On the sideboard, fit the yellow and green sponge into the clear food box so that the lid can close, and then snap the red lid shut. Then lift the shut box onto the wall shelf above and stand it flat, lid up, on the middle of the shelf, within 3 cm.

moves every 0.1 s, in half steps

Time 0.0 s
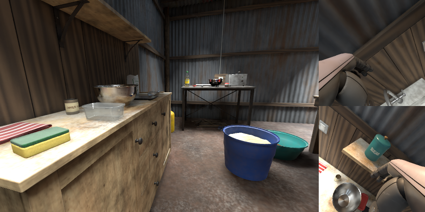C512 R483372421500600500404500527096t515488623i526605624m505606625r484606622l460602603e587344411 L370372235500600500596500473096t515512623i526395624m505394625r484394622l460398603e471332210

hold
B500498500
B499491499
B498482498
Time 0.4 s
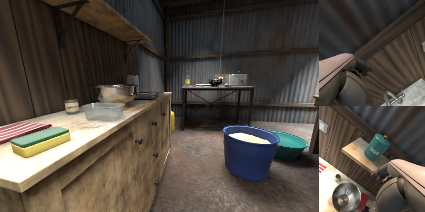C512 R484372423500600500404500527096t515488623i526605624m505606625r484606622l460602603e587344412 L371372237500600500596500473096t515512623i526395624m505394625r484394622l460398603e472332211

B498472497
B497464496
B496457495
B495450495
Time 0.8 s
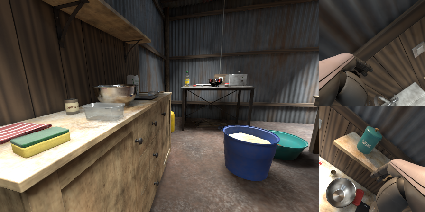C512 R491372439500600500404500528096t515488623i526605624m505606625r484606622l460602603e593344425 L376372254500600500596500472096t515512623i526395624m505394625r484394622l460398603e476332225

B495443494
B494437494
B494433493
B494431493
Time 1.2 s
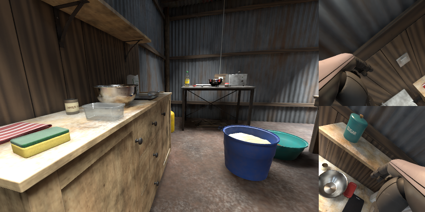C512 R503372465500600500405500530096t515488623i526605624m505606625r484606622l460602603e605345448 L385372282500600500595500470096t515512623i526395624m505394625r484394622l460398603e484332250

B493429492
B493427492
B493429492
B494430493
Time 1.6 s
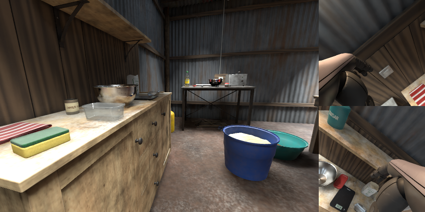C512 R518372494500600500405500532096t515488623i526605624m505606625r484606622l460602603e619345475 L395372314500600500595500468096t515512623i526395624m505394625r484394622l460398603e493332280

B494432493
B494436493
B494441493
B495447494
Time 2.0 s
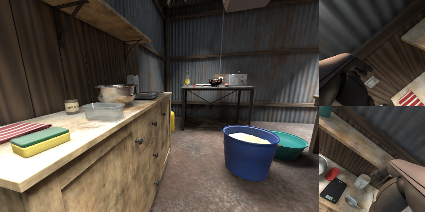C512 R532372519500600500406500534096t515488623i526605624m505606625r484606622l460602603e633345498 L405372342500600500594500466096t515512623i526395624m505394625r484394622l460398603e503332306

B496453495
B497461496
B497469497
B498479498
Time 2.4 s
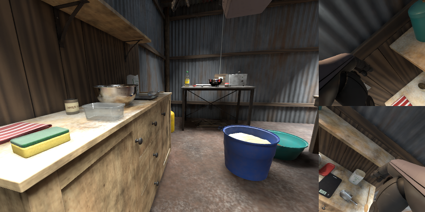C512 R540372534500600500406500535096t515488623i526605624m505606625r484606622l460602603e641345513 L411372358500600500594500465096t515512623i526395624m505394625r484394622l460398603e509332323

B499488499
hold
hold
hold
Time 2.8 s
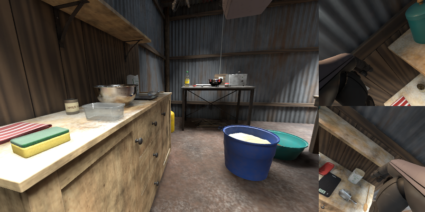C512 R541372535500600500406500535096t515488623i526605624m505606625r484606622l460602603e643344516 L412372359500600500594500465096t515512623i526395624m505394625r484394622l460398603e510332326

hold
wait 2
Lr500505501
Lr502528499l503515506
Lr505560477l510546501
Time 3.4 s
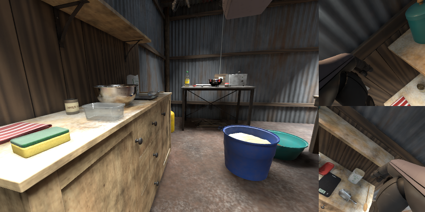C512 R541372535500600500406500535096t515488623i526605624m505606625r484606622l460602603e643344516 L412372359500600500594500465096t515512623i526395624m505394625r485411622l462406607e510332326

Lr504559452l513563477
Lr502535451l509547453
Lr500509466l503520458
hold
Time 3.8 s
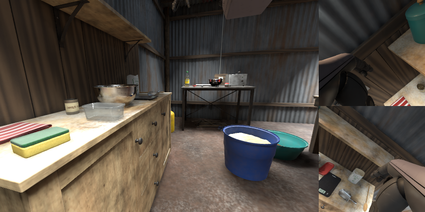C512 R541372535500600500406500535096t515488623i526605624m505606625r484606622l460602603e643344516 L412372359500600500594500465096t515512623i526395624m505394625r489460570l473463564e510332326

Lr500500494l500501494
Ll500500496
L499504497r500500499
L496512489503500499500
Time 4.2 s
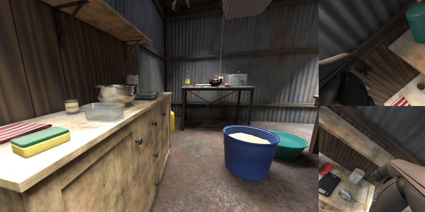C512 R541372535500600500406500535096t515488623i526605624m505606625r484606622l460602603e643344516 L412373359500600500594500465096t515512623i526395624m505394625r489460566l473463560e510332325

L494522481506498501500
L491532473508496502500
L489540468511496501500
L487552460513496500500
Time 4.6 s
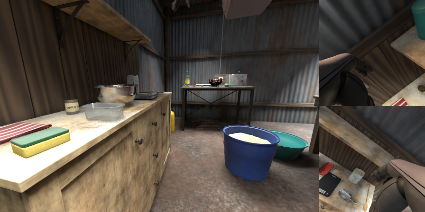C512 R541372535500600500406500535096t515488623i526605624m505606625r484606622l460602603e643344516 L410380353499600507594503467096t515512623i526395624m505394625r489460566l473463559e510336320

L487562455515496501500
L488574452517494502500
L492584449519492503500
L495594448521490502500
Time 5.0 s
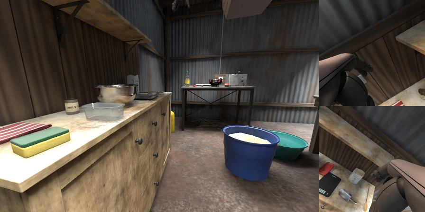C512 R541372535500600500406500535096t515488623i526605624m505606625r484606622l460602603e643345516 L407396344498598520596508472096t515512623i526395624m505394625r489460566l473463559e509346308

L498602450523490503500
L503608454525488504500
L508620457527486505500
L511626461526482506500
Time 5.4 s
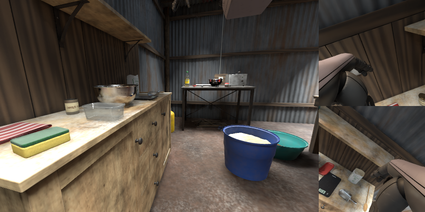C512 R541372535500600500406500535096t515488623i526605624m505606625r484606622l460602603e643345516 L408419335493593537598514483096t515512623i526395624m505394625r489460566l473463559e511364293

L512628463526478506500
L516634463526474506500
L524638465526472506500
L532636467523468507500
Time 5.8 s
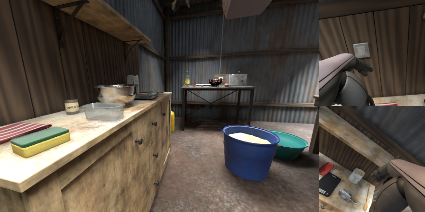C512 R541372535500600500406500535096t515488623i526605624m505606625r484606622l460602603e643344516 L411447328480584551598520505096t515512623i526395624m505394625r489460566l473463559e518388282

L539634471523464507500
L546630476522462505500
L555626479521462504500
L560616483517462502500
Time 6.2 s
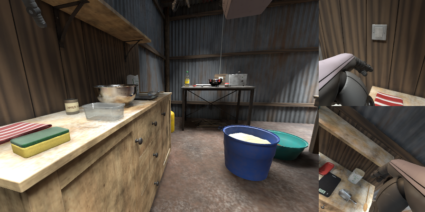C512 R541372535500600500406500535096t515488623i526605624m505606625r484606622l460602603e643344516 L421473323463574556592520534096t515512623i526395624m505394625r489460566l473463559e531415278

L568610485516460499500e581608512
L572600489516460499500
L575592493514460498500
L575584493511460496500
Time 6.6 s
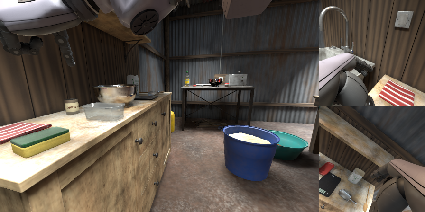C512 R541372535500600500406500535096t515488623i526605624m505606625r484606622l460602603e643345516 L435493321448569551578515561096t515512623i526395624m505394625r489460566l473463559e548436282

L576576496510462494500
L575566497510464494500
L570556499508468493500
L567548500506470492500
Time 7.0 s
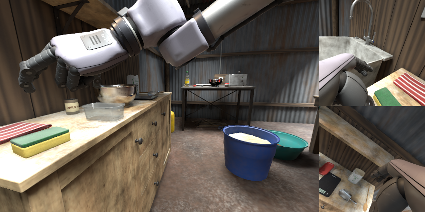C512 R541372535500600500406500535096t515488623i526605624m505606625r484606622l460602603e643345516 L450506320439568541561507579096t515512623i526395624m505394625r489460566l473463559e564449291

L562542502505472494500
L557536502505476494500
L546528503505480494500
L539524502503482495500
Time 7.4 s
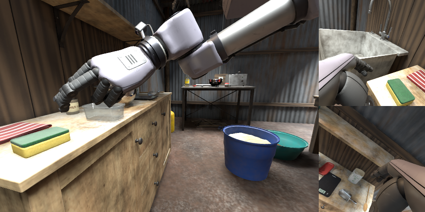C512 R541372535500600500406500535096t515488623i526605624m505606625r484606622l460602603e643345516 L461513320436570532546501589096t515512623i526395624m505394625r489460566l473463559e574456298

L530518504502488496500
L519510503502492496500
L509504500
hold
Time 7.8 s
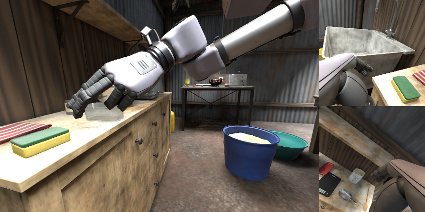C512 R541372535500600500406500535096t515488623i526605624m505606625r484606622l460602603e643345516 L465515320436571529541500591096t515512623i526395624m505394625r489460566l473463559e578458302

hold
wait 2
L483504503496500494500
L466506505493500487500
L441510511488500479500
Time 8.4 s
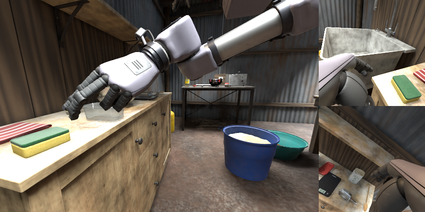C512 R541372535500600500406500535096t515488623i526605624m505606625r484606622l460602603e643345516 L461516320439574528542500591096t515512623i526395624m505394625r489460566l473463559e575461304

L429514512486500470500
L418516517486502466500
L415516518484502465500
L416516516482502464500
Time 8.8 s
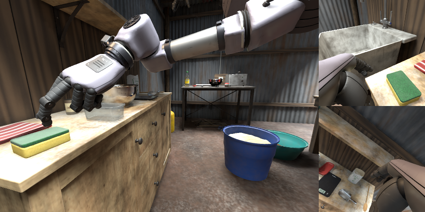C512 R541372535500600500406500535096t515488623i526605624m505606625r484606622l460602603e643344516 L446520323457588520543500590096t515512623i526395624m505394625r489460566l473463559e557472318

L415518518482502464500
L413518517484500465500
L413518517483500467500
L421524514482502469500
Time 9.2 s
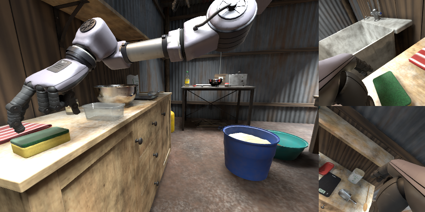C512 R541372535500600500406500535096t515488623i526605624m505606625r484606622l460602603e643344516 L429524326481598510543500590096t515512623i526395624m505394625r489460566l473463559e531474336

L431534512485502472500
L457542510491500482500
L482546504495500493500
L501546498
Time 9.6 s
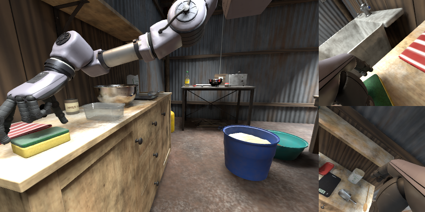C512 R541372535500600500406500535096t515488623i526605624m505606625r484606622l460602603e643344516 L420532328495600503544499590096t515512623i526395624m505394625r489460566l473463559e514468349

L504540497
L498522499
hold
hold
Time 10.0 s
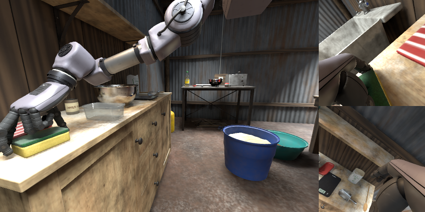C512 R541372535500600500406500535096t515488623i526605624m505606625r484606622l460602603e643344516 L420538328495600502544500590096t515512623i526394624m505394625r489460566l473463559e513468350

hold
hold
hold
L501500498
hold
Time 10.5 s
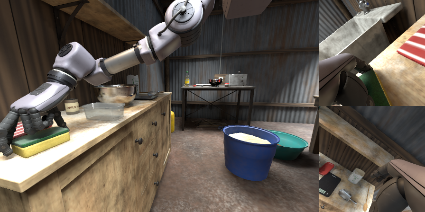C512 R541372535500600500406500535096t515488623i526605624m505606625r484606622l460602603e643345516 L420538328495600502544500590096t515512623i526394624m505394625r489460566l473463559e513468350

L501502498
hold
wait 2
Lt500497501i500503501m500503500
Lt500493501i499507501m500507500
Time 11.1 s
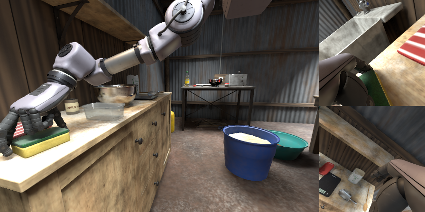C512 R541372535500600500406500535096t515488623i526605624m505606625r484606622l460602603e643345516 L420538327495600502544500590096t515512623i526395624m505394625r489460566l473463559e513468350

Lt500490501i499510501m500510500
L500500500t500489501i499511500m500511500
Lt500494500i500505500m500505500
Lt500493500i499505500m500505500
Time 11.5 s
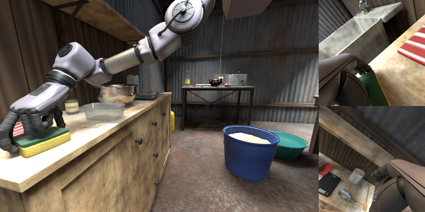C512 R541372535500600500406500535096t515488623i526605624m505606625r484606622l460602603e643345516 L420538327495600502544500590085t515504624i525405625m505403625r489460566l473463559e513468350

Lt500499500i500505500m500505500
hold
Lt500498500i500501500m500501500
Lt501478501i499508501m500507500r500500498l500499499
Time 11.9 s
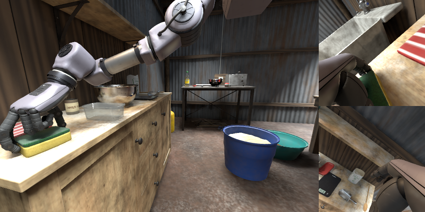C512 R541372535500600500406500535096t515488623i526605624m505606625r484606622l460602603e643345516 L420538327495600502544500590083t515505624i525408625m505406625r489460566l473463559e513468350

L500492500t501476501i499509501m500508500
L500470500t500485501i500506501m500506500r500500499
L500444500500502500500t500501500i500499500m500501500r500500501l500500501
L503416504500506500500t500507500i500496500m500498500
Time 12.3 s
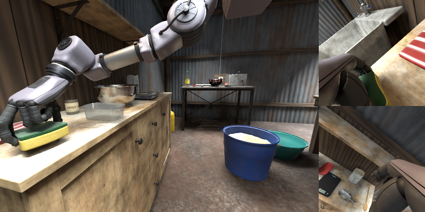C512 R541372535500600500406500535096t515488623i526605624m505606625r484606622l460602603e643345516 L420532328495600502545500589070t515494625i524410626m505408625r489460565l473462559e515469348

L506412510502514501500t500507500i500496500
L512434520506526501500t500503500i500498500
L516462526508534502500t500501500i500499500m500500499
L519478530508538502500t500491501i500504500m500504500l500500499
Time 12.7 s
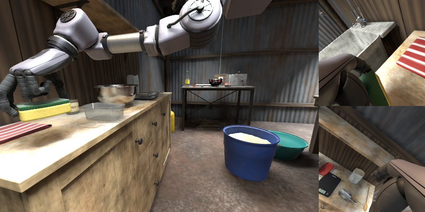C512 R541372535500600500406500535096t515488623i526605624m505606625r484606622l460602603e643345516 L422518331494600506559498581084t515504624i525405625m505405625r489460566l473462560e522472342

L519484530507540504500t500481501i499508501m500508500r500500497l500500497
L517486529507540504500t501472500i499513501m500513500
L517488529508540502500r500500497
L517488529510540503500t501485499r500500497l500500498
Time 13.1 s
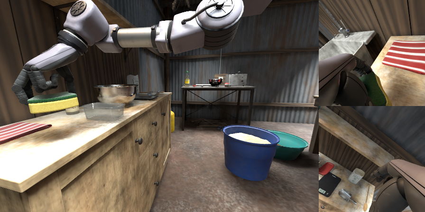C512 R541372535500600500406500535096t515488623i526605624m505606625r484606622l460602603e643345516 L426515338495599513579497561063t515489625i524412626m505410625r489460563l473462557e530473335

L517488529510538503500t500493499i500506499l500500498
L517488529509538504500t500497499r500500497l500500498
L516486530509538504500t500498499r500499497l500500498
L519488530507540504500t500497500i500503500l500499498
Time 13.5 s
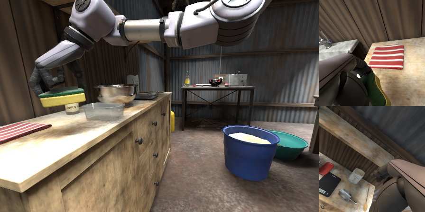C512 R541372535500600500406500535096t515488623i526605624m505606625r484606622l460602603e643345516 L430512344497598520593496536062t515491624i524415625m505413625r489459559l473462554e535472328

L517488529507540504500t500496500i500502500m500504500r500499499
L515488528510538503500t500496500r500500501l500499500
L517486529510540503500t500496500i500501500m500503500r500500502l500500502
L517486529508540502500r500501503
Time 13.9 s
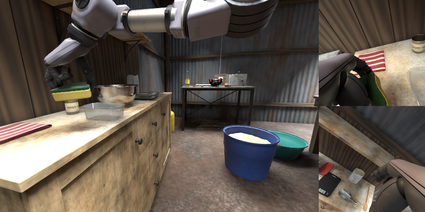C512 R541372535500600500406500535096t515488623i526605624m505606625r484606622l460602603e643345516 L434509351501597525600497508066t515494624i524414625m505412625r488459559l473461554e537470321

L517488529508538502500t500496500r500501503l500501503
L514488530509536504500r500501503
L512490524507532504500l500501502
L511492519506526501500m500503500r500500502
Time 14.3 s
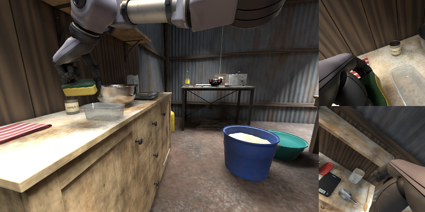C512 R541372535500600500406500535096t515488623i526605624m505606625r484606622l460602603e643344516 L437507357506596529598500482068t514496624i524413625m505412626r489460563l473462557e537467316

L505494512504516500500l500500501
L503498504502508501500l500500501
hold
L500500500r500500501
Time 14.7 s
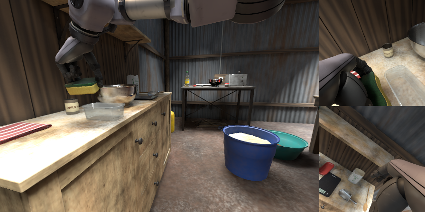C512 R541372535500600500406500535096t515488623i526605624m505606625r484606622l460602603e643344516 L438506358507595530596501474068t514496624i524413625m505412626r489460564l473462558e536466314

hold
L501502507
L502510523493500501500
L504518547487500503500
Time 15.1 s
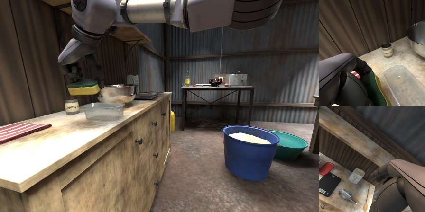C512 R541372535500600500406500535096t515488623i526605624m505606625r484606622l460602603e643344516 L438508361507596527597500474068t514496624i524413625m505412626r489460565l473462558e536468317

L506528572479500505500
L509534585474502507500
L509540594472502506500
L507544584474502507500
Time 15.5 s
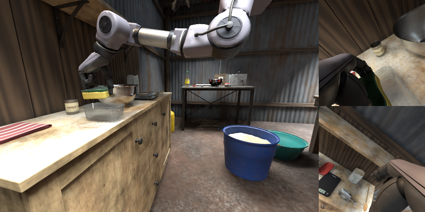C512 R541372535500600500406500535096t515488623i526605624m505606625r484606622l460602603e643344516 L440515378503599510596500473068t514496624i524413625m505412626r489460565l473462558e539478345

L505548561482502504500
L503552530489502504500
L500552509
L501550503
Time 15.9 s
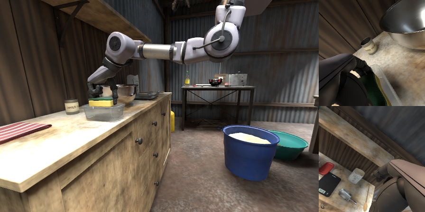C512 R541372535500600500406500535096t515488623i526605624m505606625r484606622l460602603e643344516 L440526384501600504596500472068t514496624i524413625m505412626r489460565l473462558e542480359

L502546501
L503546499
L501540498
L498530499
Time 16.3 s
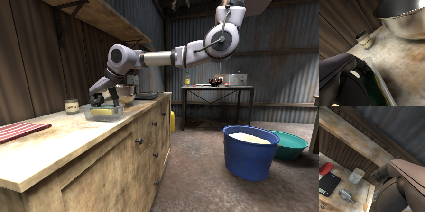C512 R541372535500600500406500535096t515488623i526605624m505606625r484606622l460602603e643344516 L440535384501600504596500472068t514496624i524413625m505412626r489460565l473462558e542480359

L498516499
hold
hold
L500500500
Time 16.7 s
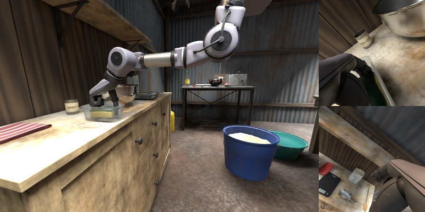C512 R541372535500600500406500535096t515488623i526605624m505606625r484606622l460602603e643345516 L440536384501600504596500472068t514496624i524413625m505412626r489460565l473462558e542480359

Lt501496501i500501501m500502500l500500501
Lt501502501i500496501m500497500
Lt501509501i501489501m500489500r500500501l500500501
Lt500510500i501488500m500487500l500500501
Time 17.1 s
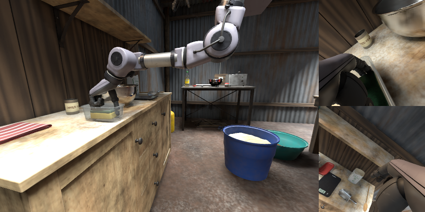C512 R541372535500600500406500535096t515488623i526605624m505606625r484606622l460602603e643345516 L440536384501600504596500472086t515505625i525403626m505404626r489460565l473462559e542480359

Lt500508499i501490498m500489499
Lt500505499i501494498m500493499
Lm500498499
Li500496499m500501500
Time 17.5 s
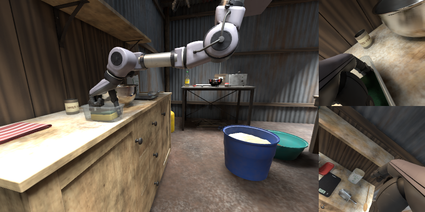C512 R541372535500600500406500535096t515488623i526605624m505606625r484606622l460602603e643345516 L440536384501600504596500472096t515512623i525399626m505396625r489460566l473462560e542480359

Lt500501499i501495498m500501500
Lt500492502i500501500m500504501r500500499l500500499
Lt500482504i499509502m500510501r500500497l500500497
Lt500488503i500506501m500507500
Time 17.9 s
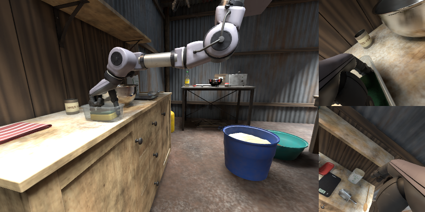C512 R541372535500600500406500535096t515488623i526605624m505606625r484606622l460602603e643345516 L440536384501600504596500472086t515504625i525404627m505402626r489460564l473462558e542480359

Lt500501500i500497499m500500499r500500497
Li501494498m500497500r500499497l500499498
L500492500i501495498m500498500r500500499l500499500
L500472500r500500501l500500501
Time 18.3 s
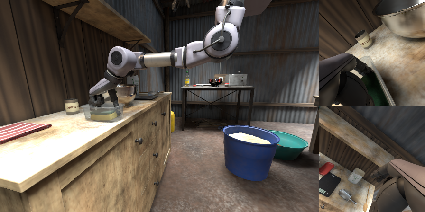C512 R541372535500600500406500535096t515488623i526605624m505606625r484606622l460602603e643345516 L440535384501600504596500472091t514508624i525403627m505400625r489459561l473462556e542480359

L500452500r500501503
L500436500l500501502
L500426500r500500502
L501408498500498500500
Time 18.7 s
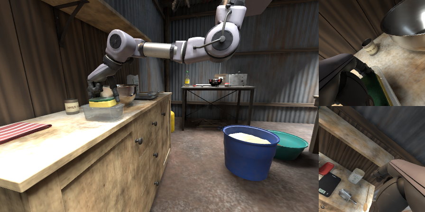C512 R541372535500600500406500535096t515488623i526605624m505606625r484606622l460602603e643345516 L440521384500600504596501472092t514509624i525403627m505400625r489460564l473463558e542480359

L504408493504490502500
L510426480508478502500
L517454471512468504500
L519472467513464504500
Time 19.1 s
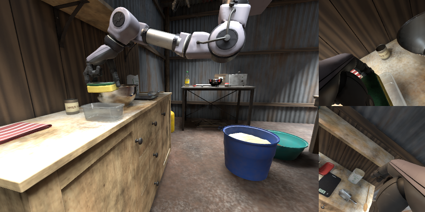C512 R541372535500600500406500535096t515488623i526605624m505606625r484606622l460602603e643345516 L443507379497599510599505490092t514509624i525403627m505400625r489460565l473463558e544480356

L520482470514464507500
L518488469513464506500
L520490470513462506500
L518488469514462507500
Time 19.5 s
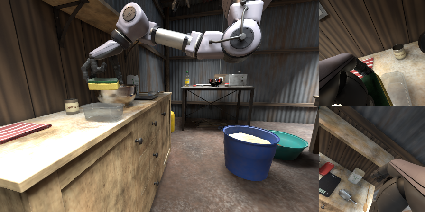C512 R541372535500600500406500535096t515488623i526605624m505606625r484606622l460602603e643345516 L446504373488598518598509517092t514509624i525403627m505400625r489460565l473463558e552481352

L520488470514464507500
L520488470513464506500
L520488470513462504500
L520488470513464504500
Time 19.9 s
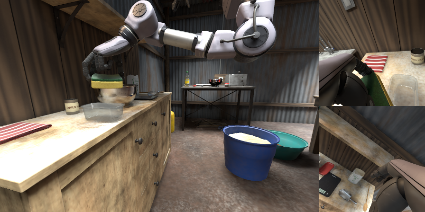C512 R541372535500600500406500535096t515488623i526605624m505606625r484606622l460602603e643345516 L450501367479595523590510543092t514509624i525403627m505400625r489460565l473463558e558481349

L521488468513462506500
L520488470513462506500
L519490471513464506500
L517488471513464506500
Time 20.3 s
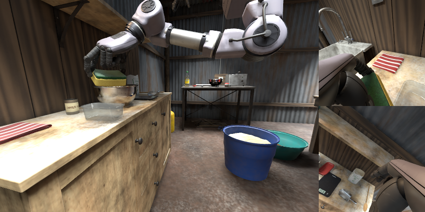C512 R541372535500600500406500535096t515488623i526605624m505606625r484606622l460602603e643345516 L453498361468591525574509566092t514509624i525403627m505400625r489460565l473463558e564481347

L520488470513464506500
L520488470513462506500
L520488470513464506500
L518490473513466506500
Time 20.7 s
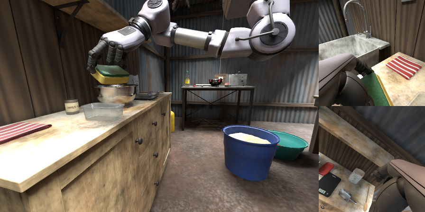C512 R541372535500600500406500535096t515488623i526605624m505606625r484606622l460602603e643345516 L457496354457587524554504584092t514509624i525403627m505400625r489460565l473463558e567480346

L516490477511468505500
L513492482509474504500
L508496488505484503500
hold
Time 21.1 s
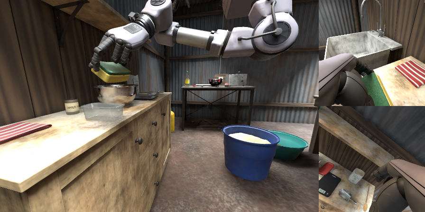C512 R541372535500600500406500535096t515488623i526605624m505606625r484606622l460602603e643345516 L459494351451584521540500592092t514509624i525403627m505400625r489460565l473463558e569480346

hold
hold
Lt499509497i501491497m500488499r500503504l500502504
Lt499511496r500499509l500499508
Lt499510496i501491497m500489499r500498509l500499508
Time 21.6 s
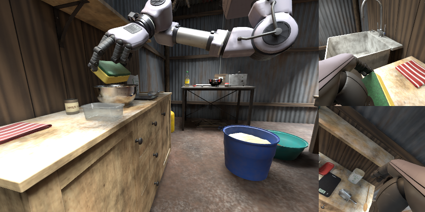C512 R541372535500600500406500535096t515488623i526605624m505606625r484606622l460602603e643345516 L459494351451585521540500592096t514513623i525401626m505395625r489461567l473464560e569480346

Li501491497r500497509l500498508
Li501491497m500498500r500496509l500497508
Li501490496r500496509l499497508
Lr500495509l499496508
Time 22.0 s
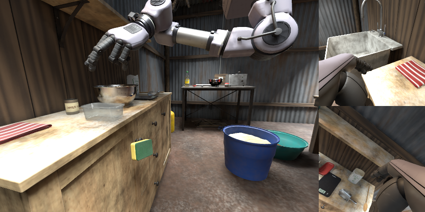C512 R541372535500600500406500535096t515488623i526605624m505606625r484606622l460602603e643345516 L459494351451585521540501592096t513520620i526390623m505387624r489457580l473460573e569480346

Lr500494509l499495508
Lr500493509l499494508
Lr500493509l499494507
Lr499492508l499493507
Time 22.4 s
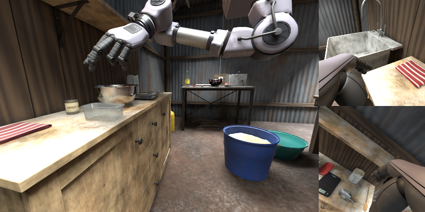C512 R541372535500600500406500535096t515488623i526605624m505606625r484606622l460602603e643345516 L459494351451585521540501592096t513520620i527388622m505387624r488449592l472454583e569480346

Lr499491508l498492507
Lr499490507l498492506
Lr499489507l498491506
Lr499489506l498490505 B502494498
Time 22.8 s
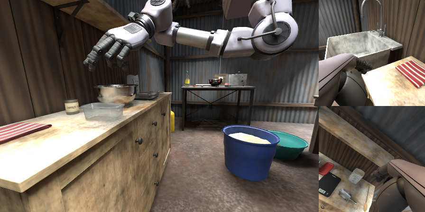C512 R541372535500600500406500535096t515488623i526605624m505606625r484606622l460602603e643345516 L459494351451585521540501592096t513520620i527388622m505387624r487437601l470444591e569480346

Lr499488505l498490504 B505485494
Lr499487504l498489504 B508475490
L501500503r499487504l498492503 B511466487
Lr499486503l499494503 B513457484
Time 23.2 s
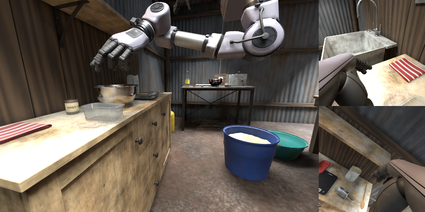C512 R544373546500600500407500538096t515488623i526605624m505606625r484606622l460602603e646345524 L458494363451585522542501591096t513520620i527388622m505387624r486422608l467431596e568480356

Lr499489502l499496503 B515450481
Lr499492502l499496502 B517443478
Lr500494502l499496502 B519438477
Lr500495502l499496502 B520434475
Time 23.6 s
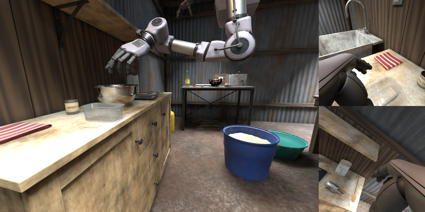C512 R555373572500600500410500543096t515488623i526605624m505606625r484606622l460602603e655345545 L458494395453585525548501588096t513520620i527388622m505387624r485410611l466426599e567480381

Lr500495502l499496502 B520433474
Lr500496502l499496502 B521431474
Lr500496502l499496502 B521432474
Lr500496502l499496502 B519435475
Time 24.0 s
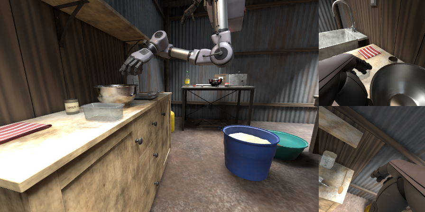C512 R570372604500600500413500550096t515488623i526605624m505606625r484606622l460602603e667345569 L460494435455585529554500584096t513520620i527388622m505387624r485404613l465421602e567480413

Lr500495502l499496501 B518438476
Lr500495501l499496501 B517443478
Lr500495501l499495501 B516449481
Lr500495501l499496501 B514457484
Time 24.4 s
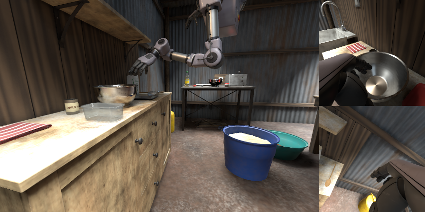C512 R585372630500600500417500555096t515488623i526605624m505606625r484606622l460602603e680345589 L464494469457585531559501580096t513520620i527388622m505387624r484398615l464415604e570480440

Lr500495501l499496501 B511465487
Lr500495501l499495500 B508474490
Lr500495500l499495500 B505483493
Lr499494500l499495500
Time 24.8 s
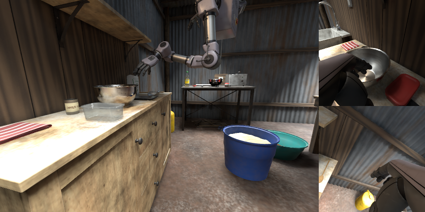C512 R592372643500600500419500558096t515488623i526605624m505606625r484606622l460602603e687345598 L467494485458585533562501579096t513520620i527388622m505387624r484391616l463409604e571480452

Lr499494500l499495500
Lr499494499l499495499
Lr499494499l499495499
Lr499494499l499495498
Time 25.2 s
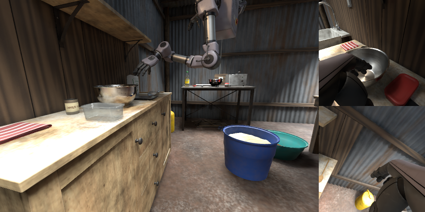C512 R593372643500600500419500558096t515488623i526605624m505606625r484606622l460602603e687345598 L467494485458585533562501578096t513520620i527388622m505387624r483383616l461403604e571480452

Lr500495499l499495499
Lr499495498l499495498
Lr499494498l499496498
Ll499495497
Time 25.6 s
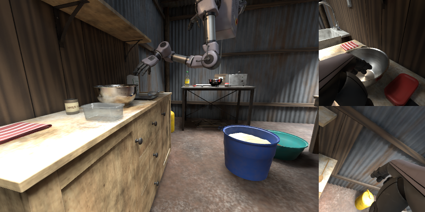C512 R593372643500600500419500558096t515488623i526605624m505606625r484606622l460602603e687345598 L467494485458585533562501578096t513520620i527388622m505387624r482376614l460396601e571480453

Lr500497499
hold
L507500495499498497500l500498499
L525502486496496494500l500498499
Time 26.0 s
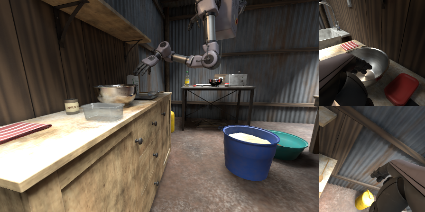C512 R593372643500600500419500558096t515488623i526605624m505606625r484606622l460602603e687345598 L467494485458585533562500578096t513520620i527388622m505387624r482373613l459393599e572480452

L547506474494494490500
L567508460492490485500
L581510451490488479500
L586514449488488479500
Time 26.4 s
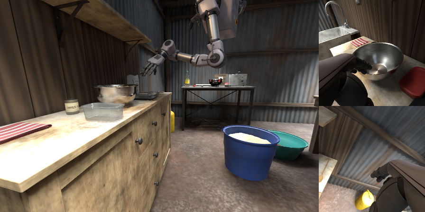C512 R593372643500600500419500558096t515488623i526605624m505606625r484606622l460602603e687345598 L480496477465590525556499583096t513520620i527388622m505387624r482373613l459391598e580479450

L590520445487488478500
L587528443487486478500
L582538443488486476500
L574548446488488479500
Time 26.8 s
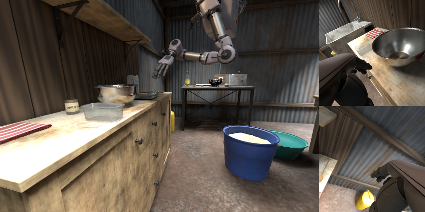C512 R593372643500600500419500558096t515488623i526605624m505606625r484606622l460602603e687345598 L499501465478596514548498588096t513520620i527388622m505387624r482373613l459391598e593474445

L570558446488488479500
L562566448490488479500
L559572449489488481500
L554572451489490481500
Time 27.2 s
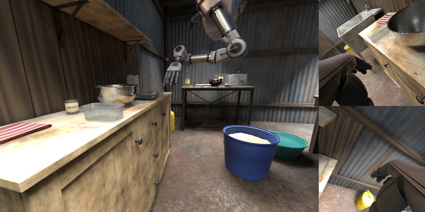C512 R593372643500600500419500558096t515488623i526605624m505606625r484606622l460602603e687345598 L511513455490599507541498591096t513520620i527388622m505387624r482373613l459391598e600468437

L545562460492492485500
L533546470494494490500
L523530480495496493500
L508512493
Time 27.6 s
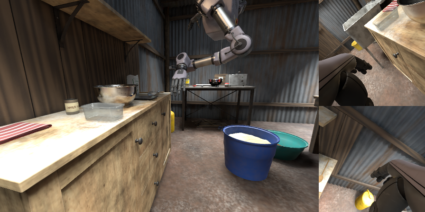C512 R593372643500600500419500558096t515488623i526605624m505606625r484606622l460602603e687345598 L521525446499600500536500593096t513520620i527388622m505387624r482373613l459391598e602466433

L501502498
hold
hold
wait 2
L499500502
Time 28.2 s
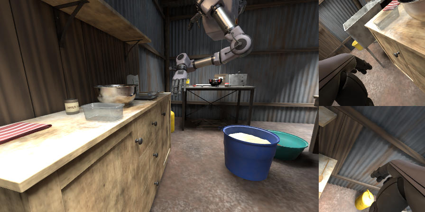C512 R593372643500600500419500558096t515488623i526605624m505606625r484606622l460602603e687345598 L521526446500600500536500593096t513520620i527388622m505387624r482373613l459391598e602466433

hold
hold
hold
B497502502
B489510507
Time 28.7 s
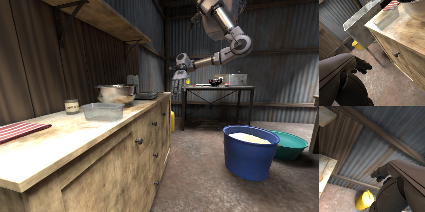C512 R593372642500600500419500558096t515488623i526605624m505606625r484606622l460602603e687345598 L521526446500600500536500593096t513520620i527388622m505387624r482373613l459391598e603466433

B477520515
B466529521
B459534525
B460534525
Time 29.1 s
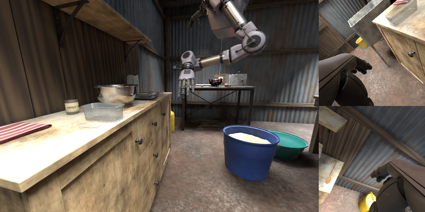C512 R589372626500600500416500554096t515488623i526605624m505606625r484606622l460602603e686344586 L528526426500600500530500595096t513520620i527388622m505387624r482373613l459391598e611466418

B465529522
B476520516
L500500504
hold
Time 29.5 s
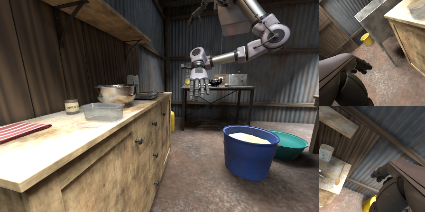C512 R587373611500600500413500549096t515488623i526605624m505606625r484606622l460602603e685344576 L536526408500600500526500597096t513520620i527388622m505387624r482373613l459391598e619466404

hold
hold
hold
hold
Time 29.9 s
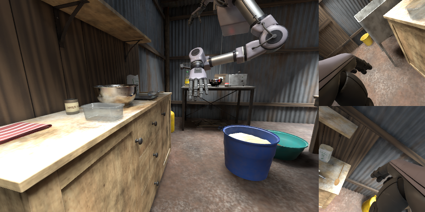C512 R587372612500600500413500550096t515488623i526605624m505606625r484606622l460602603e685345577 L536526410500600500526500597096t513520620i527388622m505387624r482373613l459391598e618466405

hold
R500504500 L500504500
R500510500e500510500 L500510500e500510500
R500518500e499516497 L500518500e500520500
R500526500e498522495 L500524500e500528500
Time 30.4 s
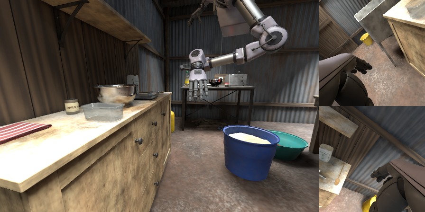C512 R587374612500600500413500550096t515488623i526605624m505606625r484606622l460602603e685347577 L536528409500600500526500597096t513520620i527388622m505387624r482373613l459391598e618468405

R500532500e499532497 L500532500e500534500
R500538500e500538500 L500538500e500540500
R500546500e502548505 L500546500e500542500
R500552500e502560514 L500552500e499544502
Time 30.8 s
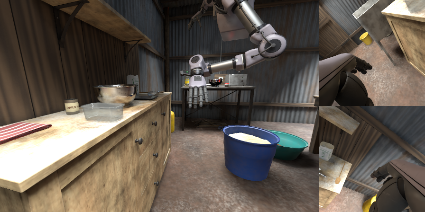C512 R587382612500600500413500550096t515488623i526605624m505606625r484606622l460602603e685355578 L536536409500600500526500597096t513520620i527388622m505387624r482373613l459391598e618475405

R500552500e504562515 L500554500e499544502
R500546500e502550505 L500546500e500542500
R500544500e501544503 L500542500e500542500
R500544500e500544500 L500542500e500544500
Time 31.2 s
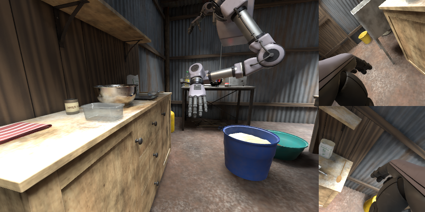C512 R587393612500600500413500550096t515488623i526605624m505606625r484606622l460602603e686366580 L536546409500600500526500597096t513520620i527388622m505387624r482373613l459391598e618485405

R500544500e500544500 L500542500e500544500
R502542501e500544500 L500542500e500544500
R500542500e499540497 L500542500e501544498
R500542500e501542498 L500542500e500542500
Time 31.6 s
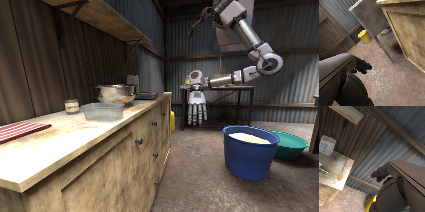C512 R587402612500600500413500550096t515488623i526605624m505606625r484606622l460602603e686375580 L536555409500600500526500597096t513520620i527388622m505387624r482373613l459391598e618494405

R500542500e501540498 L500542500e500542500
R500540500e500538496 L500540500e500542500
R500542500e500542500 L500544500e500542500
R500542500e501544503 L500542500e500542500
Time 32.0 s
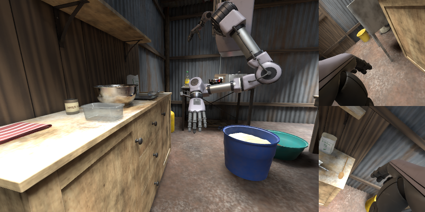C512 R587411612500600500413500550096t515488623i526605624m505606625r484606622l460602603e686384580 L536564409500600500526500597096t513520620i527388622m505387624r482373613l459391598e618503405

R500542500e500542500 L500540500e500540500
R500542500e499540497 L500540500e501542498
R500544500e502546501 L500544500e500544500
R500542500e500544500 L500544500e500542500
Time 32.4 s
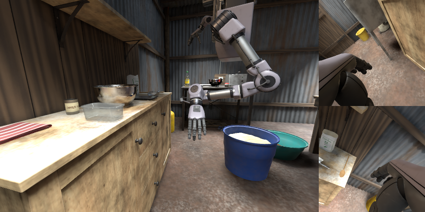C512 R587420612500600500413500550096t515488623i526605624m505606625r484606622l460602603e686393580 L536573409500600500526500597096t513520620i527388622m505387624r482373613l459391598e618512405

R500540500e501540498 L500542500e500542500
R500540500e500538496 L500540500e501542498
R500544500e500544500 L500542500e500542500
R500544500e500542500 L500542500e500544500
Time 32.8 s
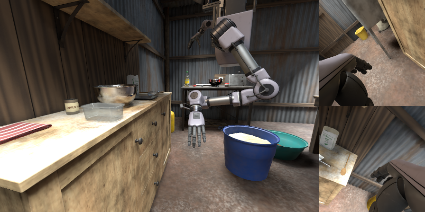C512 R587429612500600500413500550096t515488623i526605624m505606625r484606622l460602603e686402580 L536582409500600500526500597096t513520620i527388622m505387624r482373613l459391598e618520405

R500542500e500542500 L500542500e500542500
R500542500e501544503 L500542500e500540500
R500542500e500542500 L500542500e500542500
R500540500e500538496 L500540500e500542500
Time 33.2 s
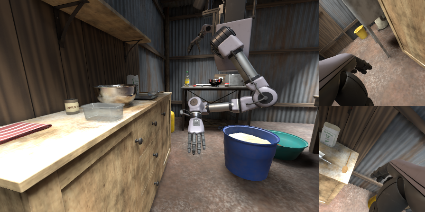C512 R587438612500600500413500550096t515488623i526605624m505606625r484606622l460602603e686411580 L536591409500600500526500597096t513520620i527388622m505387624r482373613l459391598e618529405

R500540500e500542500 L500542500e500542500
R500542500e499544502 L500542500e500542500
R500542500e500542500 L500540500e500542500
R500544500e500544500 L500544500e500544500
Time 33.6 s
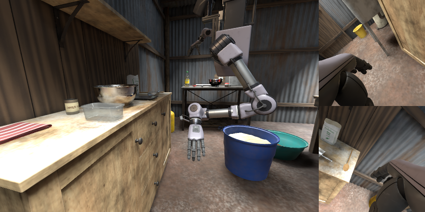C512 R587446612500600500413500550096t515488623i526605624m505606625r484606622l460602603e686420580 L536599409500600500526500597096t513520620i527388622m505387624r482373613l459391598e618538405

R500542500e500542500 L500544500e500542500
R500540500e499540497 L500540500e500542500
R500540500e500538496 L500540500e501542498
R500538500e498532490 L500538500e501542498
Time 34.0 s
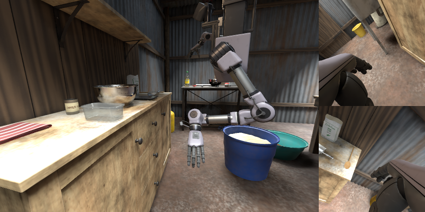C512 R587455612500600500413500550096t515488623i526605624m505606625r484606622l460602603e686428580 L536608409500600500526500597096t513520620i527388622m505387624r482373613l459391598e618547405

R500532500e497522483 L500532500e501542498
R500524500e498518486 L500524500e501532498
R500516500e499514493 L500516500e501520498
R500508500 L500508500
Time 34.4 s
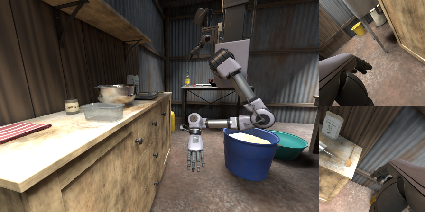C512 R587460612500600500413500550096t515488623i526605624m505606625r484606622l460602603e685432577 L536613409500600500526500597096t513520620i527388622m505387624r482373613l459391598e618554405

hold
hold
hold
L500502500
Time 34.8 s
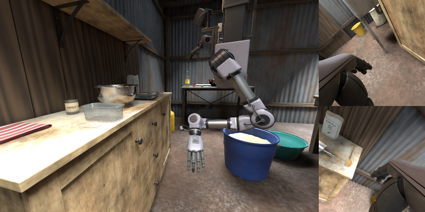C512 R587460612500600500413500550096t515488623i526605624m505606625r484606622l460602603e685432577 L536613409500600500526500597096t513520620i527388622m505387624r482373613l459391598e618554405

R500506500 L500506500
R500512500e500512500 L500512500e500512500
R500520500e500516496 L500520500e500522500
R500526500e498524495 L500526500e500530500
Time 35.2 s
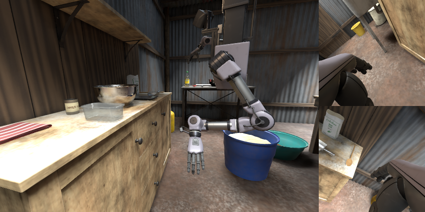C512 R587463612500600500413500550096t515488623i526605624m505606625r484606622l460602603e685435577 L536617409500600500526500597096t513520620i527388622m505387624r482373613l459391598e618556405

R500532500e500532500 L500532500e500532500
R500540500e501542503 L500540500e500538500
R500548500e501552507 L500548500e500544500
R500552500e502560514 L500552500e499546502
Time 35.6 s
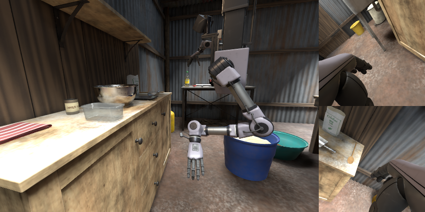C512 R587472612500600500413500550096t515488623i526605624m505606625r484606622l460602603e685443578 L536625409500600500526500597096t513520620i527388622m505387624r482373613l459391598e618564405

R500554500e503562517 L500554500e499546502
R500548500e501550507 L500548500e500544500
R500540500e499538497 L500540500e500542500
R500540500e499538497 L500540500e500542500
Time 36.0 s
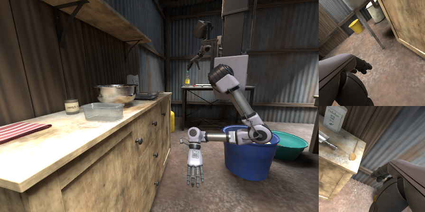C512 R587481612500600500413500550096t515488623i526605624m505606625r484606622l460602603e686454580 L536634409500600500526500597096t513520620i527388622m505387624r482373613l459391598e618573405

R500542500e500544500 L500542500e500542500
R500544500e501546503 L500542500e500542500
R500542500e500542500 L500542500e500542500
R500538500e500536496 L500538500e500542500
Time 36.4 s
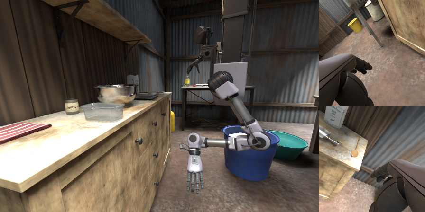C512 R587491612500600500413500550096t515488623i526605624m505606625r484606622l460602603e686463580 L536644409500600500526500597096t513520620i527388622m505387624r482373613l459391598e618582405

R500542500e500542500 L500542500e500542500
R500544500e500544500 L500544500e500544500
R500546500e501548503 L500546500e500544500
R502542501e500544500 L500542500e500542500
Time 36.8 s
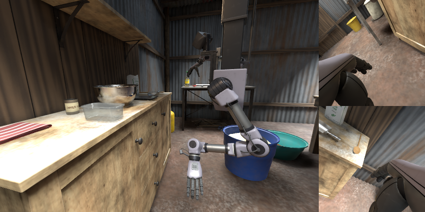C512 R587499612500600500413500550096t515488623i526605624m505606625r484606622l460602603e686472580 L536652409500600500526500597096t513520620i527388622m505387624r482373613l459391598e618591405

R500542500e501542498 L500542500e500542500
R500540500e500538496 L500540500e500542500
R500544500e501546503 L500544500e500542500
R500544500e501546503 L500544500e500542500
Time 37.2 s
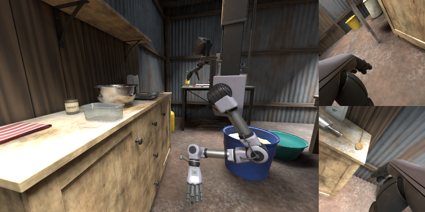C512 R587509612500600500413500550096t515488623i526605624m505606625r484606622l460602603e686481580 L536662409500600500526500597096t513520620i527388622m505387624r482373613l459391598e618600405

R500542500e499540497 L500542500e500542500
R500544500e501542498 L500542500e500544500
R500542500e499540497 L500542500e500544500
R500542500e500542500 L500542500e500542500
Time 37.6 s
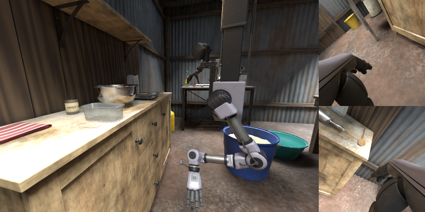C512 R587518612500600500413500550096t515488623i526605624m505606625r484606622l460602603e686490580 L536671409500600500526500597096t513520620i527388622m505387624r482373613l459391598e618609405

R500542500e499540497 L500542500e500542500
R500542500e500542500 L500542500e500542500
R500544500e500544500 L500544500e500544500
R500546500e501548503 L500546500e500544500
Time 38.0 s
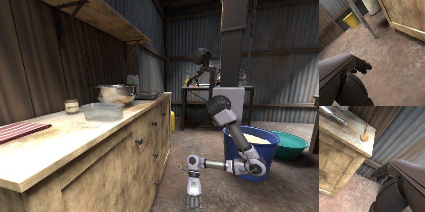C512 R587527612500600500413500550096t515488623i526605624m505606625r484606622l460602603e686499580 L536680409500600500526500597096t513520620i527388622m505387624r482373613l459391598e618618405

R500544500e500544500 L500544500e500544500
R500542500e500542500 L500544500e500544500
R500542500e500542500 L500542500e500542500
R500542500e500540500 L500540500e500542500
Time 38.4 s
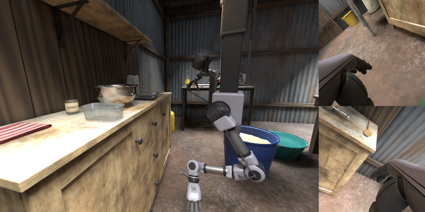C512 R587536612500600500413500550096t515488623i526605624m505606625r484606622l460602603e686508580 L536689409500600500526500597096t513520620i527388622m505387624r482373613l459391598e618627405

R500540500e499540497 L500540500e500542500
R500540500e499540497 L500542500e500542500
R500540500e499538497 L500540500e500542500
R500538500e498532490 L500536500e501542498
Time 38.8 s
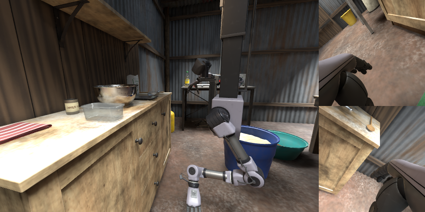C512 R587544612500600500413500550096t515488623i526605624m505606625r484606622l460602603e686516579 L536697409500600500526500597096t513520620i527388622m505387624r482373613l459391598e618635405

R500530500e496522480 L500530500e501542498
R500522500e497516487 L500522500e501530498
R500516500e499514497 L500516500e500518500
L500508500
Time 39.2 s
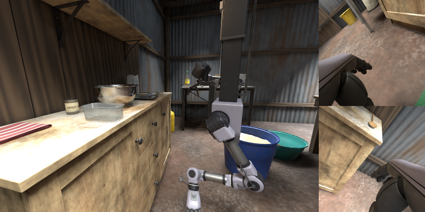C512 R587548612500600500413500550096t515488623i526605624m505606625r484606622l460602603e685520577 L536701409500600500526500597096t513520620i527388622m505387624r482373613l459391598e618642405

hold
hold
hold
L496506504500508500500t502492504i499506503m500507501r504540509l506529510
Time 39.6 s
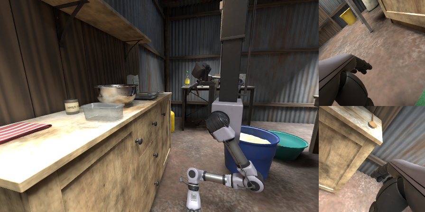C512 R587548612500600500413500550096t515488623i526605624m505606625r484606622l460602603e685521577 L536702409500600500527500596096t513520620i527388622m505387625r482374613l459391599e618642405

L491510509500516500500r507579487l513562497
L487516513502524501500r506580450l514568466
L485522517502532501500l508543455
L482526518502536501500l502513467
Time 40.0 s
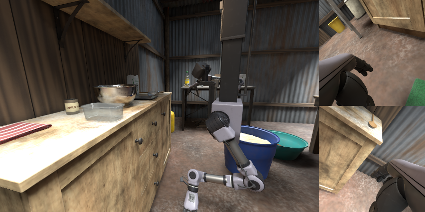C512 R587548612500600500413500550096t515488623i526605624m505606625r484606622l460602603e685521577 L533705413500600500545500589096t515512623i526394624m505394625r489460570l473463568e619642406

L482524518501538503500r500500492
L481524520501538503500r500500498l500500495
L483526521502538501500l500499496
L481524520504538502500
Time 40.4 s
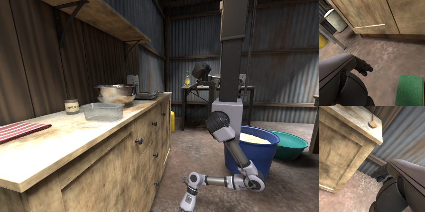C512 R587548612500600500413500550096t515488623i526605624m505606625r484606622l460602603e685521577 L529711417499600501567499574096t515512623i526394624m505394625r489460566l473463560e620641406

L481524520504538502500
L480524517502538501500
L479526519502538501500
L481526520504538502500
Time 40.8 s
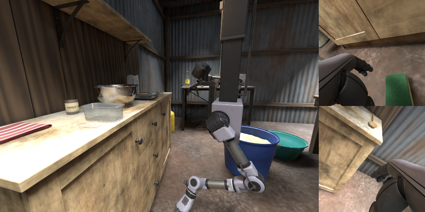C512 R587548612500600500413500550096t515488623i526605624m505606625r484606622l460602603e685521577 L525716421499600503585499552096t515512623i526394624m505394625r489460566l473462560e618641403

L481524520503538504500
L482522518501538503500
L481524520502538501500
L479524521502538501500
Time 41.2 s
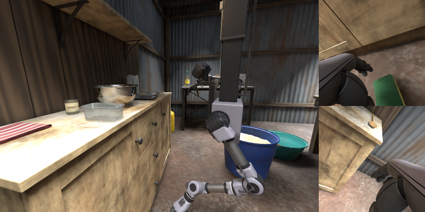C512 R587548612500600500413500550096t515488623i526605624m505606625r484606622l460602603e685521577 L521720425499600504595500530096t515512623i526394624m505394625r489460566l473462560e615642401

L479526519504534502500
L486538515502528501500
L491550509502518501500
L497552505502510501500
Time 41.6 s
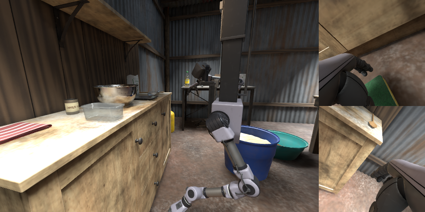C512 R587548612500600500413500550096t515488623i526605624m505606625r484606622l460602603e685521577 L518728428499600505599500510096t515512623i526394624m505394625r489460566l473462560e610644401

L499546502
L500540500500500500500
L501536498
L500522500
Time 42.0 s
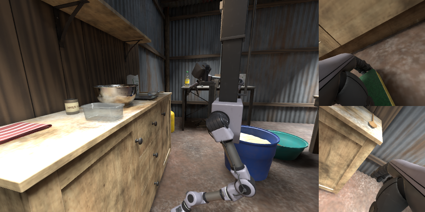C512 R587548612500600500413500550096t515488623i526605624m505606625r484606622l460602603e685521577 L518738428500600505600500509096t515512623i526394624m505394625r489460566l473462560e607646404

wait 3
Lt500501500
hold
hold
Lt500496501i499507501m500503500
Lt500493502i499510501m500507500
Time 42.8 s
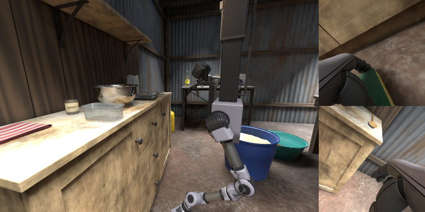C512 R587548612500600500413500550096t515488623i526605624m505606625r484606622l460602603e685521577 L518738428499600505600500509096t515513623i526396625m505394625r489460566l473462560e607647404

Lt500490502i499512501m500510500
Lt500488501i499506500m500511500
Lt500488501i499506501m500505500
Li499506500m500505500
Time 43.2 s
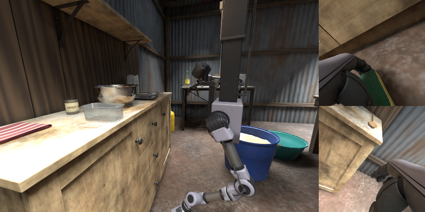C512 R587548612500600500413500550096t515488623i526605624m505606625r484606622l460602603e685521577 L518738428499600505600500509085t515505625i525405625m505404625r489460566l473462560e607647404

Lt500505499m500505500
Li500501500m500503500
L500488500t501483501i500507501m500507500r500500499l500500499
L500468500t501465500i499513501m500512499r500500497l500500497
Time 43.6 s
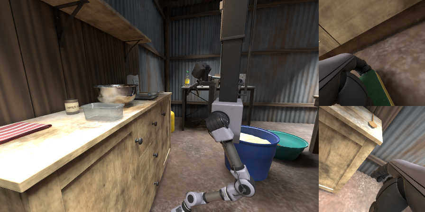C512 R587548612500600500413500550096t515488623i526605624m505606625r484606622l460602603e685521577 L518737428499600505600500509085t515507624i525407625m505407625r489460566l473462559e607647404

L501442498t501461499i499516501m500514499
L501418498t501473498i499513500r500500497
L500404500t501485498i499511499m500510499r500500497l500500498
L500404500i499511499m500511499l500500498
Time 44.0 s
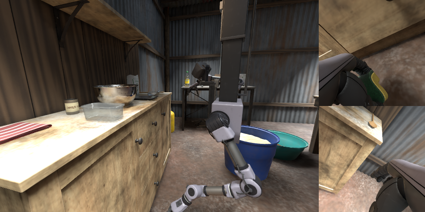C512 R587549612500600500413500550096t515488623i526605624m505606625r484606622l460602603e685521577 L518722428499600505600500509049t515481625i524418626m505415625r489460562l473462556e612642398

L500418500t501495498i499508499m500509499r500500497l500500498
L500440500t500496499r500499497l500500498
L500466500t500497500m500505500l500499498
Lt500497500i500503500m500503500r500499499
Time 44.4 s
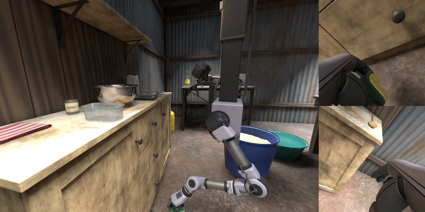C512 R587549612500600500413500550096t515488623i526605624m505606625r484606622l460602603e685521577 L518708428499600505600500509048t515484624i523422625m505420625r488459558l473462554e614638393

Lt500497500i500502500r500499501l500499500
Lt500497500m500502500r500500502l500500501
Lt500497500i500502500r500500503l500500502
Lr500501503l500500503
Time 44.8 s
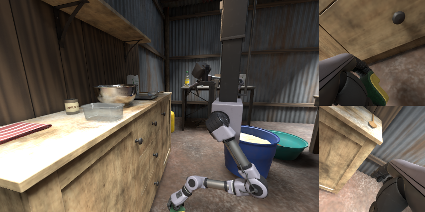C512 R587548612500600500413500550096t515488623i526605624m505606625r484606622l460602603e685521577 L518708428499600505600500509053t515488625i523421625m505419626r488459560l473462554e614638393

R500498500 L500496500r500501503
R500492500e500490500 L500490500t501495500e500492500
R500484500e500484500 L500484500r500500502l500501501e500484500
R500474500e501476503 L500476500i500502500l500501501e499474502
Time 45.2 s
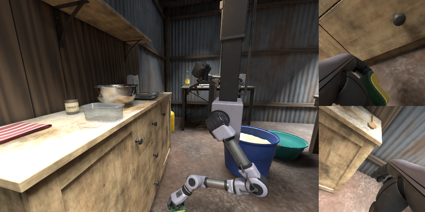C512 R587547612500600500413500550096t515488623i526605624m505606625r484606622l460602603e685519577 L518707428499600505600500509055t515490625i523421625m505419626r489460563l473461557e614637393

R500468500e501470503 L499470502e499468502
R500462500e501462503 L499462502r500500501l500500501e499462502
R500456500e499454497 L500456500e498458499
R500448500e496442489 L500448500e500454496
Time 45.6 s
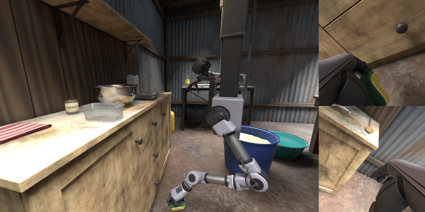C512 R587539612500600500413500550096t515488623i526605624m505606625r484606622l460602603e685511577 L518698428499600505600500509055t515490625i523420626m505419626r489460564l473462558e614629393

R500446500e496438485 L501446498e500454496
R500452500e497448492 L500452500e499456497
R500456500e499454497 L500456500e498456499
R500456500e500456500 L500458500e498458499
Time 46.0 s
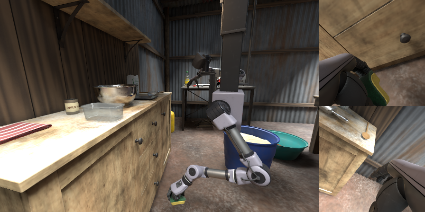C512 R587528612500600500413500550096t515488623i526605624m505606625r484606622l460602603e685500575 L518688428499600505600500509055t515490625i523420626m505418626r489460564l473462558e614620393

R500456500e500456500 L500456500e498456499
R500456500e500456500 L500456500e500456500
R500458500e501458503 L500458500e499458502
R500458500e500456500 L500458500e500458500
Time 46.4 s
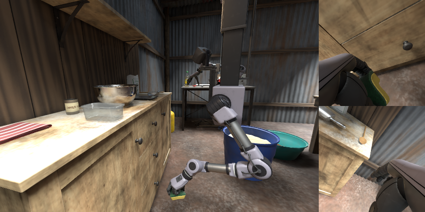C512 R587519612500600500413500550096t515488623i526605624m505606625r484606622l460602603e685490574 L518679428499600505600500509055t515490625i523420626m505418626r489460564l473462558e614610393

R500460500e500458500 L500458500e500458500
R500460500e500458500 L500458500e500458500
R500460500e501460503 L500460500e499460502
R500458500e501460503 L500460500e499458502
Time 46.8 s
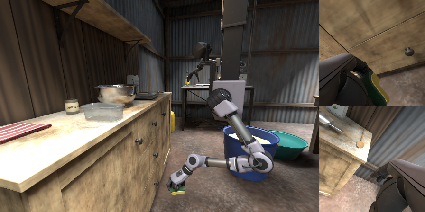C512 R587511612500600500413500550096t515488623i526605624m505606625r484606622l460602603e685482574 L518670428499600505600500509056t515490625i523420626m505418626r489460564l473462558e614602393

R500456500e500456500 L500458500e500458500
R500456500e500454500 L500456500e500456500
R500458500e499458502 L500458500e500458500
R500462500e501462503 L500460500e500458500
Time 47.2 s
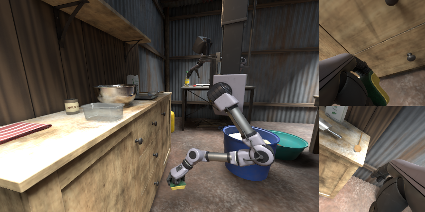C512 R587502612500600500413500550096t515488623i526605624m505606625r484606622l460602603e685473575 L518661428499600505600500509056t515490625i523420626m505418626r489460564l473462558e614593393

R500460500e499462502 L500460500e500460500
R500456500e499454497 L500456500e498458499
R500456500e499456497 L500456500e500458500
R500460500e499460502 L500460500e500458500
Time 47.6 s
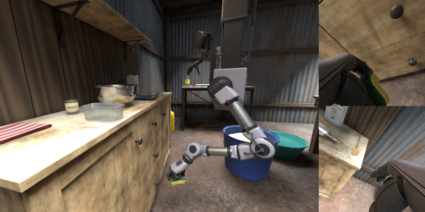C512 R587493612500600500413500550096t515488623i526605624m505606625r484606622l460602603e685464574 L518652428499600505600500509056t515490625i523420626m505418626r489460564l473462558e614584393

R500458500e500458500 L500458500e500458500
R500460500e501460503 L500460500e500458500
R500458500e500458500 L500458500e500458500
R500458500e500458500 L500458500e500458500
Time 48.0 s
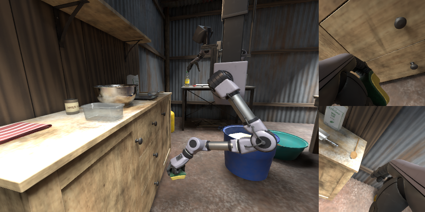C512 R587484612500600500413500550096t515488623i526605624m505606625r484606622l460602603e685455575 L518644428499600505600500509056t515490625i523420626m505418626r489460564l473462558e614575393

R500458500e500458500 L500458500e500458500
R500460500e501460503 L500460500e500458500
R500460500e500460500 L500460500e500458500
R500458500e500458500 L500458500e500460500
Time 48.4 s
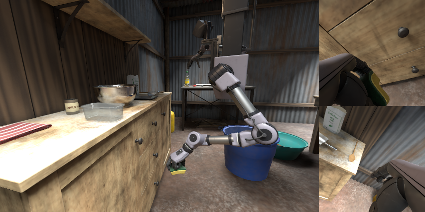C512 R587476612500600500413500550096t515488623i526605624m505606625r484606622l460602603e685447575 L518635428499600505600500509056t515490625i523420626m505418626r489460564l473462558e614567393

R500458500e500456500 L500456500e500458500
R500460500e499460502 L500460500e500458500
R500462500e501462503 L500462500e499460502
R500460500e500462504 L500462500e499458502
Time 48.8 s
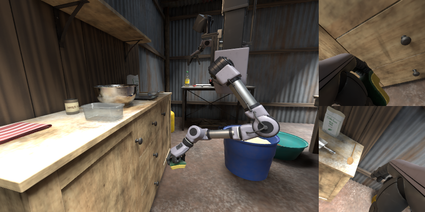C512 R587468612500600500413500550096t515488623i526605624m505606625r484606622l460602603e685438575 L518628428499600505600500509056t515490625i523420626m505418626r489460564l473462558e614558393

R500466500e503472513 L500466500e498460504
R500474500e504480515 L500472500e498466504
R500482500e502486510 L500480500e499476502
R500488500e501488503 L500488500e499488502
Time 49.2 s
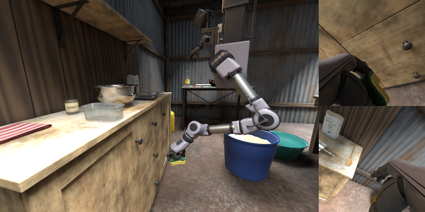C512 R587461612500600500413500550096t515488623i526605624m505606625r484606622l460602603e685433577 L518621428499600505600500509056t515490625i523420626m505418626r489460564l473462558e614551393

hold
hold
hold
hold
R500498500
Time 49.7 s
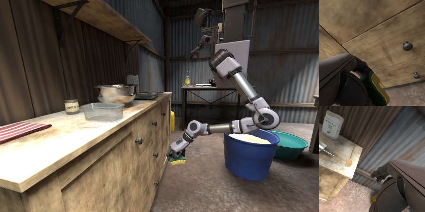C512 R587461612500600500413500550096t515488623i526605624m505606625r484606622l460602603e685433577 L518620428499600505600500509056t515490625i523420626m505418626r489460564l473462558e614551393

R500494500e500494500 L500494500
R500488500e500488500 L500488500e500488500
R500480500e500480500 L500480500e500480500
R500472500e500472500 L500474500e500472500
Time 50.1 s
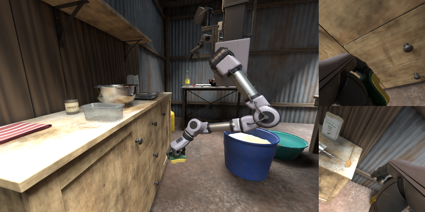C512 R587458612500600500413500550096t515488623i526605624m505606625r484606622l460602603e685430577 L518617428499600505600500509056t515490625i523420626m505418626r489460564l473462558e614548393

R500464500e500466500 L500464500e500464500
R500458500e500458500 L500458500e500458500
R500454500e498450495 L500454500e499456497
R500446500e496440485 L500446500e500454496
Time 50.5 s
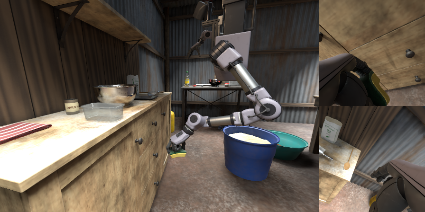C512 R587448612500600500413500550096t515488623i526605624m505606625r484606622l460602603e685421576 L518608428499600505600500509056t515490625i523420626m505418626r489460564l473462558e614540393

R500448500e496442485 L500448500e500456496
R500452500e497448492 L500450500e499456497
R500458500e500458500 L500458500e500458500
R500460500e499460502 L500460500e500460500
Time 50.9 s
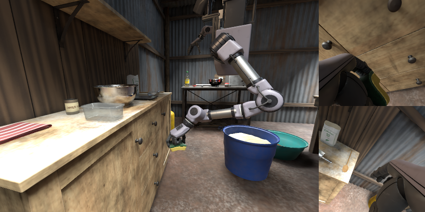C512 R587439612500600500413500550096t515488623i526605624m505606625r484606622l460602603e685411575 L518598428499600505600500509056t515490625i523420626m505418626r489460564l473462558e614531393

R500460500e501460503 L500460500e499460502
R500458500e500458500 L500458500e500458500
R500460500e501460503 L500460500e499458502
R500456500e500456500 L500456500e500458500
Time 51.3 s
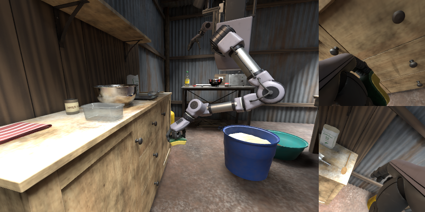C512 R587430612500600500413500550096t515488623i526605624m505606625r484606622l460602603e685402575 L518590428499600505600500509056t515490625i523420626m505418626r489460564l473462558e614522393

R500458500e500458500 L500458500e500458500
R500460500e500458500 L500460500e500460500
R500460500e500460500 L500460500e500460500
R500458500e500458500 L500458500e500458500
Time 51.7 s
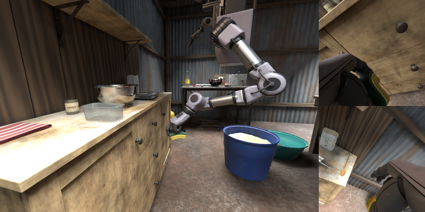C512 R587421612500600500413500550096t515488623i526605624m505606625r484606622l460602603e685394575 L518581428499600505600500509056t515490625i523420626m505418626r489460564l473462558e614514393

R500458500e501458503 L500458500e499458502
R500456500e500456500 L500458500e500458500
R500458500e500458500 L500458500e500458500
R500458500e500458500 L500458500e500458500
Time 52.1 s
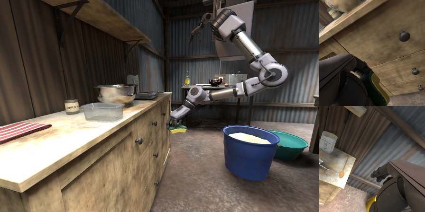C512 R587412612500600500413500550096t515488623i526605624m505606625r484606622l460602603e685384574 L518572428499600505600500509056t515490625i523420626m505418626r489460564l473462558e614505393

R500460500e501460503 L500460500e500458500
R500456500e499456497 L500456500e500458500
R500458500e500456500 L500456500e500458500
R500460500e501462503 L500460500e500458500
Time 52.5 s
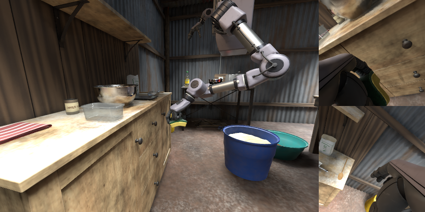C512 R587404612500600500413500550096t515488623i526605624m505606625r484606622l460602603e685376574 L518563428499600505600500509056t515490625i523420626m505418626r489460564l473462558e614496393

R500460500e501460503 L500460500e499458502
R500456500e499456497 L500456500e500458500
R500458500e500458500 L500458500e500458500
R500460500e501460503 L500460500e500458500
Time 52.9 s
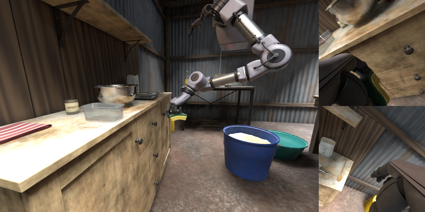C512 R587395612500600500413500550096t515488623i526605624m505606625r484606622l460602603e685367575 L518555428499600505600500509056t515490625i523420626m505418626r489460564l473462558e614487393

R500458500e500456500 L500458500e500458500
R500456500e500456500 L500456500e500458500
R500458500e500458500 L500458500e500458500
R500458500e501460503 L500458500e499458502
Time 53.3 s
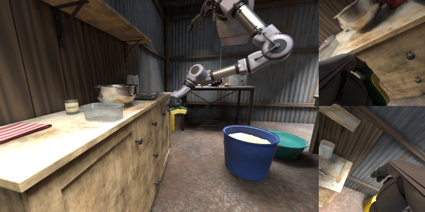C512 R587386612500600500413500550096t515488623i526605624m505606625r484606622l460602603e685358575 L518546428499600505600500509056t515490625i523420626m505418626r489460564l473462558e614478393

R500456500e500456500 L500456500e500456500
R500456500e500456500 L500456500e500456500
R500458500e500456500 L500456500e500456500
R500462500e502464505 L500462500e499458502
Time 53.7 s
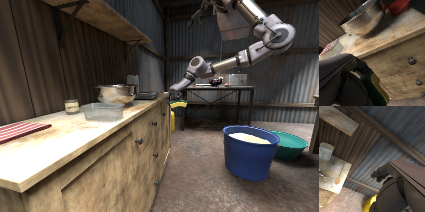C512 R587377612500600500413500550096t515488623i526605624m505606625r484606622l460602603e685349575 L518537428499600505600500509056t515490625i523420626m505418626r489460564l473462558e614469393

R500470500e504476515 L500470500e498462504
R500474500e504482515 L500476500e498468504
R500484500e503486508 L500484500e499480502
R500490500e500490500 L500490500e500490500
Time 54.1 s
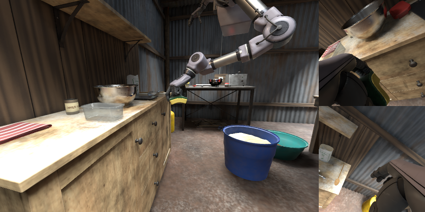C512 R587373612500600500413500550096t515488623i526605624m505606625r484606622l460602603e685345577 L518532428499600505600500509056t515490625i523420626m505418626r489460564l473462558e614463393

hold
hold
R500500500 L496498498
L483490489497502501500
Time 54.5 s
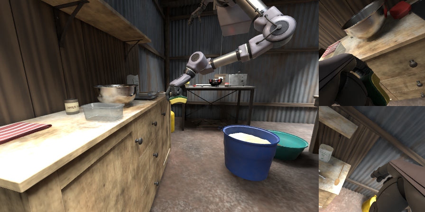C512 R587373612500600500413500550096t515488623i526605624m505606625r484606622l460602603e685345577 L517532428499600505600500509056t515490625i523420626m505418626r489460564l473462558e613462393

L465482476495504502500
L443472462493504505500
L428464452490506506500
L417456447487506507500
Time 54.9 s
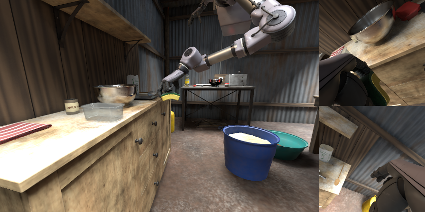C512 R587372612500600500413500550096t515488623i526605624m505606625r484606622l460602603e685345577 L505526419496600499600504505056t515490625i523420626m505418626r489460564l473462558e602459382

L412452447487506507500
L413452450489506508500
L415452451489504508500
L413452450487504507500
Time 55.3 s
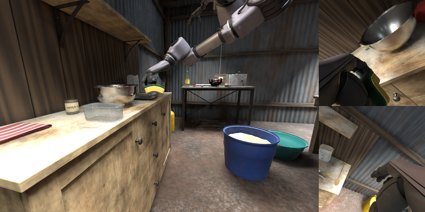C512 R587372612500600500413500550096t515488623i526605624m505606625r484606622l460602603e685345577 L489517410491599492600509501056t515490625i523420626m505418626r489460564l473462558e580447365

L413456450487504504500
L414462444487506500500
L410468439486506497500
L413476436487506494500
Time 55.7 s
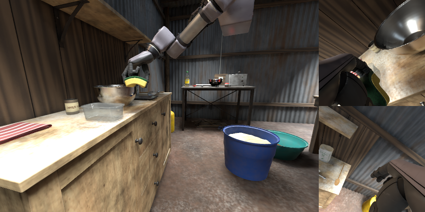C512 R587373612500600500413500550096t515488623i526605624m505606625r484606622l460602603e685345577 L468509396491598482600508495056t515490625i523420626m505418626r489460564l473462558e558430358

L412482434488508492500
L414482430489510490500
L414486430494510490500
L418488427496512489500
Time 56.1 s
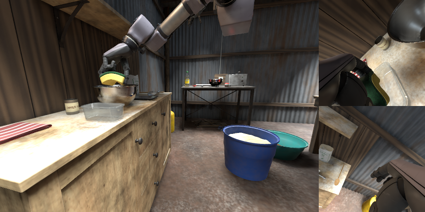C512 R587372612500600500413500550096t515488623i526605624m505606625r484606622l460602603e685345577 L450505381497597477599500488056t515490625i523420626m505418626r489460564l473462558e548427360

L427490432501512489500
L446494448502510492500
L462496465501508494500
L481500484
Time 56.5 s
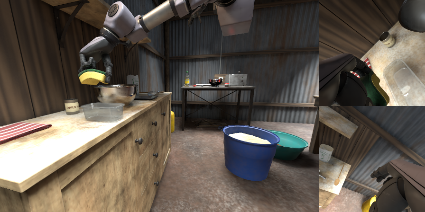C512 R587372612500600500413500550096t515488623i526605624m505606625r484606622l460602603e685345577 L439504371502598479598494481056t515490625i523420626m505418626r489460564l473462558e541433365

L493500496500502500500
hold
hold
L501512512506502501500
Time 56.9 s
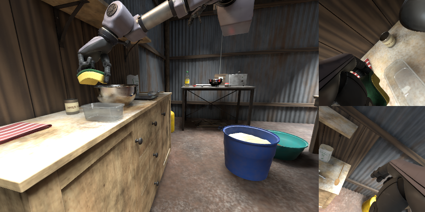C512 R587372612500600500413500550096t515488623i526605624m505606625r484606622l460602603e685345577 L439504371501598479598495481056t515490625i523420626m505418626r489460564l473462558e541434366

L502528523516504499500
L503544539525508499500
L503554548530510499500
L503564544527510500500
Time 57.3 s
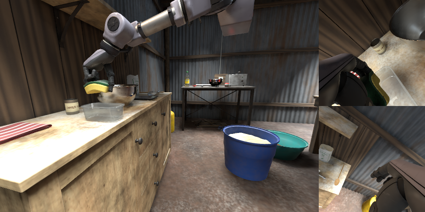C512 R587372612500600500413500550096t515488623i526605624m505606625r484606622l460602603e685345577 L440514380501600497597498474056t515490625i523420626m505418626r489460564l473462558e541440370

L502568532520506501500
L501560516511502501500
L501554507
L500548500
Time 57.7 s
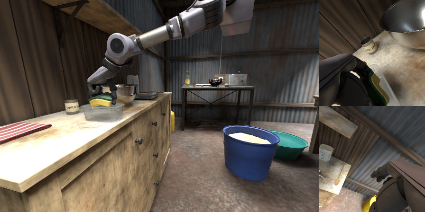C512 R587372612500600500413500550096t515488623i526605624m505606625r484606622l460602603e685345577 L440526383501600504596500472056t515490625i523420626m505418626r489460564l473462558e539449379

L500550500
L500546500
L500538500
L500522500
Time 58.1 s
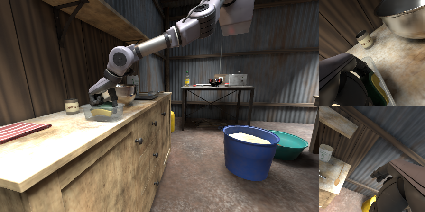C512 R587372612500600500413500550096t515488623i526605624m505606625r484606622l460602603e685345577 L440535383501600504596500473056t515490625i523420626m505418626r489460564l473462558e536454386

L500508500
hold
hold
Lt500495500m500502500
Lt500501501i500496501m500496500r500500501l500500501
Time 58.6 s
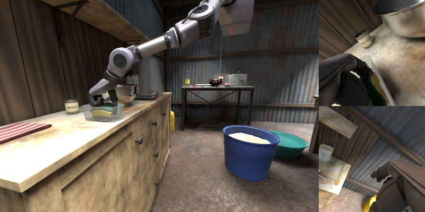C512 R587372612500600500413500550096t515488623i526605624m505606625r484606622l460602603e685345577 L440535384501600503596500473056t515490625i523420626m505418626r489460564l473462558e535454387

Lt500513500i502484501m500484500
Lt500520499i502479500m500478500r500500501l500500501
Lt501517498i502480498m500481499r500500501
Lt501512497i501487496m500487498
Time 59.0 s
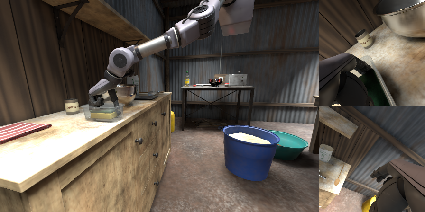C512 R587372612500600500413500550096t515488623i526605624m505606625r484606622l460602603e685345577 L440535383501600503596500473096t515510624i526398625m505397626r489460566l473462559e535454387

Lt501504499i501495498m500496499
Lt499500500i500499500
Lt500499501m500502501
Lm500501500
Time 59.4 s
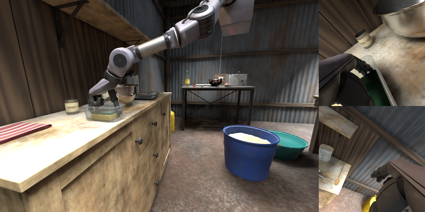C512 R587372612500600500413500550096t515488623i526605624m505606625r484606622l460602603e685345577 L440535383501600503596500473096t515513623i526394624m505393625r489460566l473462559e535454387

Lm500501500
hold
hold
L500484500
L498466499
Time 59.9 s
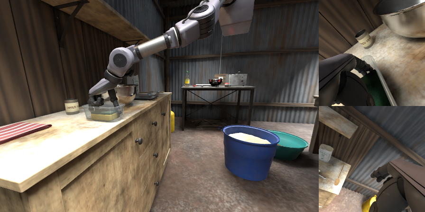C512 R587372612500600500413500550096t515488623i526605624m505606625r484606622l460602603e685345577 L440534384501600503596500473096t515513623i526394624m505394625r489460566l473462559e536454386

L499452497
L500448500
L502452501
L500464500
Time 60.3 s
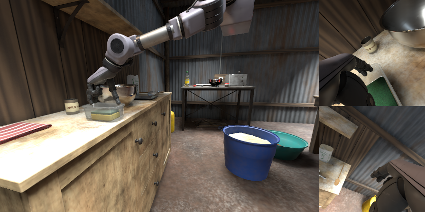C512 R587372612500600500413500550096t515488623i526605624m505606625r484606622l460602603e685345577 L440524383501600503596500473096t515513623i526394624m505394625r489460566l473462559e539449378

L501482503
hold
L500500500
hold
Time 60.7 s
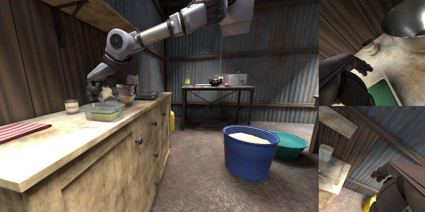C512 R587372612500600500413500550096t515488623i526605624m505606625r484606622l460602603e685345577 L440522384501600503596500473096t515513623i526394624m505394625r489460566l473462559e539447377

L500496500
L500478500
L500456500
L502434505502494501500
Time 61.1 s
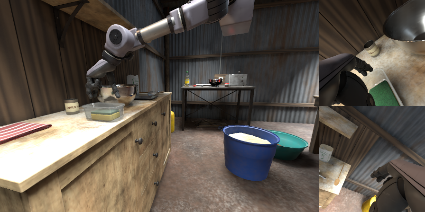C512 R587372612500600500413500550096t515488623i526605624m505606625r484606622l460602603e685345577 L440517383501600503596500473096t515513623i526394624m505394625r489460566l473462559e540444373

L509426518506484501500
L516440530512474504500
L519460538515470505500
L521476544516468504500
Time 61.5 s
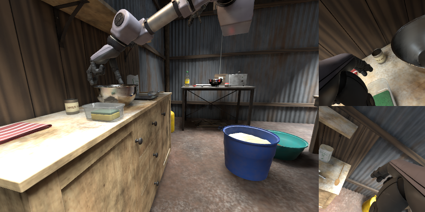C512 R587372612500600500413500550096t515488623i526605624m505606625r484606622l460602603e685345577 L442505389497600509599504488096t515513623i526394624m505394625r489460566l473462559e544431363

L521478544516466504500
L521478544515464505500
L521480544517466506500
L522480545517466506500
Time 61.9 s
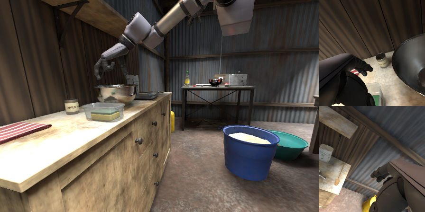C512 R587372612500600500413500550096t515488623i526605624m505606625r484606622l460602603e685345577 L446500399490598519599508514096t515513623i526394624m505394625r489460566l473462559e547428360

L524482546516466504500
L529484548516464504500
L532484552515466505500
L537488555515466505500
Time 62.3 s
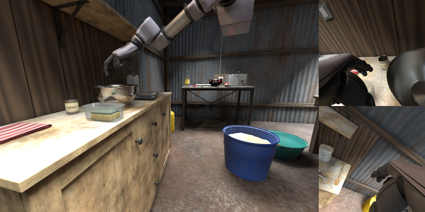C512 R587372612500600500413500550096t515488623i526605624m505606625r484606622l460602603e685345577 L452496409481595525592508539096t515513623i526394624m505394625r489460566l473462559e551433361

L544490560515466505500
L551494564515466505500
L554496567515466505500
L559498570515466505500
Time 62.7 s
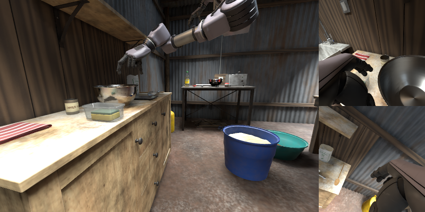C512 R587372612500600500413500550096t515488623i526605624m505606625r484606622l460602603e685345577 L462494422470591530579506561096t515513623i526394624m505394625r489460566l473462559e563455374

L565500575515466505500
L566502573513468504500
L558504567512472504500
L546504552510478503500
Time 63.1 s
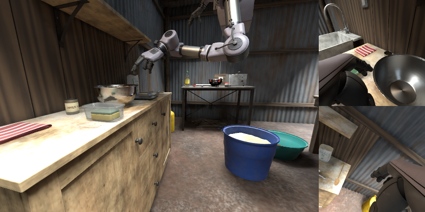C512 R587372612500600500413500550096t515488623i526605624m505606625r484606622l460602603e685345577 L475494437459586530562502578096t515513623i526394624m505394625r489460566l473462559e580477405

L532502539508484502500
L515500519
L504502506500498500500
hold
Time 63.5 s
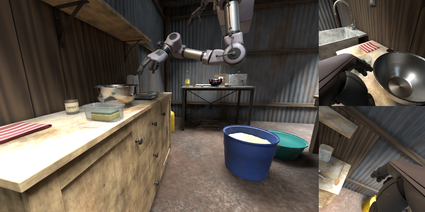C512 R587372612500600500413500550096t515488623i526605624m505606625r484606622l460602603e685345577 L479494442456585530556500583096t515513623i526394624m505394625r489460566l473462559e586480418

L500500500
Lt499508497i501493497m500493499r500504502l501503502
Lr500500507l500500506
Lr500498509l500499508
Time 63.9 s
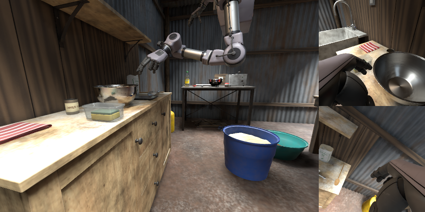C512 R587372612500600500413500550096t515488623i526605624m505606625r484606622l460602603e685345577 L479494442456585530556500583096t515519620i527388622m505388624r489461570l473464563e586480418

Lr500497510l500498508
Lr500496509l500497508
Lr500496509l499497508
Lr500495509l499496508
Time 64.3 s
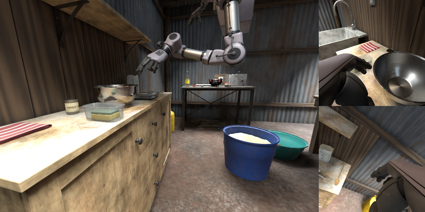C512 R587372612500600500413500550096t515488623i526605624m505606625r484606622l460602603e685345577 L479494442456585530556500583096t514521620i527387621m505387624r489456582l473460573e586480418

Lr500494509l499495508
Lr500493509l499494508
Lr499492509l499494507
Lr499492508l499493507
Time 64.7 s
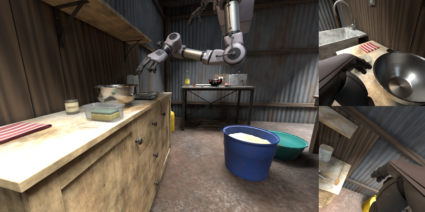C512 R587372612500600500413500550096t515488623i526605624m505606625r484606622l460602603e685345577 L479494442456585530556500583096t514521620i527387621m505387624r488448594l471453583e586480418

Lr499491508l499492507
Lr499490507l498492506
Lr499489507l498491506 B501499499
Lr499488506l498490505 B507493495
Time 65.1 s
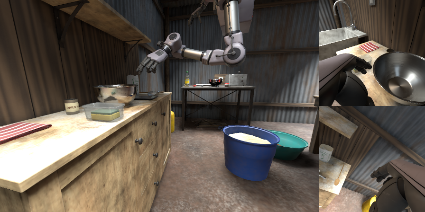C512 R587373612500600500413500550096t515488623i526605624m505606625r484606622l460602603e685345577 L479494442456585530556500583096t514521620i527387621m505387624r487436603l469443591e585480418

Lr499488505l498490504 B518484488
Lr499487504l498490504 B530473480
Lr499487503l498492503 B538466475
Lr499486503l499494503 B540464474
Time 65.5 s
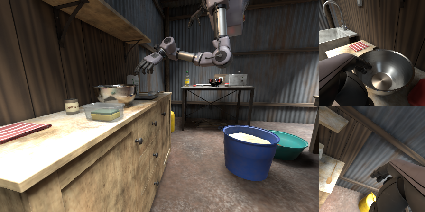C512 R590372630500600500416500555096t515488623i526605624m505606625r484606622l460602603e686345587 L472494466458585532561500579096t514520620i527387621m505387624r486420608l467431596e578480433

Lr499489502l499495503 B536467476
Lr499492502 B527476482
Lr500494502l499496502 B514488490
Lr500495502l499496502
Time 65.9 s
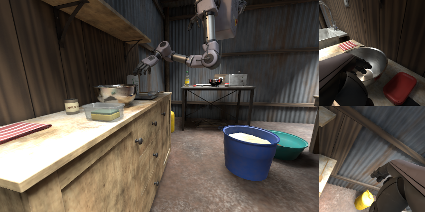C512 R593372644500600500419500558096t515488623i526605624m505606625r484606622l460602603e687345598 L467494486460585534564500576096t514521620i527387621m505387624r485410611l466427599e571480450

Lr500495502l499496502
Lr500495502l499497502
Lr500496502l499496502
Lr500495502l499496502
Lr500495502l499496501
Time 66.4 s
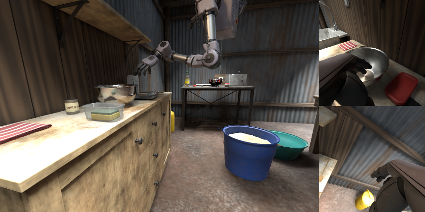C512 R593372642500600500419500558096t515488623i526605624m505606625r484606622l460602603e687345598 L467494484460585534564500576096t514521619i527387621m505387624r485403614l465421602e571480449

Lr500495501l499496501
Lr500495501l499496501
Lr500495501l499496501
Lr500495501l499496501
L496502504500498500500r500495500l499496501
L483510516501494498500r499494500l499496500
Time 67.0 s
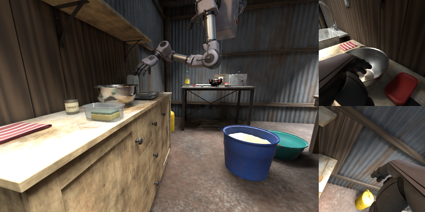C512 R593372643500600500419500558096t515488623i526605624m505606625r484606622l460602603e687345598 L467494484460585534564500577096t514520620i527387621m505387624r484392616l463412604e571480450

L465520534503490495500r499494500l499495500
L445530551504484493500r500495500l499495500
L433536563502478492500r499494499l499496500
L426540572503476490500r499494499l499496499
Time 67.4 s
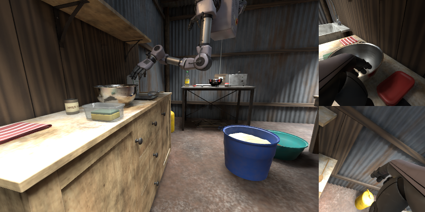C512 R593372643500600500419500558096t515488623i526605624m505606625r484606622l460602603e687345598 L457500494460586531555496583096t514521620i527387621m505387624r483385616l462406604e560481465

L425542570503476490500r499494499l499495499
L423548560504476491500r499495499
L418556548504476491500r499494498l499496499
L417564523503478490500r499494498l499496499
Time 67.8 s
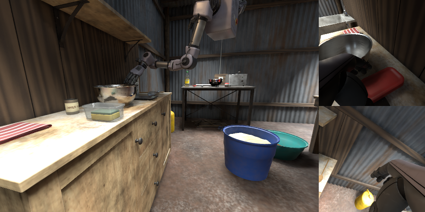C512 R593372643500600500419500558096t515488623i526605624m505606625r484606622l460602603e687345598 L440511507461588527539490591096t514521620i527387621m505387624r482377614l461401603e542477482

L419568502502480492500l499496498
L422568481503482495500l499496498
L433560469502488496500l499496498
L448548456501494498500
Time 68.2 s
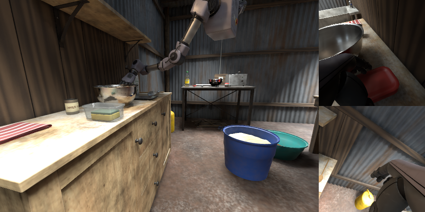C512 R593372643500600500419500558096t515488623i526605624m505606625r484606622l460602603e687345598 L426523506462590523528487595096t514521620i527387621m505387624r482373613l460396601e524469487

L465536453
L486534457l499497499
L499530470500500500500l499497498
L513528484
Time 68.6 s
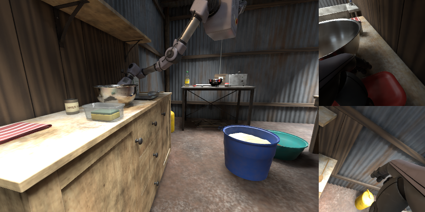C512 R593372643500600500419500558096t515488623i526605624m505606625r484606622l460602603e687345598 L420531497462590523526486596096t514521620i527387621m505387624r482373613l459392599e520467484

L518526491
L519524494
L516520495
L510510498
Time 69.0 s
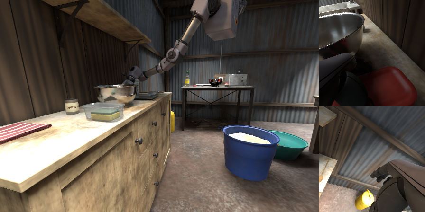C512 R593372643500600500419500558096t515488623i526605624m505606625r484606622l460602603e687345598 L423536495462590523526487596096t514521620i527387621m505387624r482373613l459391598e523469482

L504504500
hold
hold
Lt500496502i499511504m500499500
Lt502484505
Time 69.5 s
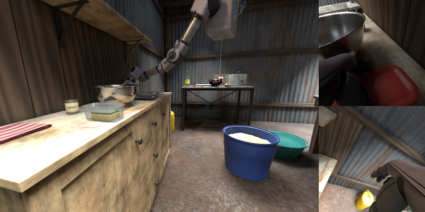C512 R593372643500600500419500558096t515488623i526605624m505606625r484606622l460602603e687345598 L424537495462590523526487596096t514520620i527389622m505387624r482373613l459391598e523469482

Lt502481504m500508501
Lt502482503i499506501m500515502
Lt501491500
Lt500498500i499506501m500508501
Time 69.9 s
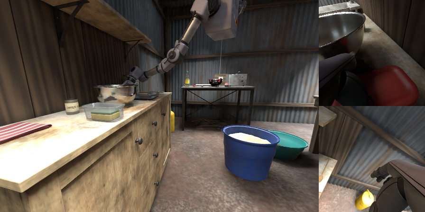C512 R593372643500600500419500558096t515488623i526605624m505606625r484606622l460602603e687345598 L424537495462590523526487596094t516505623i526396624m505396625r482373613l459391598e523469482

Li499510502m500502501
Lt500496501i499514502m500500501
Lt501496501i498516502m500499500
Li498516502m500498499
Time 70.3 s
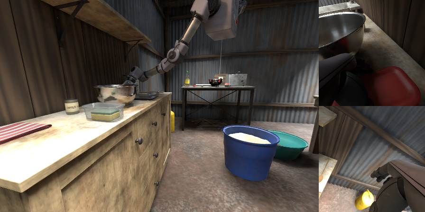C512 R593372643500600500419500558096t515488623i526605624m505606625r484606622l460602603e687345598 L424537495462590523526487596095t515510622i525402625m505397626r482373613l459391598e523469482

Li499513502m500497499
hold
hold
hold
L495486506
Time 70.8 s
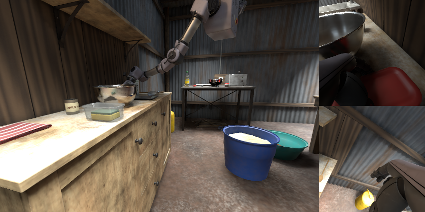C512 R593372643500600500419500558096t515488623i526605624m505606625r484606622l460602603e687345598 L424537495463590523526487596096t516511622i525403626m505395625r482373613l459391598e523469482

L489468517
L496450538i500498500
L512440553i500496500
L527430549498504504500i500496499
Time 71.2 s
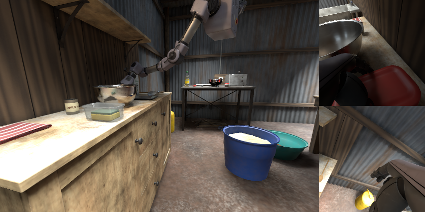C512 R593372643500600500419500558096t515488623i526605624m505606625r484606622l460602603e687345598 L425526503462590523526487596096t516508623i526398625m505394625r482373613l459391598e524469486

L530414538496510509500
L537402516493518514500t500497500i500504500
L539400497493522519500t501496501i499509502
L543406468491522518500
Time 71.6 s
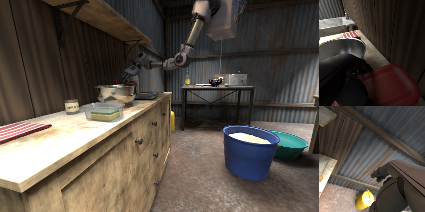C512 R593372643500600500419500558096t515488623i526605624m505606625r484606622l460602603e687345598 L432505506456586524539495592096t516508623i526399625m505394625r482373613l459391598e535474484

L545424442491518513500
L540450415493514505500
L539478396495510497500i500504501
L536492388496506496500i499505501
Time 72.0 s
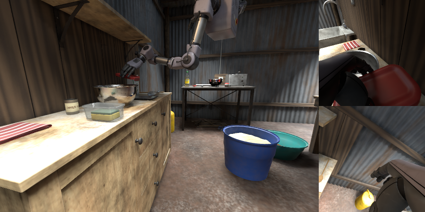C512 R593372643500600500419500558096t515488623i526605624m505606625r484606622l460602603e687345598 L441497488456586524548500588096t517509623i525400625m505394625r482373613l459391598e544479466

L536498388496504494500i499507501
L537500386496504494500i499509502
L535500390495504493500i499511502
L537500391495504493500i499512502
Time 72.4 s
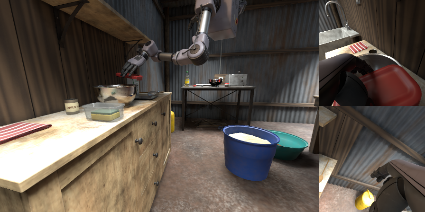C512 R593372643500600500419500558096t515488623i526605624m505606625r484606622l460602603e687345598 L449497464460589523550500587096t517510623i525401625m505394625r482373613l459391598e547474435

L533498398496504494500
L523498422498502495500
L516498445498502495500
L509500473
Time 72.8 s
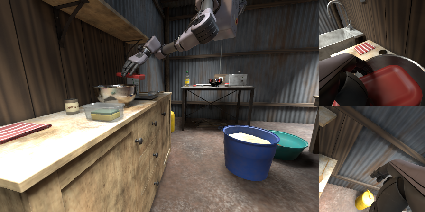C512 R593372643500600500419500558096t515488623i526605624m505606625r484606622l460602603e687345598 L453496449464590522552500586096t516511622i525403626m505394625r482373613l459391598e545453406

hold
hold
hold
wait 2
B497501505
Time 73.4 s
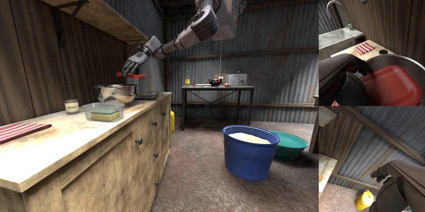C512 R593372643500600500419500558096t515488623i526605624m505606625r484606622l460602603e687345598 L454497449464591522552500586096t516511622i525403626m505394625r482373613l459391598e544451404

B489504518
B477507537
B468510552
L504500497 B462511561
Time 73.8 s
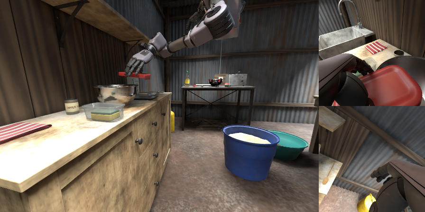C512 R585372634500600500414500551096t515488623i526605624m505606625r484606622l460602603e683344598 L464497429462591519544500590096t517511622i525403626m505394625r482373613l459391598e559451392

B462511562
B467509554
B475507540
B487504521
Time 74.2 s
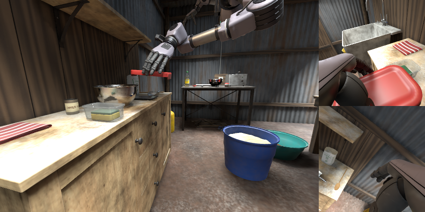C512 R575373618500600500407500536096t515488623i526605624m505606625r484606622l460602603e677344598 L488497396460591513529500596096t517511622i525403626m505394625r482373613l459391598e587450375

hold
hold
hold
hold
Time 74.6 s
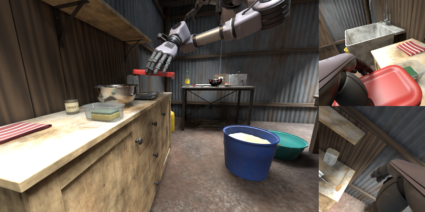C512 R574372617500600500406500535096t515488623i526605624m505606625r484606622l460602603e677345598 L489497395459591512528500596096t517511622i525403626m505394625r482373613l459391598e589451374

hold
L500518500
L500538500
L502560501
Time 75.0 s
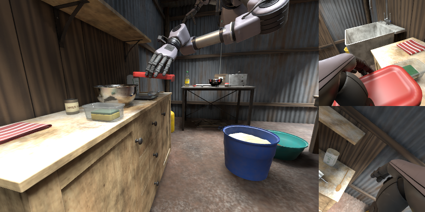C512 R574372617500600500406500535096t515488623i526605624m505606625r484606622l460602603e677345598 L489500395460591512528500596096t517511622i525403626m505394625r482373613l459391598e590455377

L500568500
L500560500
L500544500
L501522498
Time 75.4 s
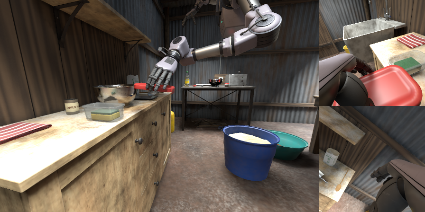C512 R574372617500600500406500535096t515488623i526605624m505606625r484606622l460602603e677345598 L489512394460591512528500596096t517511622i525403626m505394625r482373613l459391598e594463387

hold
hold
hold
L479500496498500499500
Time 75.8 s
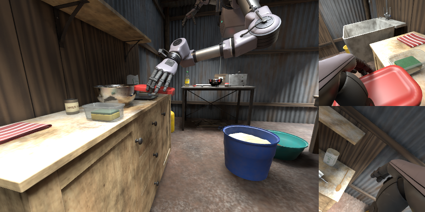C512 R574372617500600500406500535096t515488623i526605624m505606625r484606622l460602603e677345598 L490513394459591512528500596096t517511622i525403626m505394625r482373613l459391598e594464387

L456500489494500499500
L429500485491500500500
L415502482489498499500
L401502479487498498500
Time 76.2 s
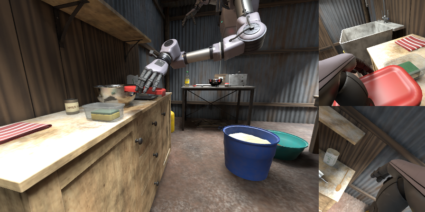C512 R574372617500600500406500535096t515488623i526605624m505606625r484606622l460602603e677345598 L477514391460591507528505596096t517511622i525403626m505394625r482373613l459391598e584468394

L394502478486500497500
L395502477486500497500
L395502477487500498500
L401500479487500500500
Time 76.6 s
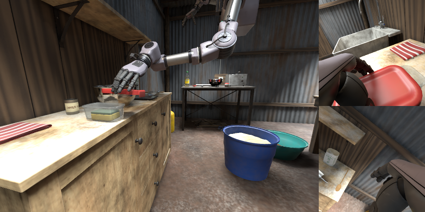C512 R574372617500600500406500535096t515488623i526605624m505606625r484606622l460602603e677345598 L455514386462593499528513595096t517511622i525403626m505394625r482373613l459391598e563469407

L410502479487500500500
L429502485489500499500
L452500489
L476500495497498501500
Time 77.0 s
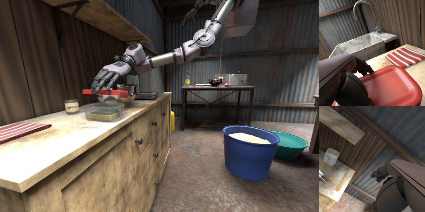C512 R574372617500600500406500535096t515488623i526605624m505606625r484606622l460602603e677345598 L440515383463593493529519594096t517511622i525403626m505394625r482373613l459391598e546464416

hold
hold
hold
Li500499500m500507501
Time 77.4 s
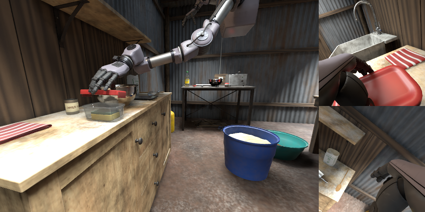C512 R574372617500600500406500535096t515488623i526605624m505606625r484606622l460602603e677345598 L439515382463592492528519594096t517511622i525403626m505394625r482373613l459391598e545464417

Li500498500m500509501
Li500497499m500508500
Li500501500
Li500504500m500507499
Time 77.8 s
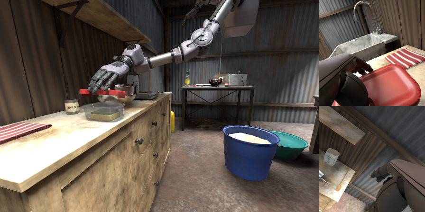C512 R574372617500600500406500535096t515488623i526605624m505606625r484606622l460602603e677345598 L439515382463592492528519594094t517508623i526399625m505399625r482373613l459391598e545464417

Li499507501m500510499
Li499510501m500512499
hold
hold
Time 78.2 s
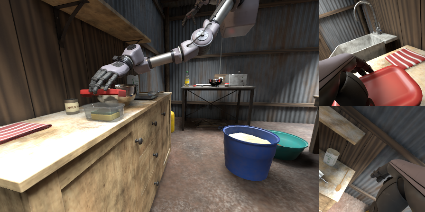C512 R574372617500600500406500535096t515488623i526605624m505606625r484606622l460602603e677345598 L439515382463592492528519594093t517511622i525403625m505403624r482373613l459391598e545464417

Li500500501m500500502
Li500503502m500500503
Li499505502m500501503
L500502500i499506502m500504502
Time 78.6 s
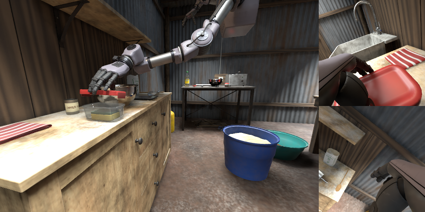C512 R574372617500600500406500535096t515488623i526605624m505606625r484606622l460602603e677345598 L439515382463592492528519594094t517510623i525401626m505401627r482373613l459391598e545464417

L501510498502502501500m500506500
L501520498502504501500i499507501m500507498
L501532498502504501500
L499538502
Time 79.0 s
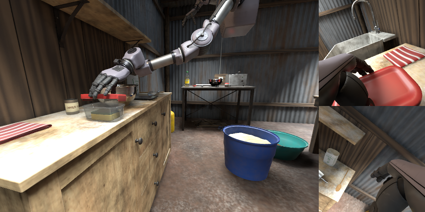C512 R574372617500600500406500535096t515488623i526605624m505606625r484606622l460602603e677345598 L439519382462592494530519594093t517510623i525402626m505402625r482373613l459391598e545464418

L500534500i500500499m500501500
L498526499
L498516495i500500499m500503500
L497506492i500502500m500505500
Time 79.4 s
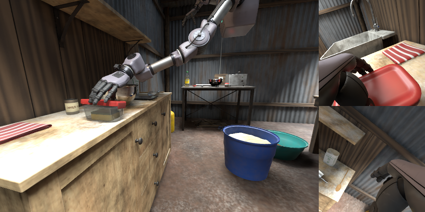C512 R574372617500600500406500535096t515488623i526605624m505606625r484606622l460602603e677345598 L439525382462592494530518594094t517509623i525400624m505400625r482373613l459391598e542463420

L496500489502500501500i500504501m500508500
L496500489504500500500i499506502m500510500
L499504493511500496500
L498508495517500493500
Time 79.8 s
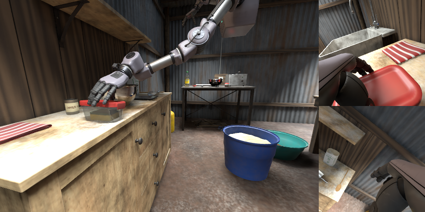C512 R574372617500600500406500535096t515488623i526605624m505606625r484606622l460602603e677345598 L438525380463593499530513594093t517510622i525402625m505402625r482373613l459391598e541461419

L495508497519500494500
L494506499516500495500
L504508500i500500501m500500501
L512510499m500501501
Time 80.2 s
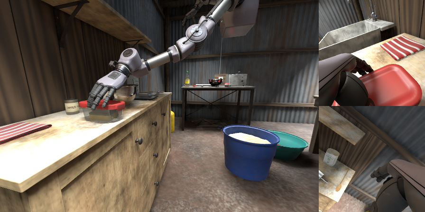C512 R574372617500600500406500535096t515488623i526605624m505606625r484606622l460602603e677345598 L438527380466594507530504595094t518510623i525400626m505401625r482373613l459391598e539459418

L507506499i500501500m500502501
L496502500i500501500m500505501
L495502502i500498498m500507500
Li500499499m500509500
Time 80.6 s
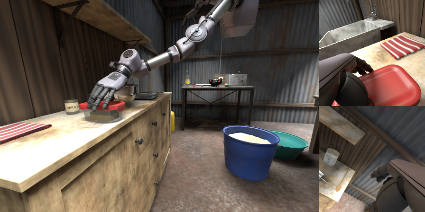C512 R574372617500600500406500535096t515488623i526605624m505606625r484606622l460602603e677345598 L438527380466594507530503595094t517509623i526398625m505400626r482373613l459391598e538459418

hold
Li500504501m500504499
Lm500505499
Lm500507499
L500504500i500504501m500509499
L500508500i499506502m500511500
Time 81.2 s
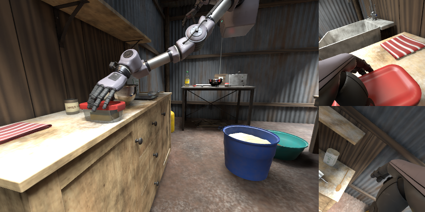C512 R574372617500600500406500535096t515488623i526605624m505606625r484606622l460602603e677345598 L438527380466594507530503595094t518510623i525400625m505402624r482373613l459391598e538459419

L500510500i499508503m500512501
L502514501
L503516504
L504520504i500495498m500499501
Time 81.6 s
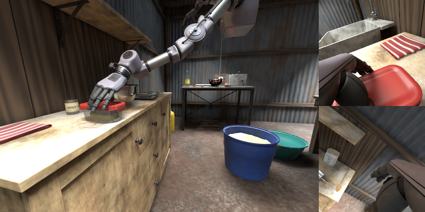C512 R574373617500600500406500535096t515488623i526605624m505606625r484606622l460602603e677345598 L438528379466594507530504595094t518511622i525402626m505404625r482373613l459391598e537458419

Li501493497m500498501
L504516504i501493497m500498501
L503502499i500496498
L502490496i500504500m500502500
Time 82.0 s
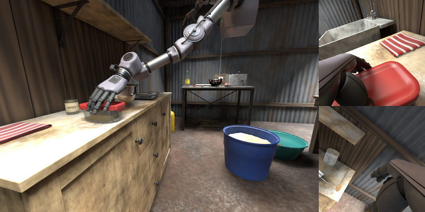C512 R574372617500600500406500535096t515488623i526605624m505606625r484606622l460602603e677345598 L438530380466594507530503595095t518507623i526393623m505400626r482373613l459391598e536458420

L502478496i499507501m500505499
L498466499
L498460499
L500456500
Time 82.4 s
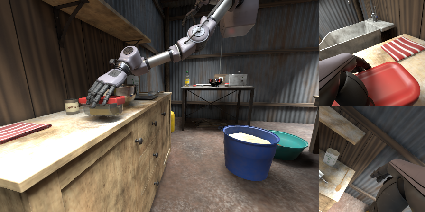C512 R574372617500600500406500535096t515488623i526605624m505606625r484606622l460602603e677345598 L438524380466594507530504595093t517508623i526397623m505402625r482373613l459391598e540460417

L500456500m500501501
L500462500m500502501
L497472501m500503501
Lm500505500
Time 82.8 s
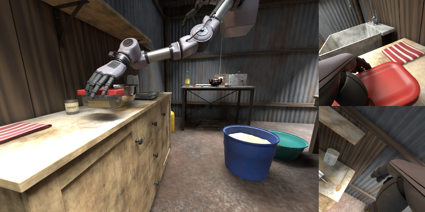C512 R574372617500600500406500535096t515488623i526605624m505606625r484606622l460602603e677345598 L438516380466594507530504595093t517508623i526397623m505402626r482373613l459391598e543461413

Lm500505500
Lm500506499
hold
L500486500
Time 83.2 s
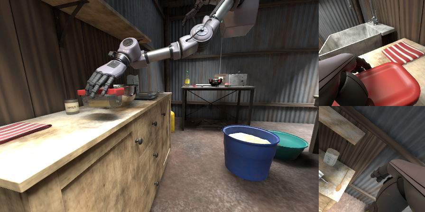C512 R574372617500600500406500535096t515488623i526605624m505606625r484606622l460602603e677345598 L438516380466594507530503595093t517508623i526398623m505403625r482373613l459391598e543461413

L500466500
L503440508502504501500
L510418525502514501500
L519410543502524501500
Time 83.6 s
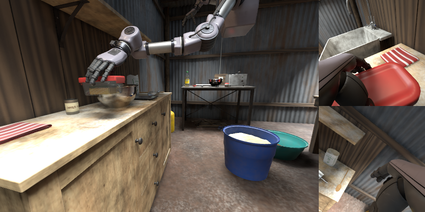C512 R574372617500600500406500535096t515488623i526605624m505606625r484606622l460602603e677345598 L440502383466594510536503593093t517508623i526398623m505403625r482373613l459391598e547461408

L525410557501530503500
L526412564501534503500
L526412569503536504500
L526412569504536502500
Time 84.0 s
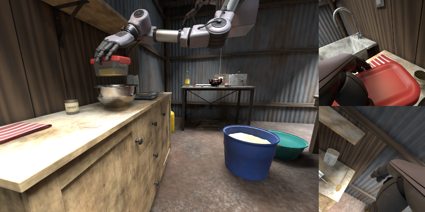C512 R574372617500600500406500535096t515488623i526605624m505606625r484606622l460602603e677345598 L445484397467593518556504583093t517509623i526398623m505403625r482373613l459391598e555460398

L528410570504536502500
L526410569503536504500
L526412569503538504500
L527414567501536503500
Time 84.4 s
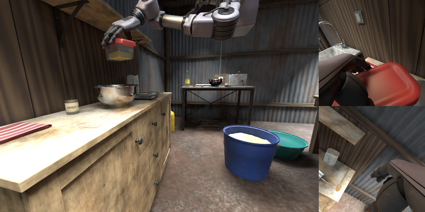C512 R574372617500600500406500535096t515488623i526605624m505606625r484606622l460602603e677345598 L451466411470592527575505566093t517509623i526398623m505403625r482373613l459391598e557455389

L527410567501536503500
L526410569504536502500
L526410569504538502500
L524412568503536504500
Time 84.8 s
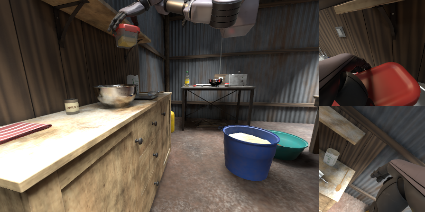C512 R574372617500600500406500535096t515488623i526605624m505606625r484606622l460602603e677345598 L457448426476591535589506545093t517509623i526398623m505403625r482373613l459391598e554447382

L522410567503536504500
L520406568504536504500
L517406564504536504500
L513404563505536507500
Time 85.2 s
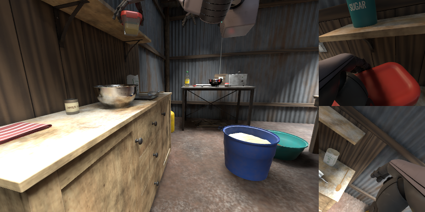C512 R574372617500600500406500535096t515488623i526605624m505606625r484606622l460602603e677345598 L462429440483589542597509521093t517509623i526398623m505403625r482373613l459391598e546442384

L506402559506536510500
L498398553507536513500
L492398547509536513500
L485398539512536515500
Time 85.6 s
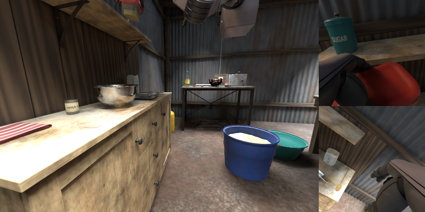C512 R574372617500600500406500535096t515488623i526605624m505606625r484606622l460602603e677345598 L462411450487586549599516499093t517509623i526398623m505403625r482373613l459391598e534438393

L478398534514534516500
L472402529514532516500
L471408526513530518500
L476420521512524515500
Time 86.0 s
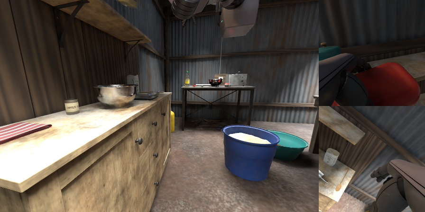C512 R574372617500600500406500535096t515488623i526605624m505606625r484606622l460602603e677345598 L456388457491579561592530475093t517509623i526398623m505403625r482373613l459391598e523429402

L483440516510518512500
L488464510505510507500
L494486504503504504500
hold
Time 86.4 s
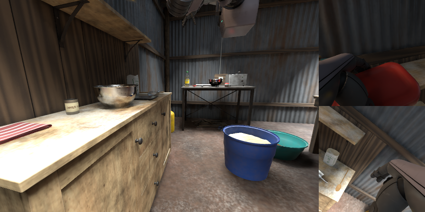C512 R574372617500600500406500535096t515488623i526605624m505606625r484606622l460602603e677345598 L454381459492576564589534470093t517509623i526398623m505403625r482373613l459391598e518425407

hold
hold
hold
L488500514499496497500
L477502533496492494500
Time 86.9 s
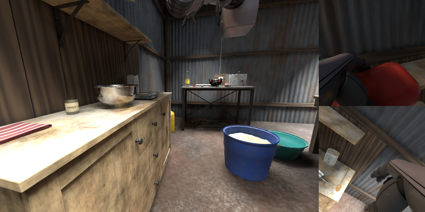C512 R574373617500600500406500535096t515488623i526605624m505606625r484606622l460602603e677345598 L453382460491577564590534471093t517509623i526398623m505403625r482373613l459391598e518425409

L461504555494488490500
L450506569488484487500
L443508583488482485500
L443508588488480485500
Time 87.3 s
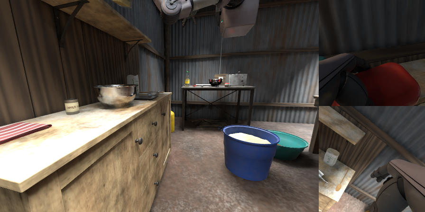C512 R574372617500600500406500535096t515488623i526605624m505606625r484606622l460602603e677344598 L444383473493581558595524479093t517509623i526398623m505403625r482373613l459391598e510422437

L444508586488480485500
L441508587486480484500
L440508588486480484500
L442508585487480487500
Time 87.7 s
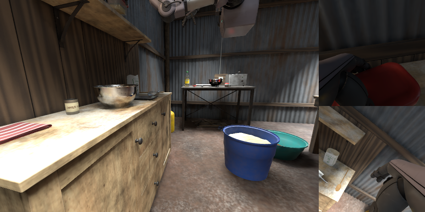C512 R574372617500600500406500535096t515488623i526605624m505606625r484606622l460602603e677344598 L433385489495586551599512489093t517509623i526398623m505403625r482373613l459391598e510409461

L443508583487480487500
L446506576487482489500
L461504555490486493500
L473502540494490495500
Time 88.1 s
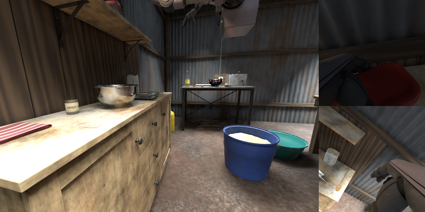C512 R574372617500600500406500535096t515488623i526605624m505606625r484606622l460602603e677345598 L422387505499590543600501502093t517509623i526398623m505403625r482373613l459391598e513390472

L485500521
L493498505499496502500
L496500498
hold
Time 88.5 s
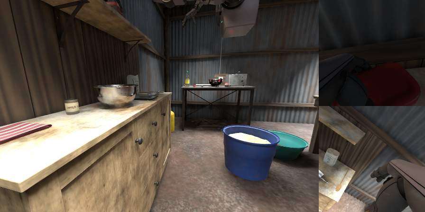C512 R574372617500600500406500535096t515488623i526605624m505606625r484606622l460602603e677345598 L420387508498591541600500505093t517509623i526398623m505403625r482373613l459391598e514385474

hold
hold
L500512500
L503526499
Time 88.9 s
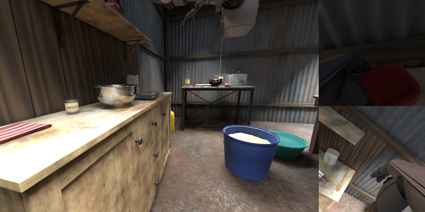C512 R574372617500600500406500535096t515488623i526605624m505606625r484606622l460602603e677345598 L420389508498591541600500505093t517509623i526398623m505403625r482373613l459391598e514386474

L503532499
L500528500502500501500
L500522500
L500518500
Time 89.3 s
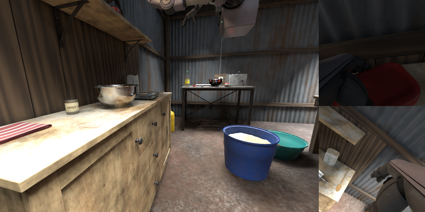C512 R574372617500600500406500535096t515488623i526605624m505606625r484606622l460602603e677345598 L420395508497591542600501505093t517509623i526398623m505403625r482373613l459391598e513394474

hold
hold
hold
Lt498513496i501488496m500486499
Lt498518494i502483494m500482497
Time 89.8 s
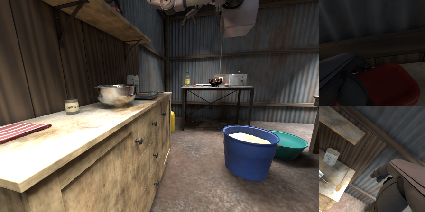C512 R574372617500600500406500535096t515488623i526605624m505606625r484606622l460602603e677345598 L420395508497591542600501505096t516514622i526393622m505398625r482373613l459391598e513395474

Li502483494m500482497
L500502500t498512494i501493497m500489498
Lt499504498i500502501m500497501
Lt499500500i499505503m500501502
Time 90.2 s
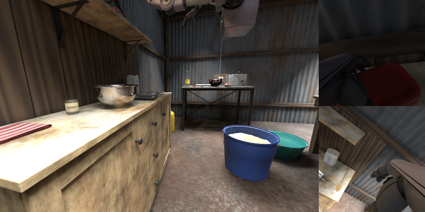C512 R574372617500600500406500535096t515488623i526605624m505606625r484606622l460602603e677345598 L420395508497591542600501505096t514528616i527383618m505383623r482373613l459391598e513395474

Lt500498501i500504502
Lt500499501m500502501l501503502
Lm500501500l500502502
Ll501503503
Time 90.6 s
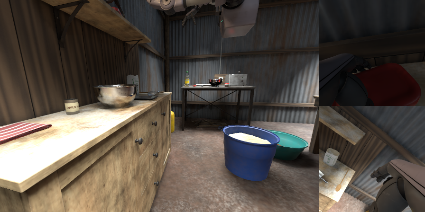C512 R574372617500600500406500535096t515488623i526605624m505606625r484606622l460602603e677345598 L420395508497591542600501505096t515523619i527386620m505386624r482373613l459392599e513395474

Ll501504503
Ll500501500
Ll499496497
L500494500l499494496
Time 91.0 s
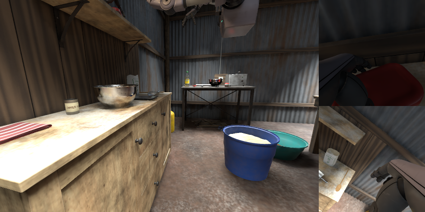C512 R574372617500600500406500535096t515488623i526605624m505606625r484606622l460602603e677345598 L420395508497591542600501505096t515524618i527386620m505386624r482373613l459394600e513395474

L500478500
L502456496t501500500l499496496
L508440488501502503500t501498501i500501501l500499499
L517440475502506505500t501497501i500503502m500499500
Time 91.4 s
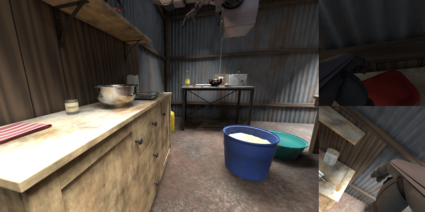C512 R574372617500600500406500535096t515488623i526605624m505606625r484606622l460602603e677345598 L421386506497591542600502504096t515524618i527386620m505386624r482373613l459391599e513389474

L533460452506510510500t500497501
L545482433510514512500t500498501i500501501l500499499
L556496420512518513500i500499500
L560494416511522514500t500499501
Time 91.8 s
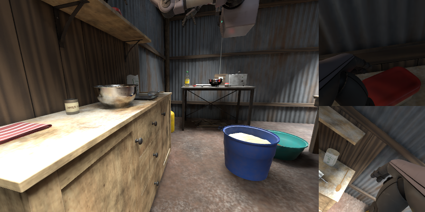C512 R574372617500600500406500535096t515488623i526605624m505606625r484606622l460602603e677345598 L430381493493587549599511494096t515521619i527387621m505385624r482373613l459394600e511403466

L562496412512522515500
L563498411512522515500
L562496412513522513500
L559494413512522513500
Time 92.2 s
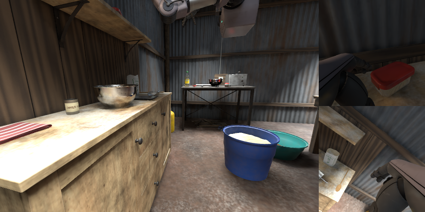C512 R574372617500600500406500535096t515488623i526605624m505606625r484606622l460602603e677345598 L443380475491582557595524481096t515521620i527387621m505385624r482373613l459394600e509418445

L558496415512520513500
L555496422512518513500
L543498441509516509500
L530498457506512505500
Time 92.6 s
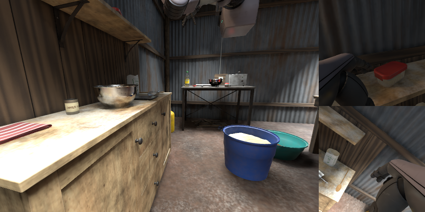C512 R574372617500600500406500535096t515488623i526605624m505606625r484606622l460602603e677345598 L453379461491577563590533472096t515521620i527387621m505385624r482373613l459394600e515424415

L516498477505506503500
hold
hold
L500500500
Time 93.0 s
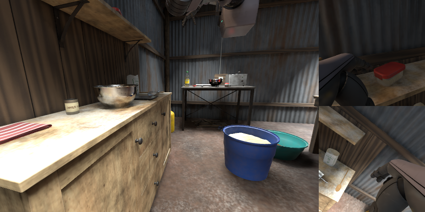C512 R574372617500600500406500535096t515488623i526605624m505606625r484606622l460602603e677345598 L454379459491576564589534471096t515521620i527387621m505385624r482373613l459394600e518424408

hold
hold
hold
hold
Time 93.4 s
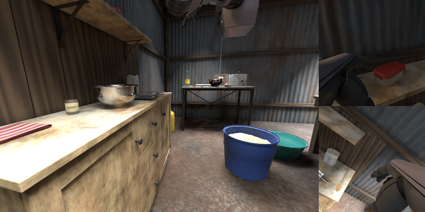C512 R574372617500600500406500535096t515488623i526605624m505606625r484606622l460602603e677345598 L454379459492576564589534471096t515521620i527387621m505385624r482373613l459394600e518424408

hold
hold
hold
hold
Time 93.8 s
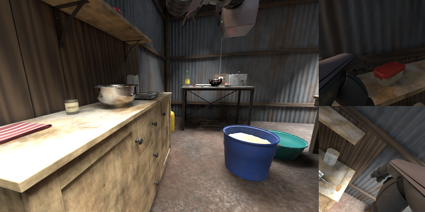C512 R574372617500600500406500535096t515488623i526605624m505606625r484606622l460602603e677345598 L454379459492576564589534471096t515521620i527387621m505385624r482373613l459394600e518424408

done
